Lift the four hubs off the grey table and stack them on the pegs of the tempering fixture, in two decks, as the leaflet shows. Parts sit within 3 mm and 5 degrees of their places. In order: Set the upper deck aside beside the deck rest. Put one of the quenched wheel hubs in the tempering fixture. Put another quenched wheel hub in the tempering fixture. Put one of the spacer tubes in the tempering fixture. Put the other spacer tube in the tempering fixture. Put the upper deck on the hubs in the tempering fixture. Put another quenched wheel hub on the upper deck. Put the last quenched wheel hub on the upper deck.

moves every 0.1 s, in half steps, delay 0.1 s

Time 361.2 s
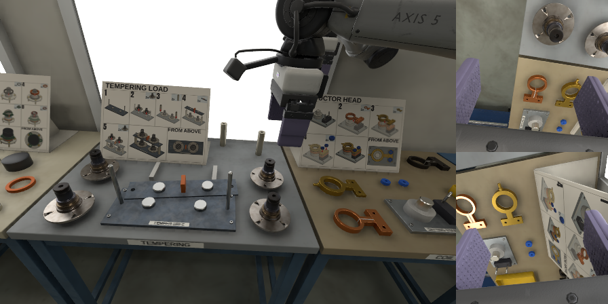C533 R569535420501600500502500600094e636515459 L528542335500600500500500600094e596493290

hold
R500504487e496498500 L512504499
R500512467e487496499 L531508499
R501524441500498500500e475492497 L559516497
R503536419500494500500e471496482 L585522498
R517540408500492500500 L600528498500498500500
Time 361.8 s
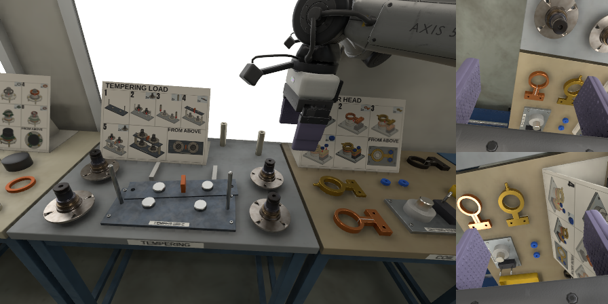C533 R569538412501600500501500600094e634514459 L536544335500600500500500600094e600497286

R538540405500490500462 L605530494
R558538414500490500500 L605530492
R571534423498488499500 L605532492501498498462
R581534430498488499500 L606532495
R586532434500488500500 L605530497500498500500
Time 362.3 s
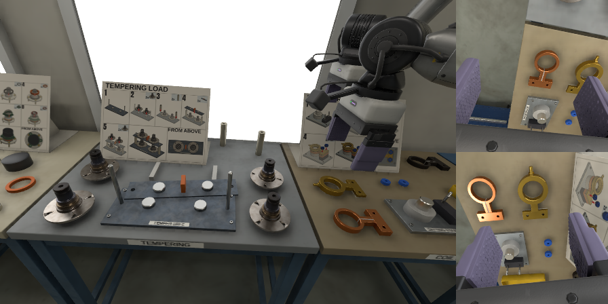C533 R582548389502600500491500600063e636518448 L564552333500600500498500600094e618507274

R590532441500488500500 L605530497500498500500
R592530446500488500500 L607534493
R592530446500490500500 L608534491501498498500e571510462
R588528444500490500500 L607530488e568504463
R572524450498490499500 L604528491500498500500e567504470
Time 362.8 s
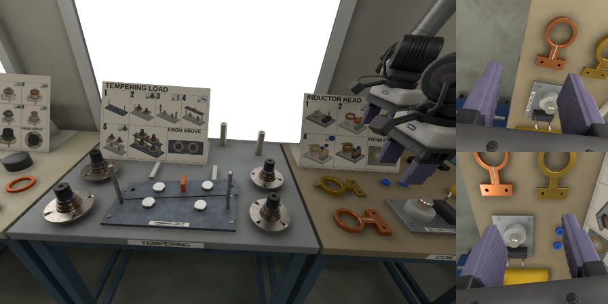C533 R606557374501600501481500598056e648523442 L592560332500600500497500600056e637512265

R555518464498492499500 L604532496e568504477
R531510481500496500500 L600532498500498500500e567502480
R512504493 L597530497e564500481
L581526496500498500500e553498485
L559520497
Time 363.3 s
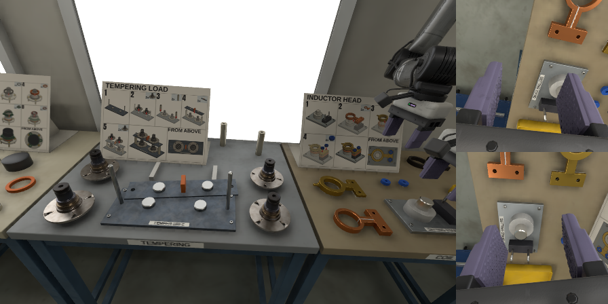C533 R616560368501600500477500597056e655525438 L616567331499600500495500600056e655512259

L532510497500498500500
L513504500
hold
L500500500
hold
B501500499
B503500496
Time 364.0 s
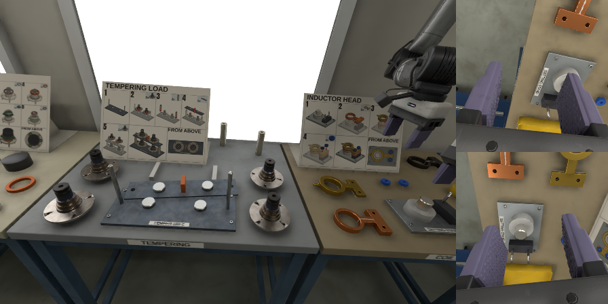C533 R616560368501600500477500597056e655525438 L625570330500600500494500600056e661512257

B507500491
B511500486
B515500482
B518501478
B522501473
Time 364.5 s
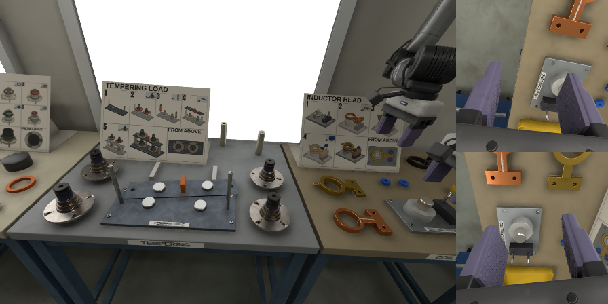C533 R612560370501600500480500598056e653525439 L619570332500600500498500600056e653512258

B526501469
B530502465
B534504461
B538505457
B542506454
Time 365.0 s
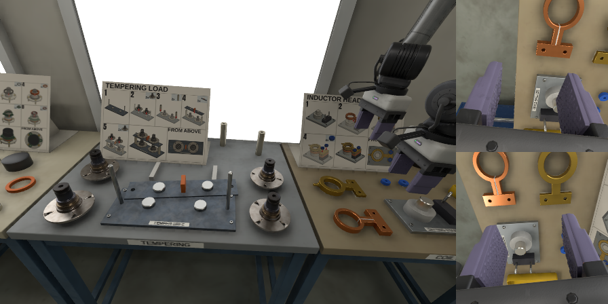C533 R599560377501600500492500600056e648525441 L602570338499600500509500600056e626512261

B545508451
B549512447
B553515444
B556517442
B559520440
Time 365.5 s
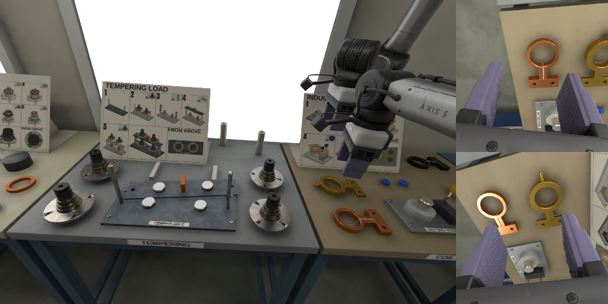C533 R577560387501600500510500599056e637525441 L572570349499600500528500596056e582512269

B561524437
B562529435
B563533434
B564537432
B563541431
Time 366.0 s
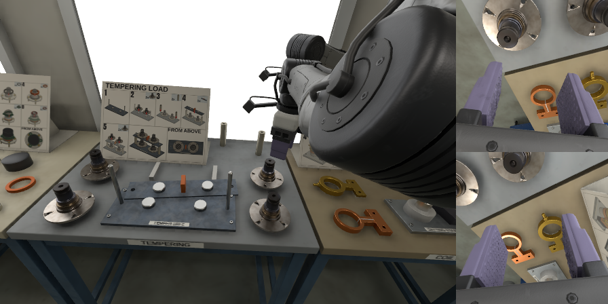C533 R548560400501600499533500594056e619525439 L535570364499600500549500587056e526512283

B562545430
B560548431
B559551430
B556554430
B552557430
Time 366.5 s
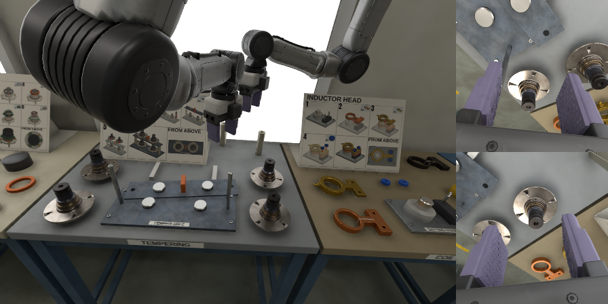C533 R518560412501600499556500583056e596525431 L496570380499600500569500572056e467512304

B548558432
B544559433
B539560434
B535559435
B532558437
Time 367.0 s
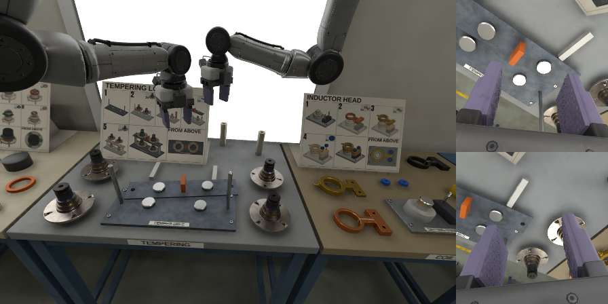C533 R493560420501600499573500568056e572525420 L465570394499600500584500555056e415512328

B527556439
B523554442
B519551444
B515548448
B512545451
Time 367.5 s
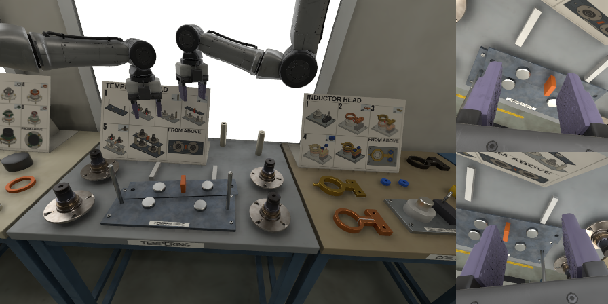C533 R473560425500600499586500551056e550525407 L439570405500600500594500535056e377512352

B510542454
B508538458
B506534462
B504530465
B503526469
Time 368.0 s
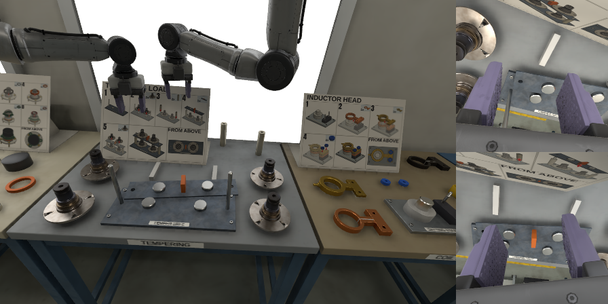C533 R459560427500600499594500534056e534525396 L423570414500600500599500517056e354512370

B502522474
B501518479
B501514483
B500510487
B500507491
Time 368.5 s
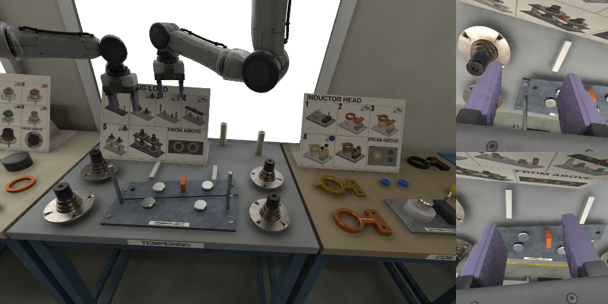C533 R454560427500600499597500526056e525525390 L416570417500600500600500508056e344512380

hold
hold
hold
hold
hold
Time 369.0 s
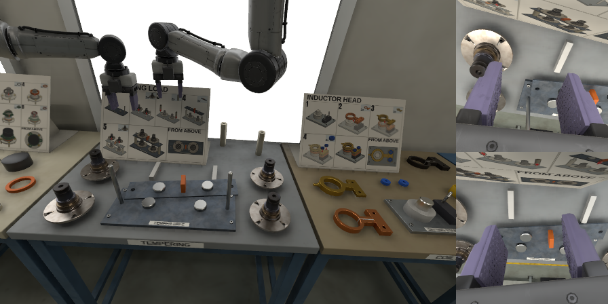C533 R453560427500600499597500524056e524525389 L415570418500600500600500506056e342512382

R519506491 L513510486
R543516483 L531522472
R572530470500498500500 L555534453
R588538464500496500500 L568542446500498500500
R596538461500494500500 L575546438
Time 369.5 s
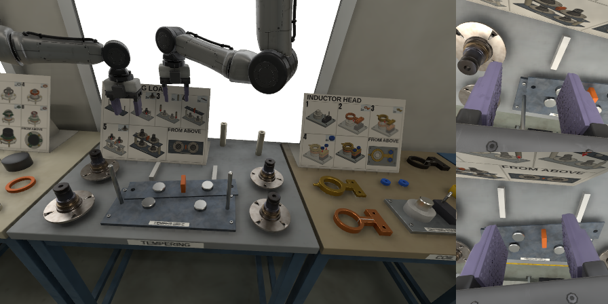C533 R461563424500600499597500524056e532524384 L421574413500600500600500506056e347515379

R596534461500492500500 L578548437500498500479
R594534465500492500500 L578548442500496500500
R596536465500492500500 L580548443e574524475
R598534464500490500500 L578546442500496500500e573520477
R600532465500490500500 L576544441e572516474
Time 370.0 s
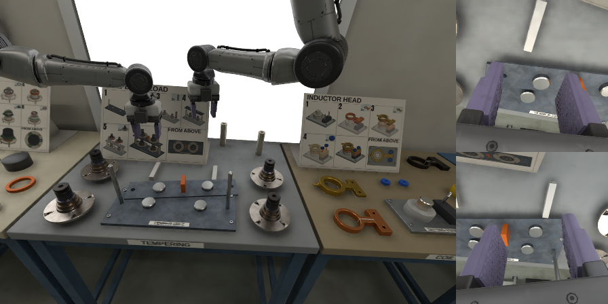C533 R486573414500600499595500530056e556515374 L441587397499600500600501509049e366523371

R599532463500490500500 L574548436500498500500e574510470
R596536461500490500500 L573550435501498498500e575508471
R596540461500490500500 L573546439501496498500e575504476
R596542461500492500500 L571540447
R598540460500492500500 L559532459
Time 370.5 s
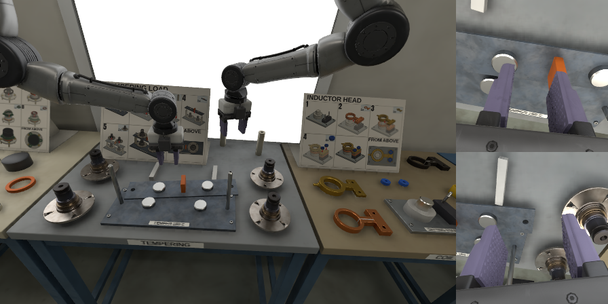C533 R511582404500600499592500539056e575500368 L461600381500600501599500512035e386525364

R597536462500492500500 L540524470500498500500
R595536463500490500500e540452499 L517512482
R590534465500492500500
R569528475500494500500 L500500500
R547518485500496500500 L499500502
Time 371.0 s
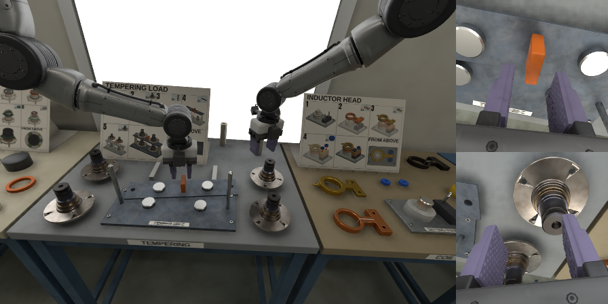C533 R534591395500600499589500546056e586487366 L471605374500600501599500513035e396525361

R523510493
hold
hold
hold
L501518503
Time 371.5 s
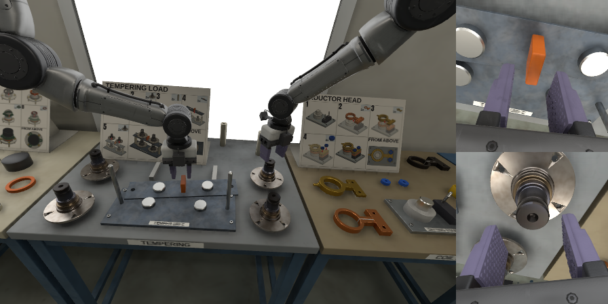C533 R543594393500600499588500548056e587485366 L470605375500600501599500513035e396525361

L503536504
L505544504
L504544502498500499465
L502542501
L500534500500500500500
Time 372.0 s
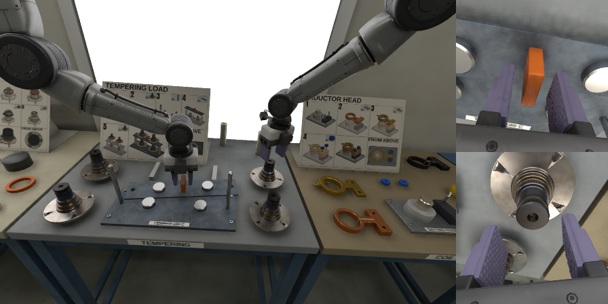C533 R543594393500600499588500548056e587485366 L471613375500600500599500513035e401525363

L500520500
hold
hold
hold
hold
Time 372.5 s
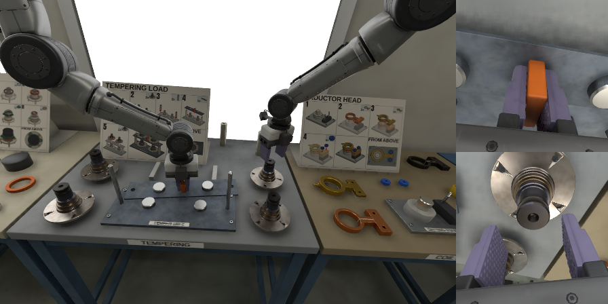C533 R543594393500600499588500548056e587485366 L471618375500600500599500513014e404525364

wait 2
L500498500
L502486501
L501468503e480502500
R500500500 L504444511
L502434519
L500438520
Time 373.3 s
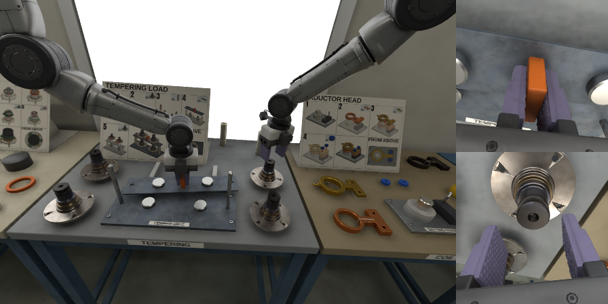C533 R543594393500600499588500548056e587485366 L471611377500600500599500513016e401525364

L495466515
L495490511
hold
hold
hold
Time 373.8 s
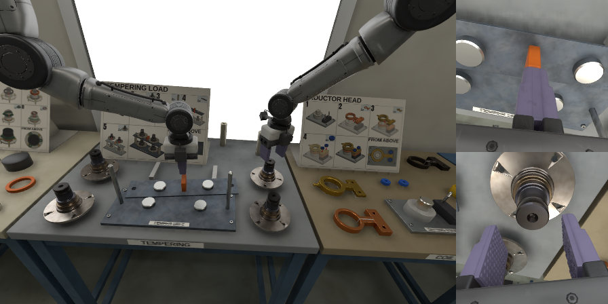C533 R543594393500600499588500548056e587485366 L471604379500600500599500513000e397526364

L500500500500500500535
hold
hold
hold
hold
hold
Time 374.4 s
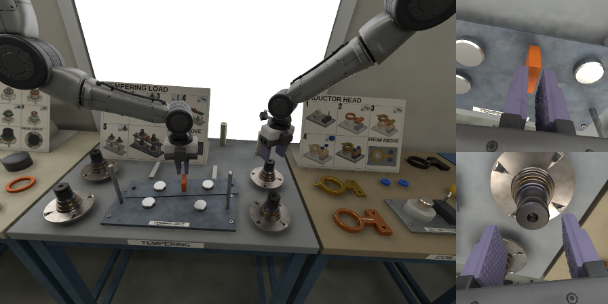C533 R543594393500600499588500548056e587485366 L470605379500600500599500513016e397526364

hold
hold
L501500498
L502508490
L504518482
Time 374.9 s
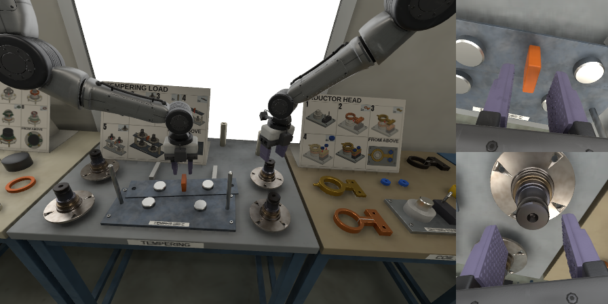C533 R543594393500600499588500548056e587485366 L471605379500600500599500513035e397526364

L504528482
L501534489
L500538496
L500536500500500500465
L502534501
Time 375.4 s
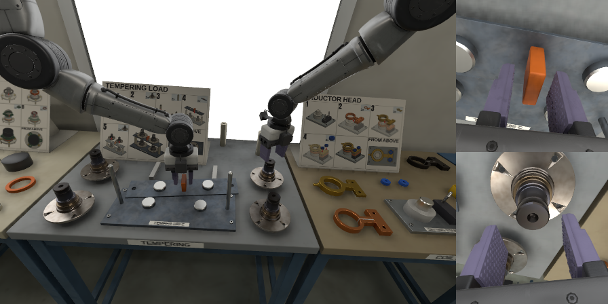C533 R543594393500600499588500548056e587485366 L471613376500600500599500513035e401525363

L500528500
L501516498
hold
hold
hold
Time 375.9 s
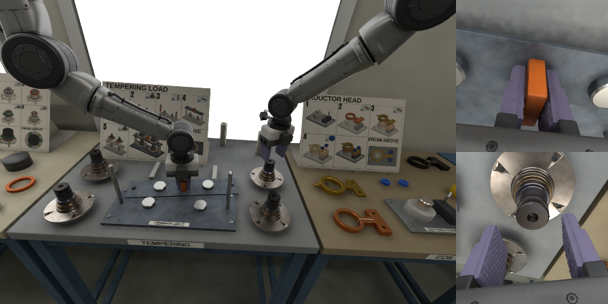C533 R543594393500600499588500548056e587485366 L471618376500600500599500513014e405525365

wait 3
L500496500
L500484500e488502503
L499468502
L499446511
L500426518
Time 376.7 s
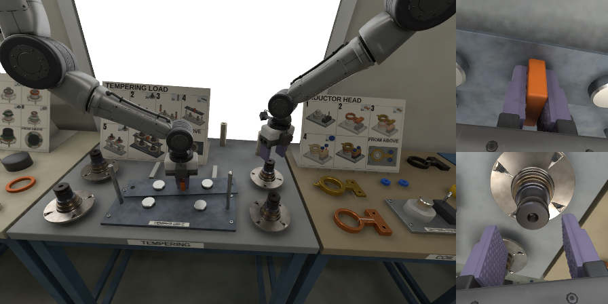C533 R543594393500600499588500548056e587485366 L471616376499600500599501513014e403525365

L499436522
L500458520
L501480512
L502488505
L502492501
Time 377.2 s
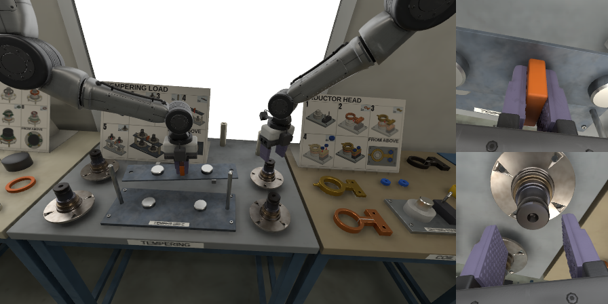C533 R543594393500600499588500548056e587485366 L470604380499600500599501513014e396526364

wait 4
L503492499
hold
hold
L502492501
hold
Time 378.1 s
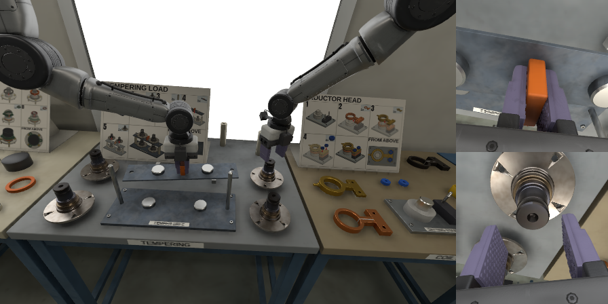C533 R543594393500600499588500548056e587485366 L470604380500600500599500513014e397526364

R500510504 L500492509500502500500
R502526510 L497492525496506498500
R501540512 L494494546494510499500e497504540
R500548509 L492498565494510499500e500504553
R499546502500500500466 L492508565494510499500e504504553
R499542497 L492520554494510499500
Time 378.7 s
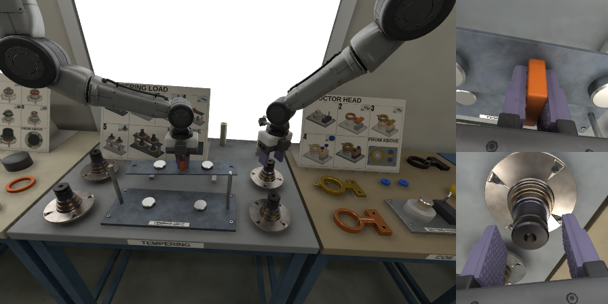C533 R543601394500600499588500548056e583490367 L470605386500600497600500508014e396526371

R502528496 L494532537496510500500
R501512498 L497538521
L498544508498502499521
L501532503
L502512505
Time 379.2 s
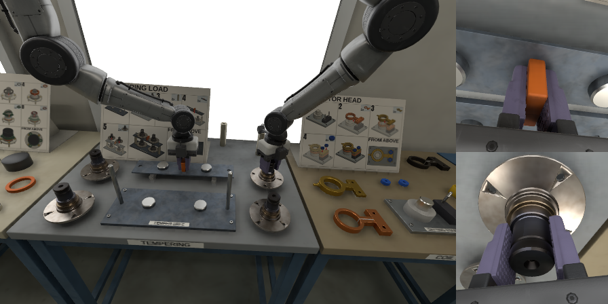C533 R543608394500600499588500548035e580494367 L468616396501600492600499500014e401526379

L501502503
R502500501
L498502499500500500500
R502492501
R500478500
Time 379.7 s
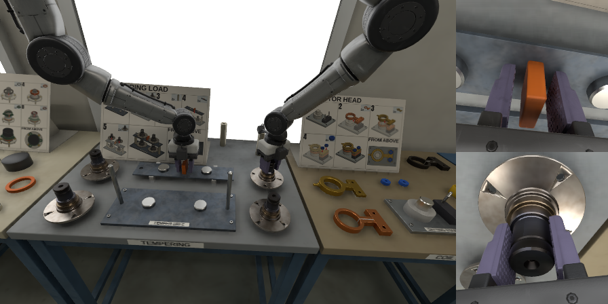C533 R543608394500600499588500548035e580494367 L468617397500600492600500500035e403526380

R496458498 L500488500
R487436499 L502466501
R484426497 L499442502500498500500
R483440494 L496422500500496500500e454504489
R490464493 L487426500500496500500
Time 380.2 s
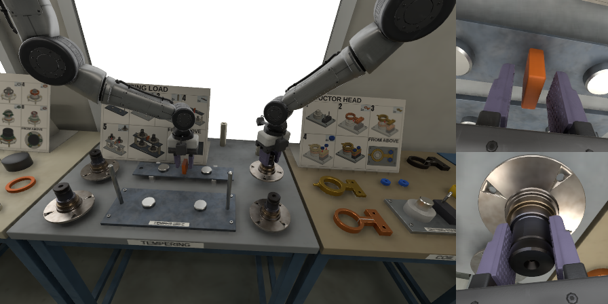C533 R540598393500600499588500548035e584489365 L468611397500600492600500500035e399526378

L476448500500496500500
R500490500 L475474497
hold
L499500502
hold
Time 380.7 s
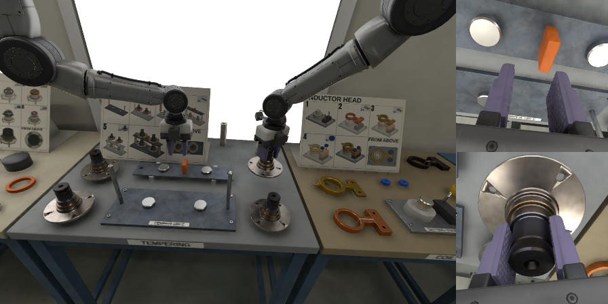C533 R539595392500600499588500548035e585487365 L463599397501600492600499503035e389527376

hold
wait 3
R504492502
hold
hold
hold
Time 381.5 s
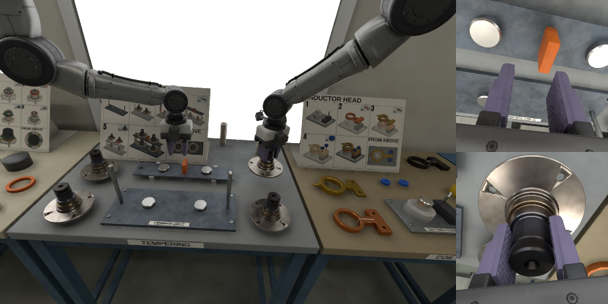C533 R539595392500600499588500548035e585487365 L464599397501600492600500503035e389527376

R482490500 L481498498
R461490504 L455496497502498501500
R428490504500506500500 L422496492502496501500
R409490501500514500500 L401496489502494501521
R397492494499520502500 L389496488502494501500e398478481
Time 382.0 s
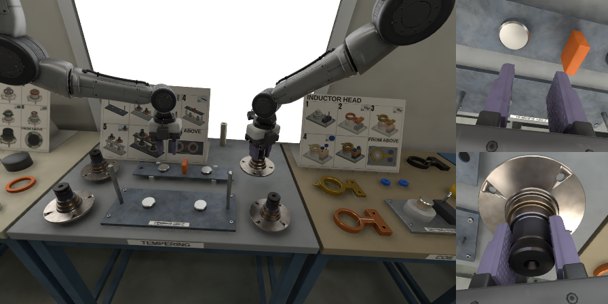C533 R529595393501600499589499545035e582491364 L452598396501600493600500505035e381526374

R395494488501522503500 L385496490504494502500e395472484
R397494480502522501500 L386494493504492500500e398466481
R401494467500522500500 L387494491504492500500e402460478
R409492444499522502500 L386494488504492502500e407454481
R422492430499524502500 L389494492504492502500e413452483
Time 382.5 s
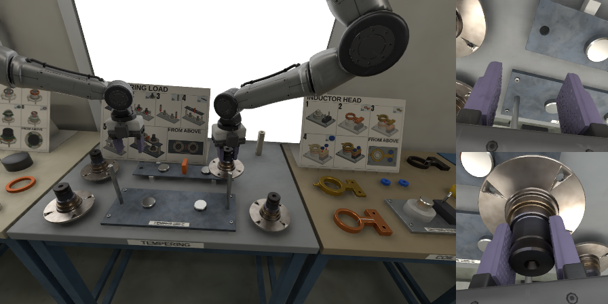C533 R505595388501600499596499529035e566505356 L425597393501600496599500511056e354518368

R444492416500524500500e457508442 L395494493504492500500e418450486
R458494410500522500500 L399494494504492500500e425448489
R466496409499520502500 L422494497504494502500
R468500417497520501500 L448494502502494501500
R478506439498518499500 L475496502
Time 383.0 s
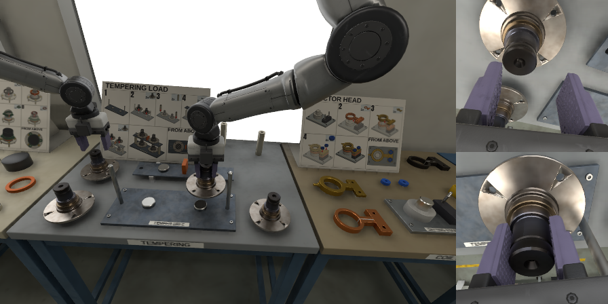C533 R489596365500600499600500506035e554507340 L397595392500600500598500518056e334505365

R487510463500514500500
R496504485
hold
R500490500
hold
hold
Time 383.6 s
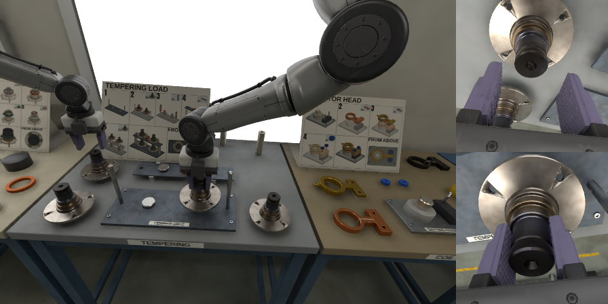C533 R487599358500600499600500498035e549506334 L395595392500600500598500519056e332503364

hold
R503498499 L498518504
R504508497 L497536507
R504512497 L497546505
R501522498500500500521 L498548504502500501466
R501520498 L500544500
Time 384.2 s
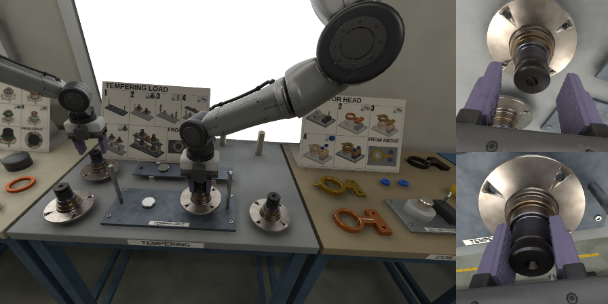C533 R487602357500600499600500498035e548507334 L395601393500600500598500519056e335506365

R504516497 L502536501
R503502499 L503520499
L500508500
hold
hold
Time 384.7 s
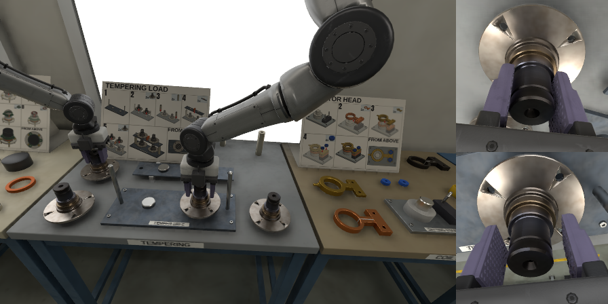C533 R487606357500600499600500498056e546508335 L394608393499600500598501519035e339509365

hold
R500498500
R501478503
R502454510500496500500 L500498500
R505428527500484500500e542486513 L501486498
R508414548500474500500 L504468497
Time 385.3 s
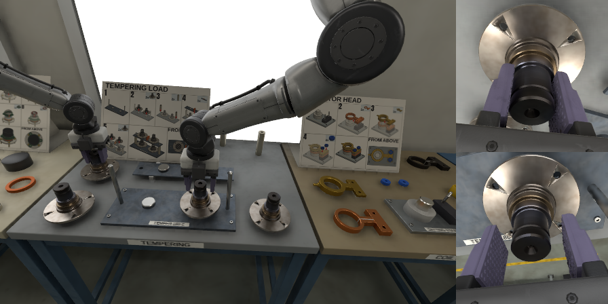C533 R487601358500600499600500499056e548507334 L394608393499600500598501519035e339509365

R513418570500466500500 L511444496e476480500
R515436582500464500500 L516432494
R512462574500466500500 L516432490
R507482552500472500500 L514450489
R503494526500484500500 L508472493
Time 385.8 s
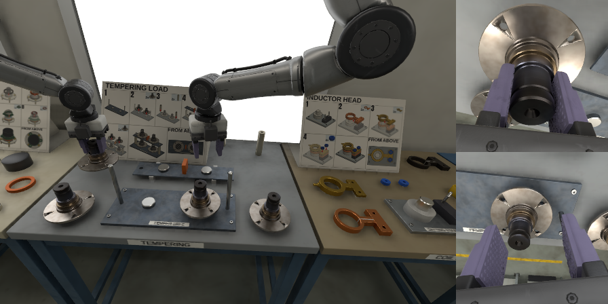C533 R490583376500600499596501529056e560506346 L398596391499600500598501519035e335505364

R502498510 L503488499
hold
hold
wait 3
R497500501 L497490501
hold
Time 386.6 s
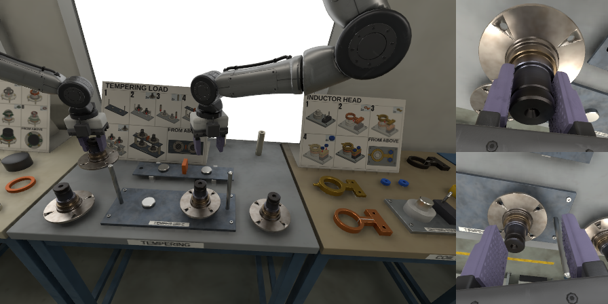C533 R491583378500600499594500534056e561506349 L398595390499600500598501519035e334505363

hold
hold
R501490503 L521492503
R500478509500498500500 L546494506500502500500
R502470528502492501500 L582492510499504497500
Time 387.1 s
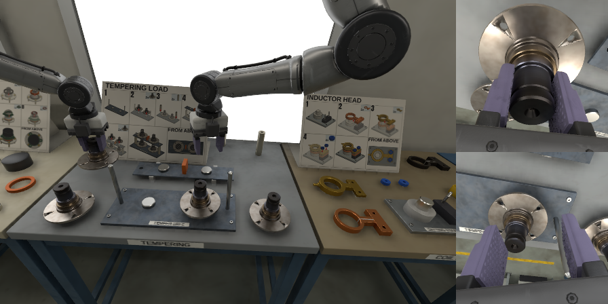C533 R490582378500600499594500534056e561506349 L399595390499600500598501519035e335505363

R504470548502484501500 L601490510501506498500
R506476567503478504500 L615492501501508498500e583550508
R509486575505474504500 L618494485500510500500e589548504
R510496578505470504500 L612494464498510499500e585538493
R509502579504468506493 L598494447498510499500e576526480
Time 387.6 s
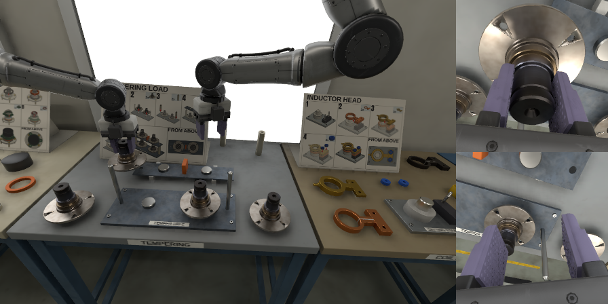C533 R491576389498600500589501545056e564507358 L422595391499600500599501514035e354517364

R509506579504466506500 L575492425500510500500e557514467
R510508578504464506500 L558490410500510500500
R507512579504464506500 L545494395499508497500
R509512579506464507500 L535502393498508499500
R512512578506464507500 L525508419500508500500
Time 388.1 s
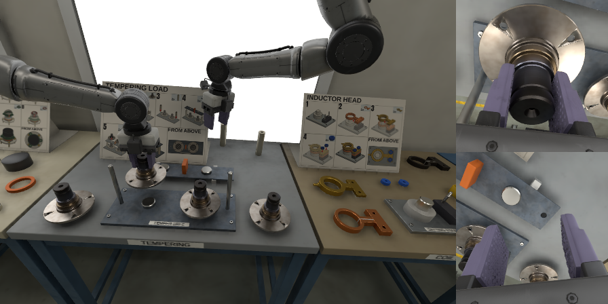C533 R494577410493600503571503570054e567507375 L443596374499600501600501505035e369521355

R515510576505464504500 L516512452500506500500
R512510578505466504500 L505506485e508502502
R510512578506466507500 Le501502507
R509516575506466507500
R511516576504468506500
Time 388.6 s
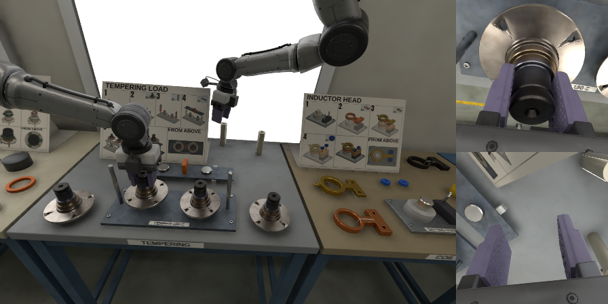C533 R497580432486599504542503591049e569504390 L448600359499600501600501500035e373521351

R511520576504470506500
R512524574505472504500
R510528562503478504500
R507528550501486503500
R503526530502492501500
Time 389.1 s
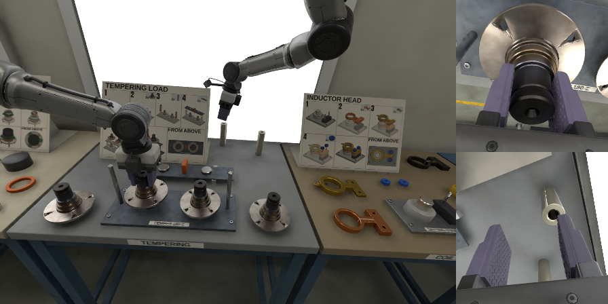C533 R500585450481598503518501598049e565503404 L448600359500600501600500500035e373521351

R501522516
R500514504
hold
hold
hold
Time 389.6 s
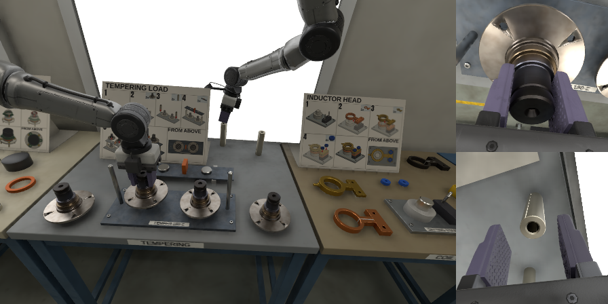C533 R500591456480598502513500599049e562505407 L448600359500600501600500500035e373521351

R500500500
hold
R497508501 L503494499
R493522501 L504500497
R492536498 L502504496
R494542499 L499508497
R500540500500500500466 L501520498500500500521
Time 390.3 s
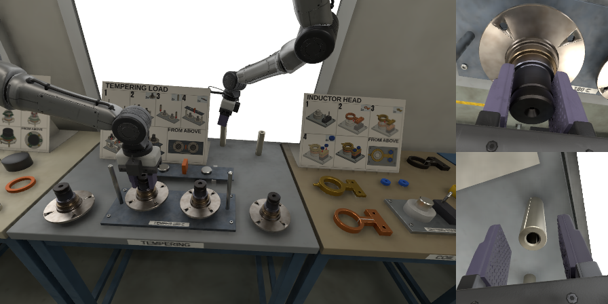C533 R499596456480598502513500599049e559506407 L448602358500600501600500500035e374521351

R502534501 L503520499
R504524500 L502510501
hold
R502502501 L497502501
hold
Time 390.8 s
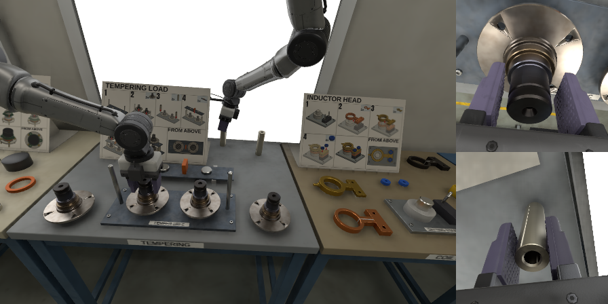C533 R499603456479598502513501599028e555509407 L449606358500600500600500500055e376521351

hold
hold
L498486499
L499462497
R500492500 L496442500
R501478503 L492432507
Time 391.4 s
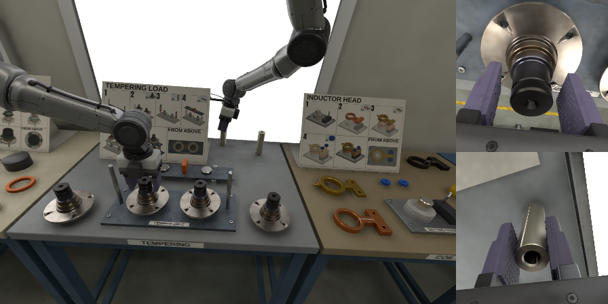C533 R499603456480598502513501599028e555509407 L448602358500600501600500500056e374521351

R501460503 L482444525e465494508
R502444505 L467470546
R501442503 L459492558
R500450500 L463500551
R501468498 L475502535
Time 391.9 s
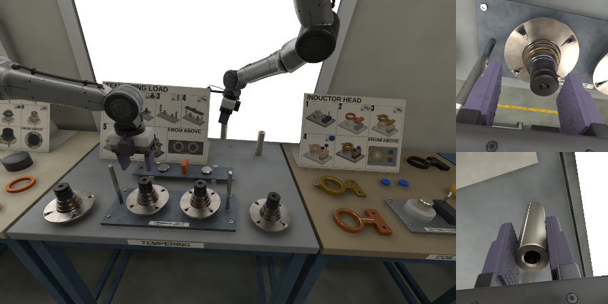C533 R500593457480598502513500599028e561506407 L442591366500600501600500500056e365519353

hold
hold
hold
hold
hold
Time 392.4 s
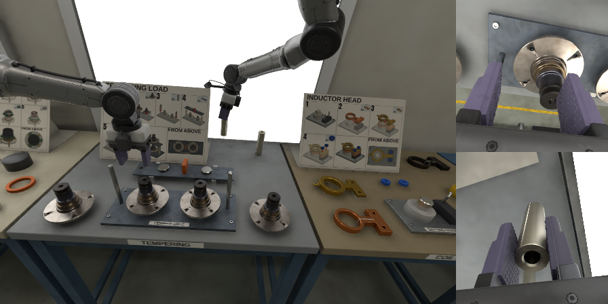C533 R500589456480598502513500599028e562504407 L439591370500600501600500500056e362519355

R498476499 L486502520
R498452499 L471502542
R500424500e533470505 L454504569
R499410493e539466505 L442506581500500500479e456492552
R491410472 L433506590e449488558
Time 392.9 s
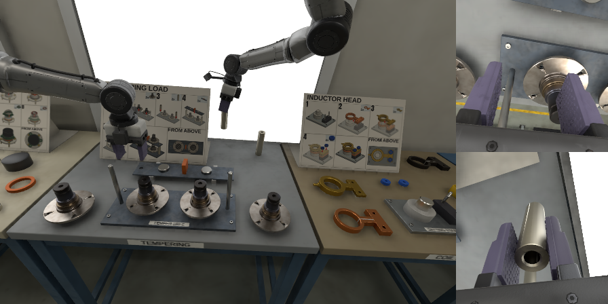C533 R499578456480598502513500599028e566501407 L432592380500600500600500500056e358518359

R481424447 L433504590
R475452417 L435506587
R473476401 L439508584
R471492393499506502500 L451506567
R466496393500514500500 L467502546
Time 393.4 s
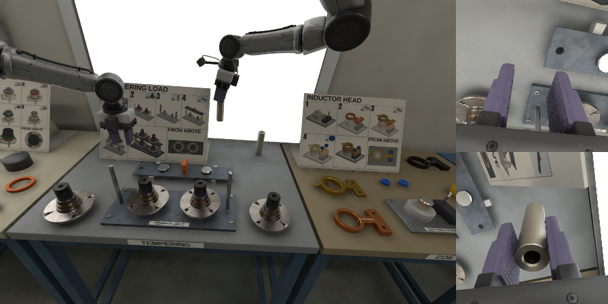C533 R494564437480598503514500599028e574497401 L415594403500600500600500500035e346514372

R462496394498520499500 L485500522
R455492397500522500500
R450494404499526502500
R448498405499528502500
R441496408500528500500
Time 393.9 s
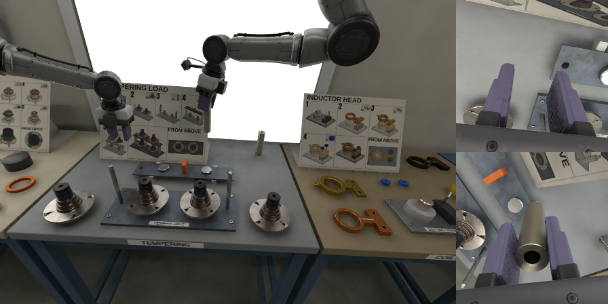C533 R483563411480598507534500594028e570504385 L412594407500600500600500500035e344513376

R436492410500528500500
R432490415499528502500
R430492419497530501500
R426494423498530499500
R420496425500530500500
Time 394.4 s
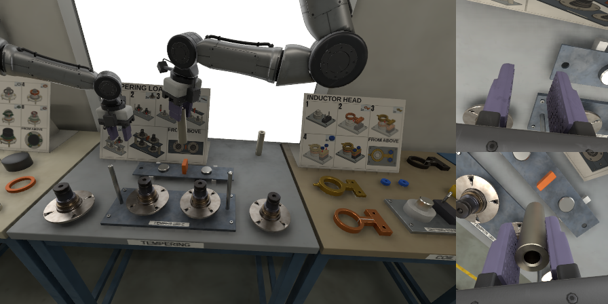C533 R468562390483598511555500584028e555514364 L412594407500600500600500500035e344513376

R417498428500528500500e415518431
R418498430500528500500e413512435
R413498437500528500500e409508440
R409498440499526502500
R409496444499524502500
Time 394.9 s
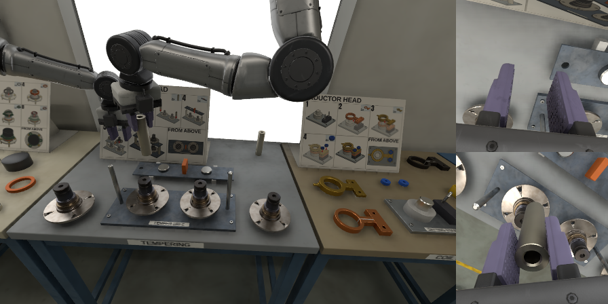C533 R444562370487598516577500564028e532518346 L412594407500600500600500500035e344513376

R417494450500522500500
R435496460500514500500
R455498472499508502500
R478500485
hold
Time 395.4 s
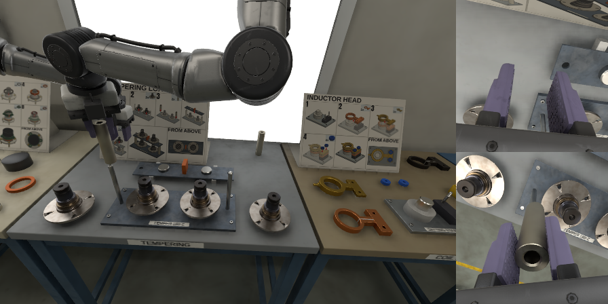C533 R427562359489598517585501553028e513517336 L412594407500600501600500500035e344513376

hold
hold
hold
R499504502
R499510502
R499518502
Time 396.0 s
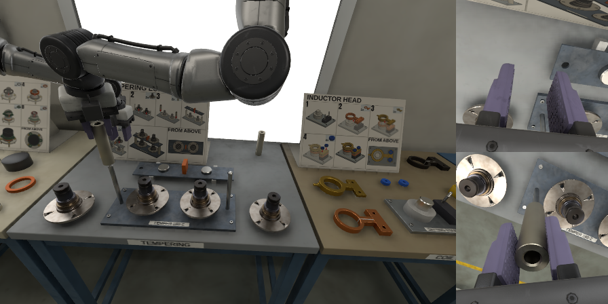C533 R426563359489598517585501553028e512517335 L412594407500600501600500500035e344513376

R500524500
R500534500e500508513
R501546498
R500564500
R499580502
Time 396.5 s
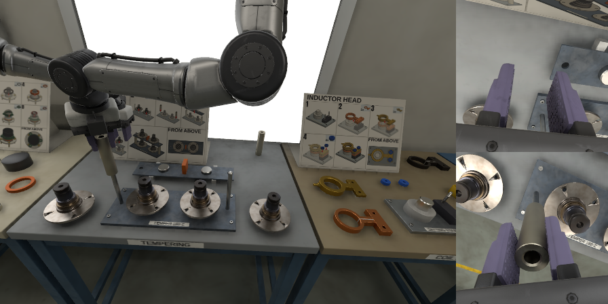C533 R426573359488598517585501553028e512518338 L412594407500600501600500500035e344513376

R500588500
R501588498
R501576498e482508525
R501564498500500500521e483508523
R500544500
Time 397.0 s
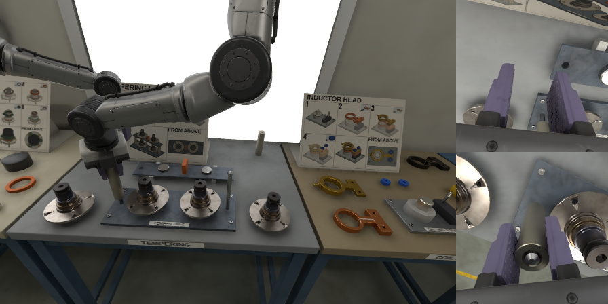C533 R427595359489598518585501553028e508520343 L412594407500600501600500500035e344513376

R501526498
hold
hold
hold
R500502500
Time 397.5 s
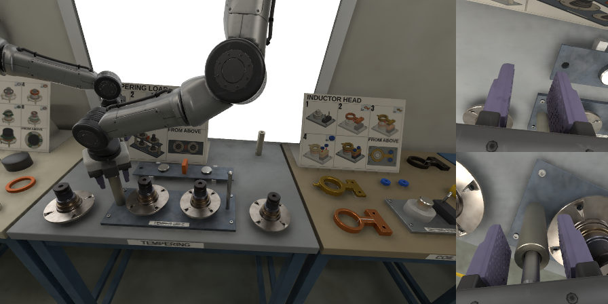C533 R427600359488598518585501553049e506521345 L412594407500600501600500500035e344513376

hold
R499496502
R499478502
R498454504
R500424504
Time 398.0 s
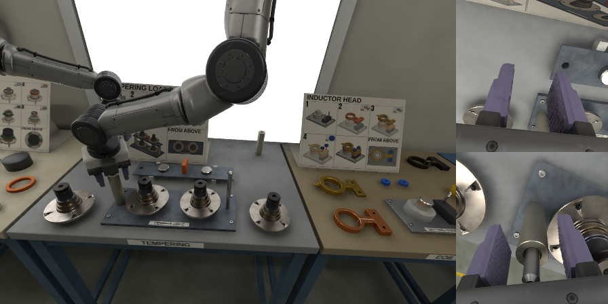C533 R426597360488598517585501553049e506521345 L412594407500600501600500500035e344513376

R506404507498502499500e527492480
R525406516498506499500e538492485
R547424531496508498500
R568456543497510496500
R580484555497512496500
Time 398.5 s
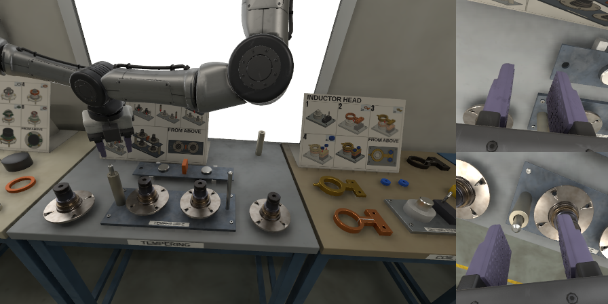C533 R433576364489598515587502549049e515519340 L412594407500600500600500500035e344513376

R586506561496512498500
R588514566496512498500e570500531
R590516567496512498500e570498535
R592514568496512498500e569494532
R595512567495514497500e567488531
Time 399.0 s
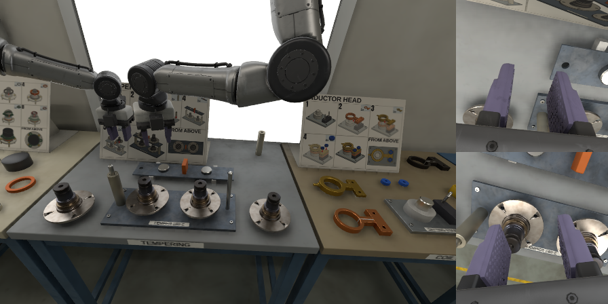C533 R456577381493599513592502539049e533518346 L412594407500600501600500500035e344513376

R595512567495514497500e566486533
R593514566496514500500
R592518563496514500500
R593516561495514497500
R595514562495514497500
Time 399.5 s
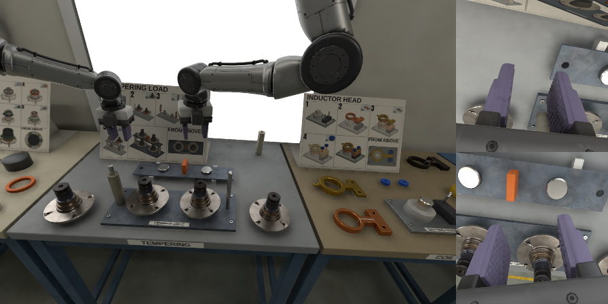C533 R478581396495599509596502528049e550514354 L412594407500600501600500500035e344513376

R598514559495514497500
R597514557496514498500
R593516557496512498500
R590516558495512497500e544476538
R590516562495514497500
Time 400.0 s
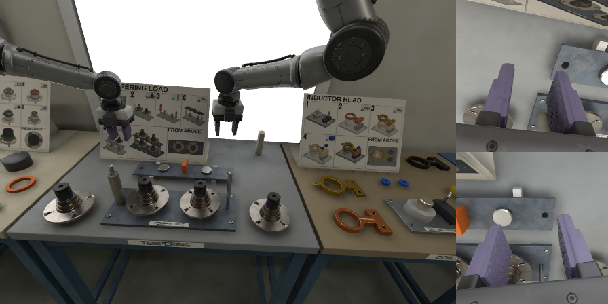C533 R505585413498600505599502515049e563508362 L412594407500600501600500500035e344513376

R589514564496514498500
R585514564496512500500
R584514566496510500500
R585512564496510498500
R583510559496510498500
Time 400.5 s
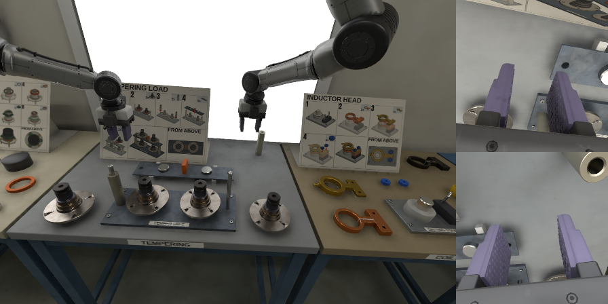C533 R528589430499600501600501504049e571503372 L412594407500600501600500500035e344513376

R565508544496508498500
R545506532498506499500
R522504515
hold
hold
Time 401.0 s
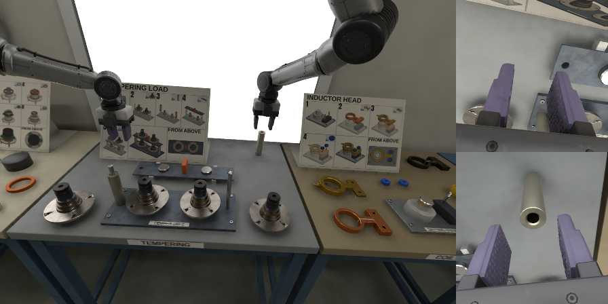C533 R540591439499600499600501498049e574501379 L412594407500600501600500500035e344513376

hold
R500500500
R500504500
R500518504
R501532507
R500540504
R501540503500500500466
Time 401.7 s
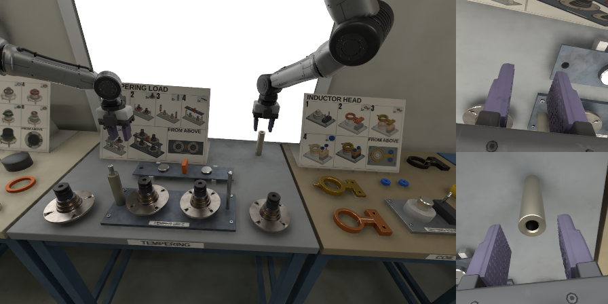C533 R541594440500600499600500499049e572503380 L412594407500600501600500500035e344513376

R501536503
R500530504
hold
R500504500
hold
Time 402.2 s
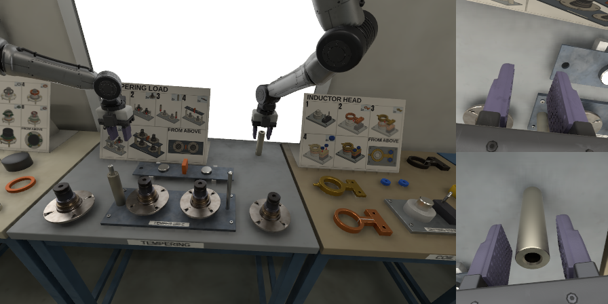C533 R541603441500600499600500499042e567507382 L412594407500600501600500500035e344513376

R500500500
hold
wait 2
R500498500
R500486500
R499470497
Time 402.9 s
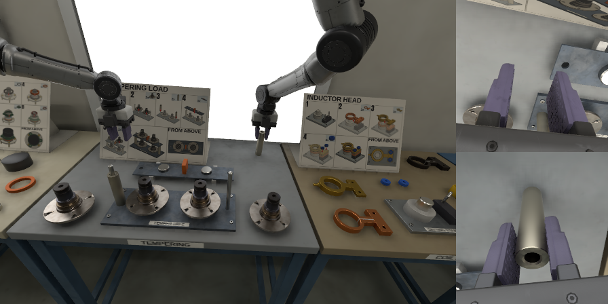C533 R541602441500600499600500499027e567507381 L412594407500600501600500500035e344513376

R496452489
R490440480
R491450478
R494466484
R497482492
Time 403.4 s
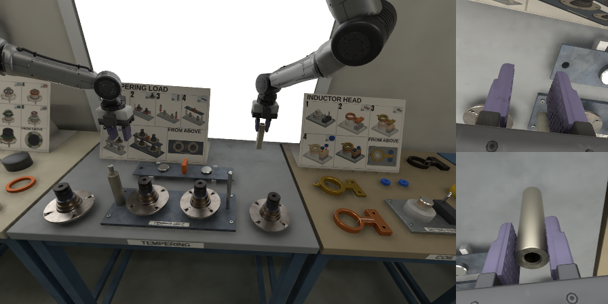C533 R539591437500600499600500499027e573502377 L412594407500600500600500500035e344513376

R499492497
hold
hold
R492490483 L523504498
R484482464 L547510493
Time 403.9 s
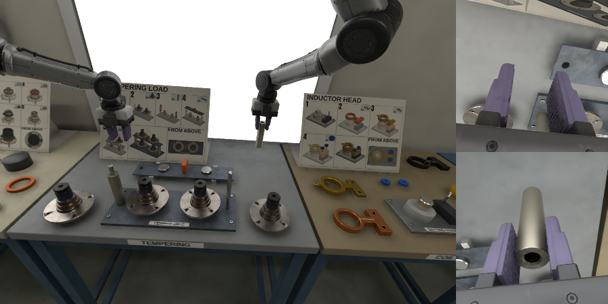C533 R539589436500600499600500499027e574501376 L412594407500600501600500500035e344513376

R476472438 L580516485e563532503
R469464421 L598520480e581538503
R464460408 L612522482e594538502
R462460403 L613520485
R462460403e517470450 L611518484
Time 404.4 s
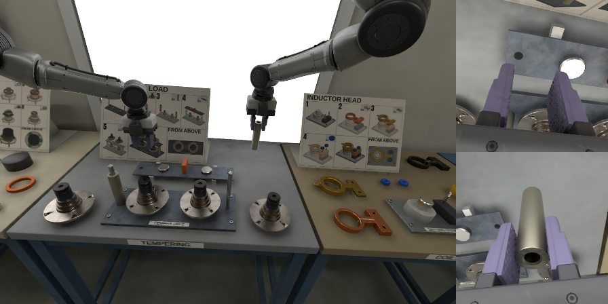C533 R531581417500600499600500499027e578496366 L435599403500600500600500500035e361521376

R461460400e514470451 L609516480
R463462401e508474451 L606516477
R462466403e502476448 L600516481
R461464404e498478448 L580514485500502500500
R460460402e495476445 L556508489
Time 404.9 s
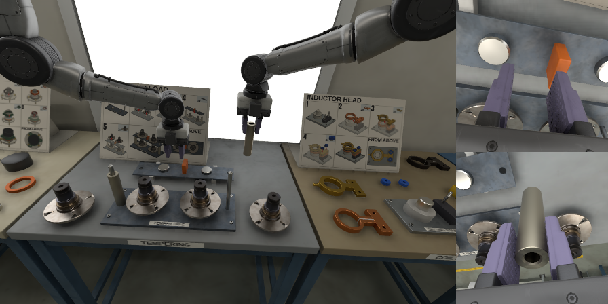C533 R522573394500600499600500498027e581489352 L460603399499600500600501500035e387527376

R456460402e490478442 L527504495
R452460400e484480440
R456464402e482480441
R462468407e482478445
R474482428e482484458
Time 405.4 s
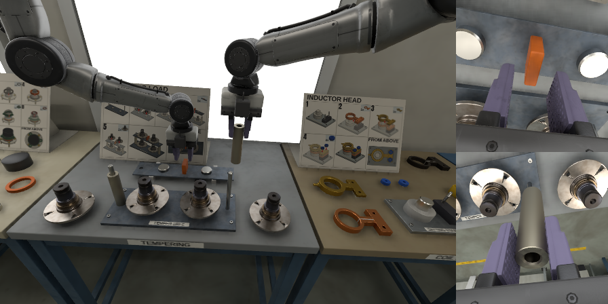C533 R510562365500600499600500499027e578483337 L468604397499600500600501500035e395527376

R485496453e489490473
R494502480e496496489 L500500500
hold
R500498500
hold
R500498500 L500502500
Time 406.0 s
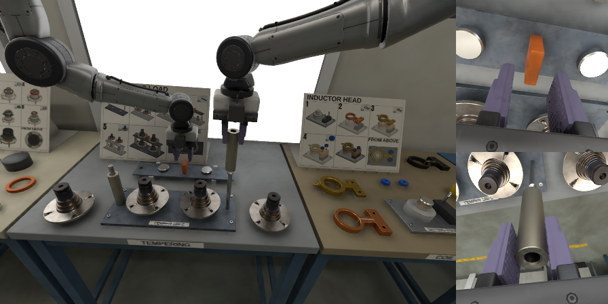C533 R507561357500600499600500499027e576480330 L468604397499600500600501500035e395527376

R500502504 L501518503
R502508510 L500536504
R500516509 L500546504
R498522504 L501546503500498500465
R498530499 L502540501
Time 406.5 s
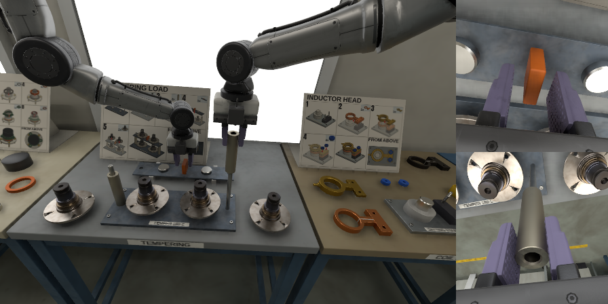C533 R507564358500600499600500498027e575482331 L468612398499600500600501500035e398526377

R500538500 L501534503
R498560499 L499520502
R497578501
R497596501
R496600503e465548514 L500500500
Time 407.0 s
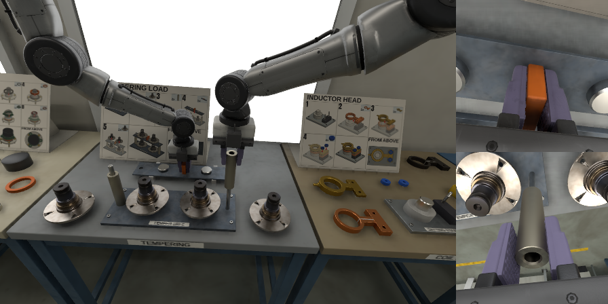C533 R507577358500600499600500499027e570488331 L468618398499600500600501500014e403526378

R497590501e466544515 L500500500500500500500
R497576501499500502522e470534512
R499552502500500500500e476524509
R497530501 L500498500
R499512502 L501486498
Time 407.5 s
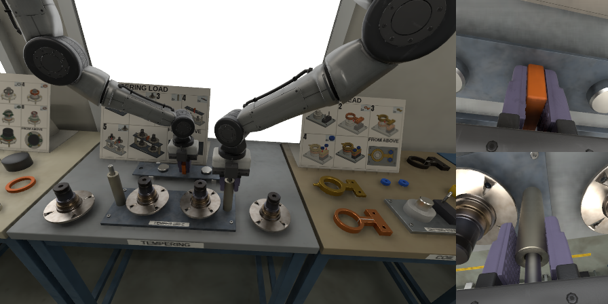C533 R507599358500600499600500499027e562498334 L468618398500600500600500500014e403526378

L502468496
L506444487
L507432481e466502484
L504434478
R500496500 L501452483
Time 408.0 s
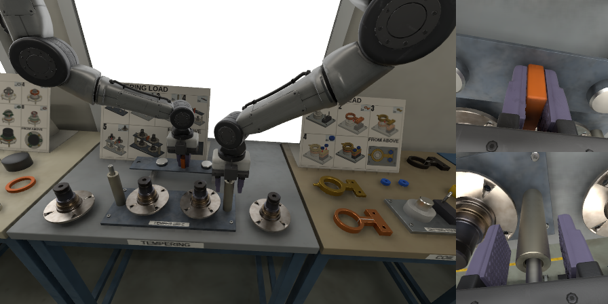C533 R507601358500600499600500499049e561499334 L468608395499600500600501500014e398526375

R502476501 L502474490
R503450499
R504424500500502500500
R505412498
R511424496
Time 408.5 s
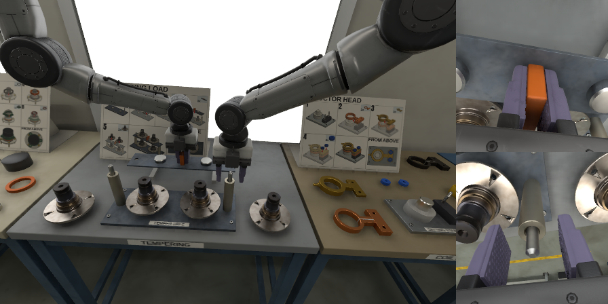C533 R507589358500600499600500498049e565494333 L468604393500600500600500500014e395526373

R514450493
R511476496e518484504
hold
hold
R499500502500502500500
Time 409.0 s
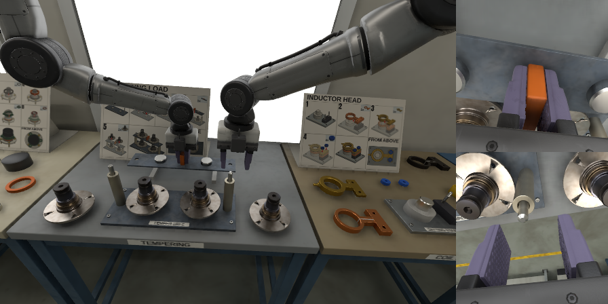C533 R510580357500600499600500498049e572487332 L468604393500600500600500500014e395527373

hold
hold
hold
R522508495 L500474500
R550516488500500500507 L498452499
R579526477 L502426490
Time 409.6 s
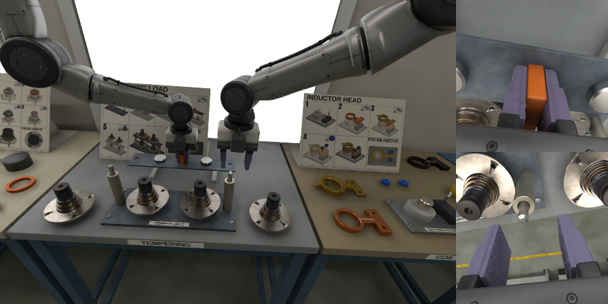C533 R511580357500600499600500497049e572487332 L468603393499600500600501500014e394527373

R591536472500502500500 L506414478
R594544469 L505412456e480496473
R585546474500502500500 L502422435
R561544482500502500500 L498440415
R535538492 L495462403
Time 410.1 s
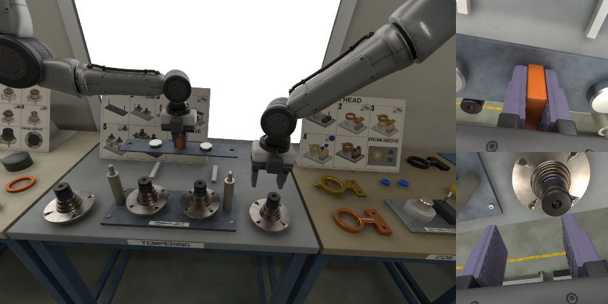C533 R533590351500600499600500496056e580479335 L469584385499600501600501500014e389526367

R513522500 L493482402e487490448
L493494411
L497498432
R500500500 L498498453
L499496478
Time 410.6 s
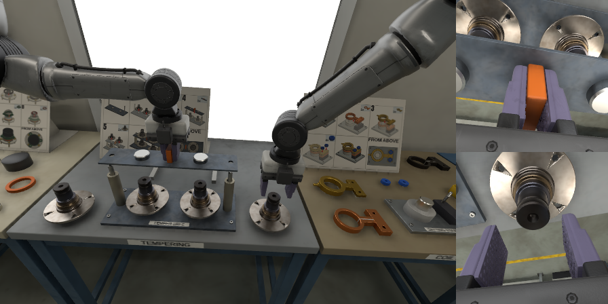C533 R538595350500600499600500495056e580480336 L467581362500600501600500500014e386523353

hold
hold
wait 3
L503492499
hold
hold
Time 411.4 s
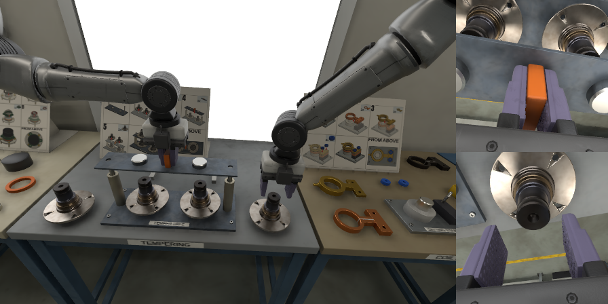C533 R538595350500600499600500495056e580480336 L467581359500600500600500500014e386523352

hold
R502518505 L501498498
R506536510e490526513 L501504498
R505544509 L501508498
R505542504500500500466 L501510498
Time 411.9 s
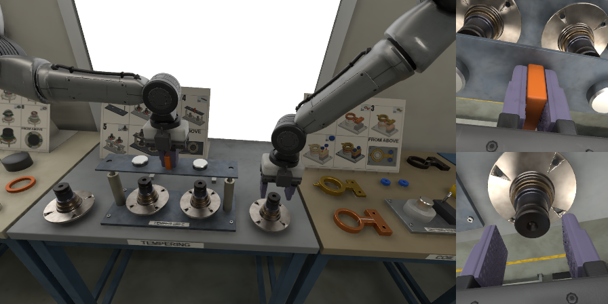C533 R538597351500600499600500495056e578483337 L468582358500600500600500500014e387523352

R500540500 L501516498
R500536500 L500530500502500501521
R499522502 L500530500
L499522497
L501508498498500499500
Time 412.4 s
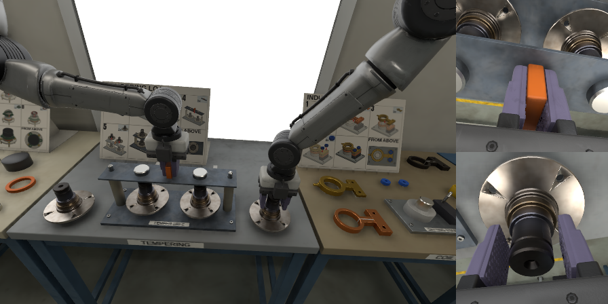C533 R538608351500600499600500495045e574490338 L467590358499600502600501500015e388523352

L496508500
Le497502507
hold
hold
R500496500 L501496498
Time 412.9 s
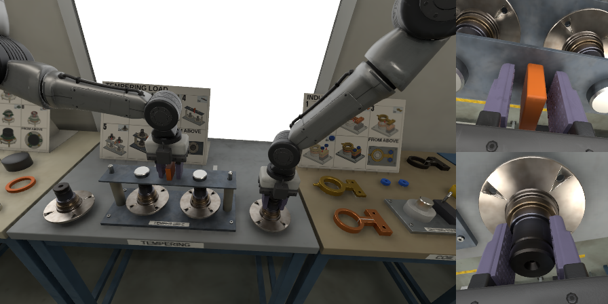C533 R538608351500600499600500495035e574490338 L467591358500600501600500500035e388523353

R500484500 L501478498
R499468502 L503452499
R491444500 L503422499
R485434499 L500406500e485496491
R480432500 L491422500
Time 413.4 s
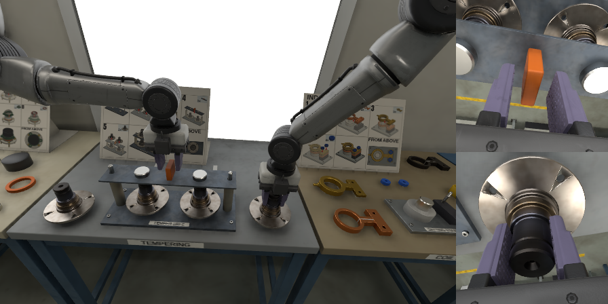C533 R538603352500600499600500495035e576486337 L467582358500600501600500500035e387523351

R483450503 L484450501
R492470503 L489478499
L496494498
hold
hold
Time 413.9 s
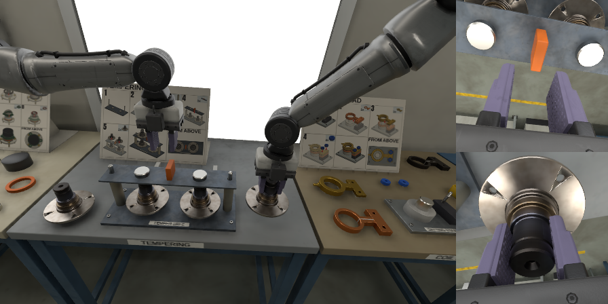C533 R534594352500600499600500495035e579482336 L465570358500600501600500500035e383522350

hold
hold
hold
R503492499
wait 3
R500468500 L481504498
R498442499 L457508493
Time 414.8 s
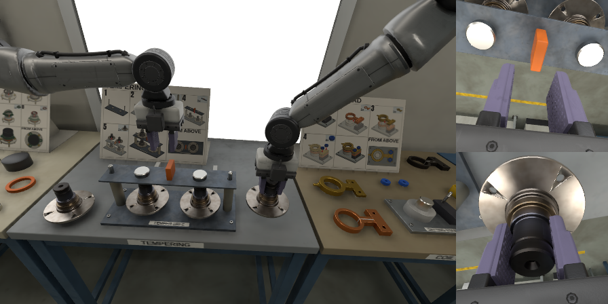C533 R534594352500600499600500495035e579482336 L465570358500600501600500500035e384522350

R489412499e532454511 L428514488500502500500
R478398501 L409520486
R457398506 L400524488e402474507
R437410508500498500500 L398524487500502500521e402470511
R413434512 L395522488e404464512
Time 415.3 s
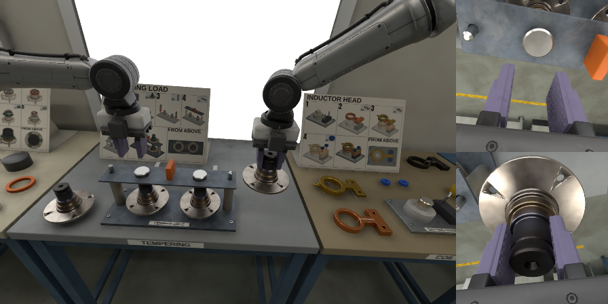C533 R528572353501600499600499495035e586471337 L444574355500600501600500499035e365518349

R397460513501498503500 L393522487e407458509
R387482515501498503500 L392524489e411454511
R387494515 L393528492500502500500e416452514
R393500516 L396532491e424452515
R403502514499498502500 L400538486e436454514
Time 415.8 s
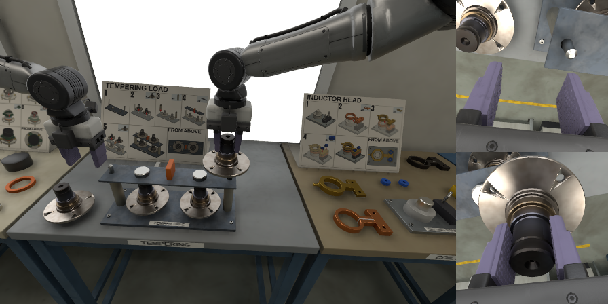C533 R501567356500600499600500497035e571484328 L415581352500600501600500497056e341507352

R426508512 L409550486e452464513
R452512508 L423556490500502500500
R481506502 L450552494
L475538497
R501490498 L494520499
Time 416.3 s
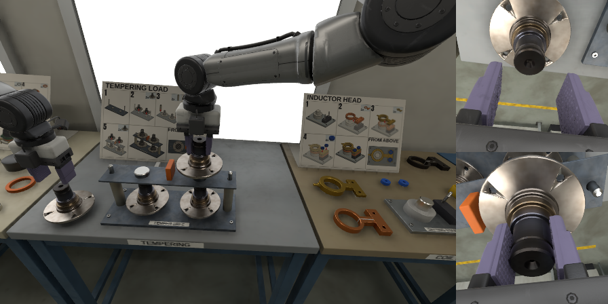C533 R487571358500600499600500498035e556496325 L396594349500600501600501496056e330499355

L500506500
L500500500
hold
hold
hold
R502496501 L501518503
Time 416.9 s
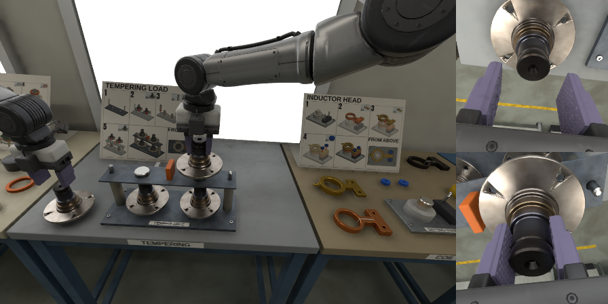C533 R487571358500600499600500498035e556496325 L395595349500600501600500497056e330500355

R502504501 L502536505
R502510501 L504546506
R502522501500500500521 L502544501500500500466
R500520500 L501540498
R502516501 L500532500
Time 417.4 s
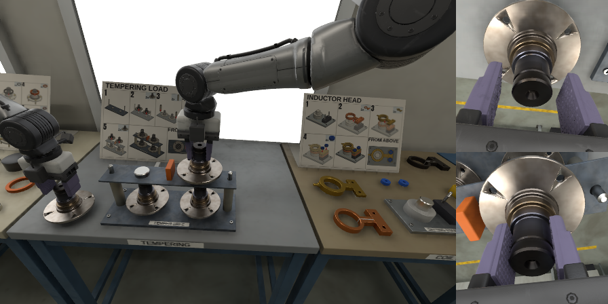C533 R487575358499600498600501498035e555497326 L396604350500600501600500496056e334503356

L501520503e509508509
R502504501
L500500500
hold
hold
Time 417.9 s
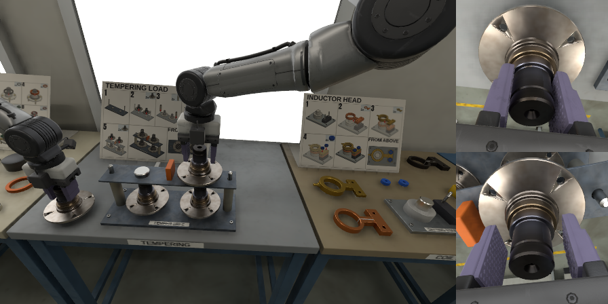C533 R487577358500600499600500498056e554498326 L396608350500600501600500497035e337505356

R499498497
R500482491
R500464482 L501496498
R502444459e518468475 L501482498
R502432439e522454466 L505464498
R502436426e519444460 L513442500
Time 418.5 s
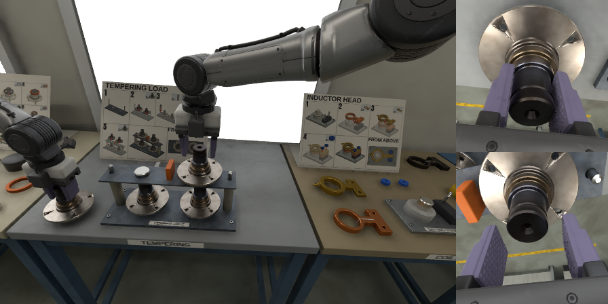C533 R487568352500600499600500498056e556494323 L396607350499600501600501496035e336505356

R498448424e513448464 L522424501
R498464439e514468484 L521436503
R497476459e514488502 L517458501
R499490479e510498507 L508480502
Re503500504
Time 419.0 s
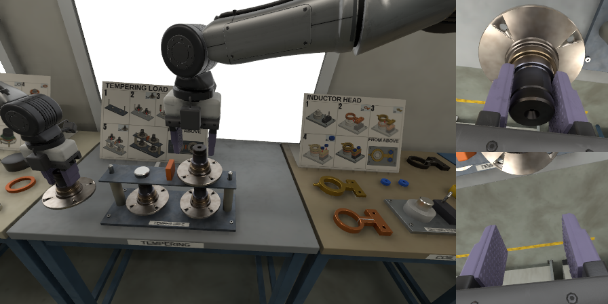C533 R487557337500600499600500498056e561484317 L400595351500600501600500496035e333502356

hold
hold
R500500500
hold
hold
R498500499
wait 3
L503468499
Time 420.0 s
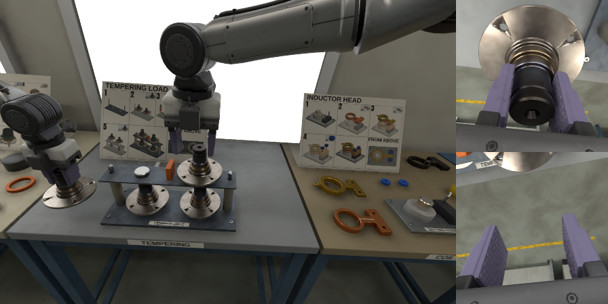C533 R487557337500600499600500498056e561484317 L400595351500600501600500496035e333502356

L505442498
L512414499
L520398500
L539396505501498498500e496494494
L561408507
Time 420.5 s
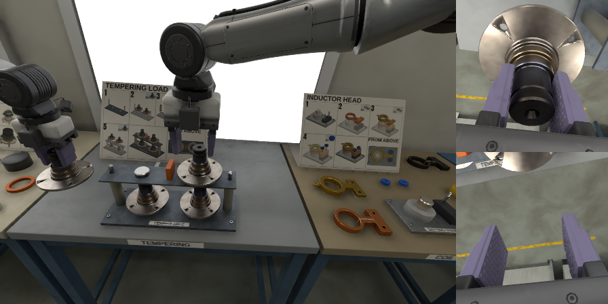C533 R487557337500600499600500498056e561484317 L403577351499600501600501497035e329498354

L586432514501498498500
L601456516
L612478520500498500500e594564489
L613490522500496500500
L608500520
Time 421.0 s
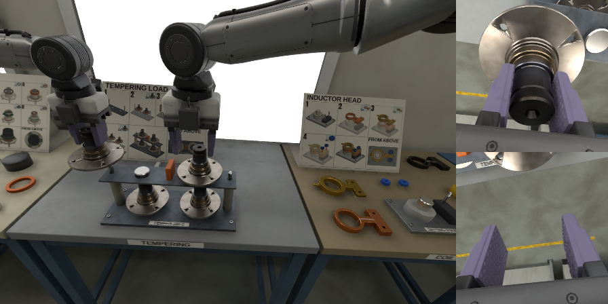C533 R487557337500600499600500498056e561484317 L427566355499600501600501498035e343508351

L598504513
L575508511e572532503
L551510509501498498500e549520508
L522504504
L507494499
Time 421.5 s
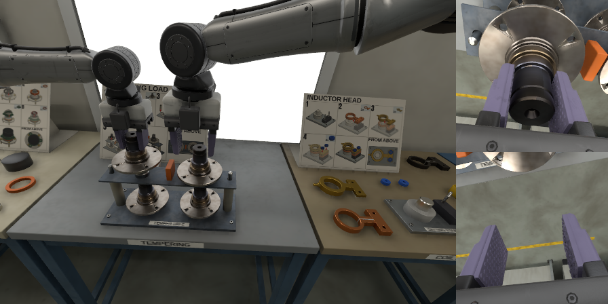C533 R487557337500600499600500498056e561484317 L447571359499600501600501500035e365518351

hold
hold
L501498498
L502504496
L501508498
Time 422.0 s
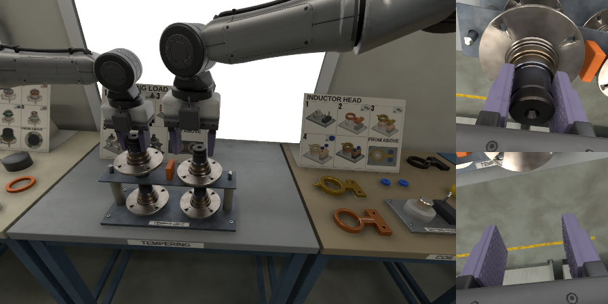C533 R487557337500600499600500498056e561484317 L447571358500600501600500500035e366519351

L501520498500500500521
L500522500
L502514501
L502500501
hold
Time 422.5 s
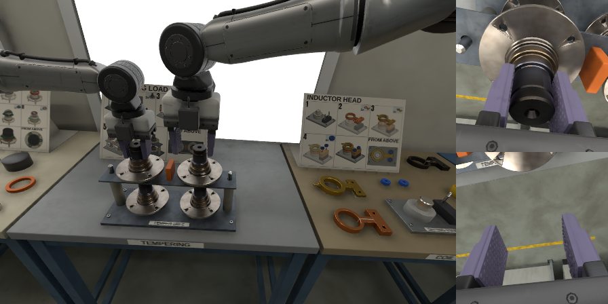C533 R487557337500600499600500498056e561484317 L448576358500600501600500500038e367519351

hold
hold
L498502499
L498498499
L499484502500502500500
L499466502500506500500
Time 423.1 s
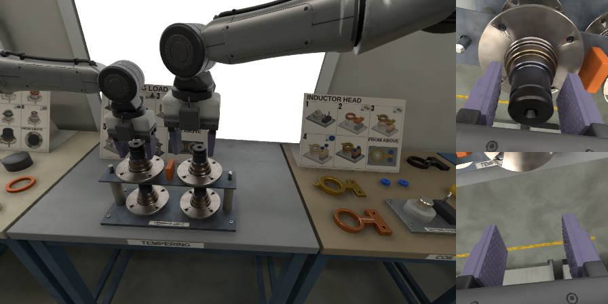C533 R487557337500600499600500498056e561484317 L448577358500600501600500500056e367519351

L498440499500514500500e493500506
L494422493500522500524e490500506
L480424486500526500500e478494505
L461438475500528500500e463488504
L436462461499530502500
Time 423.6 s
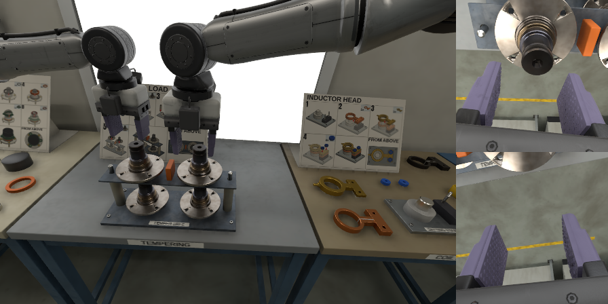C533 R487557337500600499600500498056e561484317 L445560356500600501599500484062e364518352

L421484452499530502500
L417498450500530500500
L425504454500528500500
L445506467500524500500e449474514
L465504479500518500500e470486517
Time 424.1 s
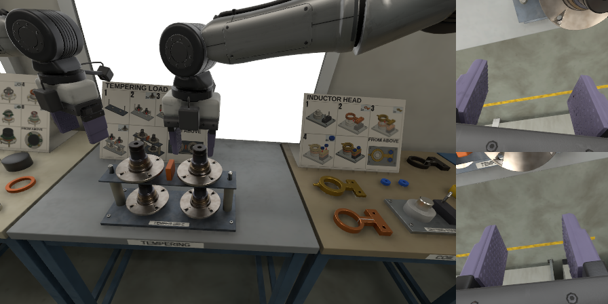C533 R487557337499600499600500498056e561484317 L426557344500600501591500458080e345510352

L486502493500512500500e486494511
hold
hold
L500500500
hold
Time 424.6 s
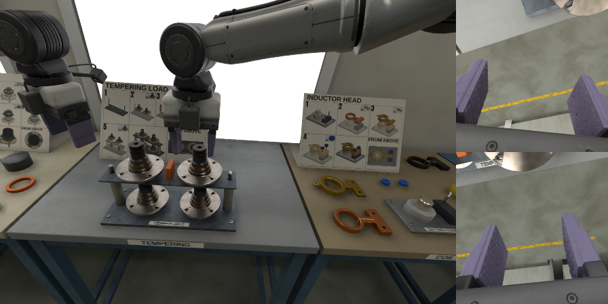C533 R487557337500600499600500498056e561484317 L423557342500600501588500452080e341508355

hold
hold
hold
hold
hold
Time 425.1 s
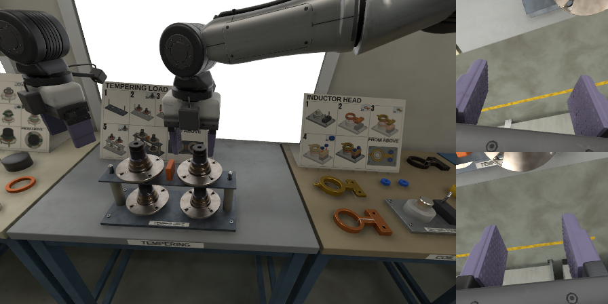C533 R487557337500600499600500498056e561484317 L423557342500600501588500452080e341508354

done
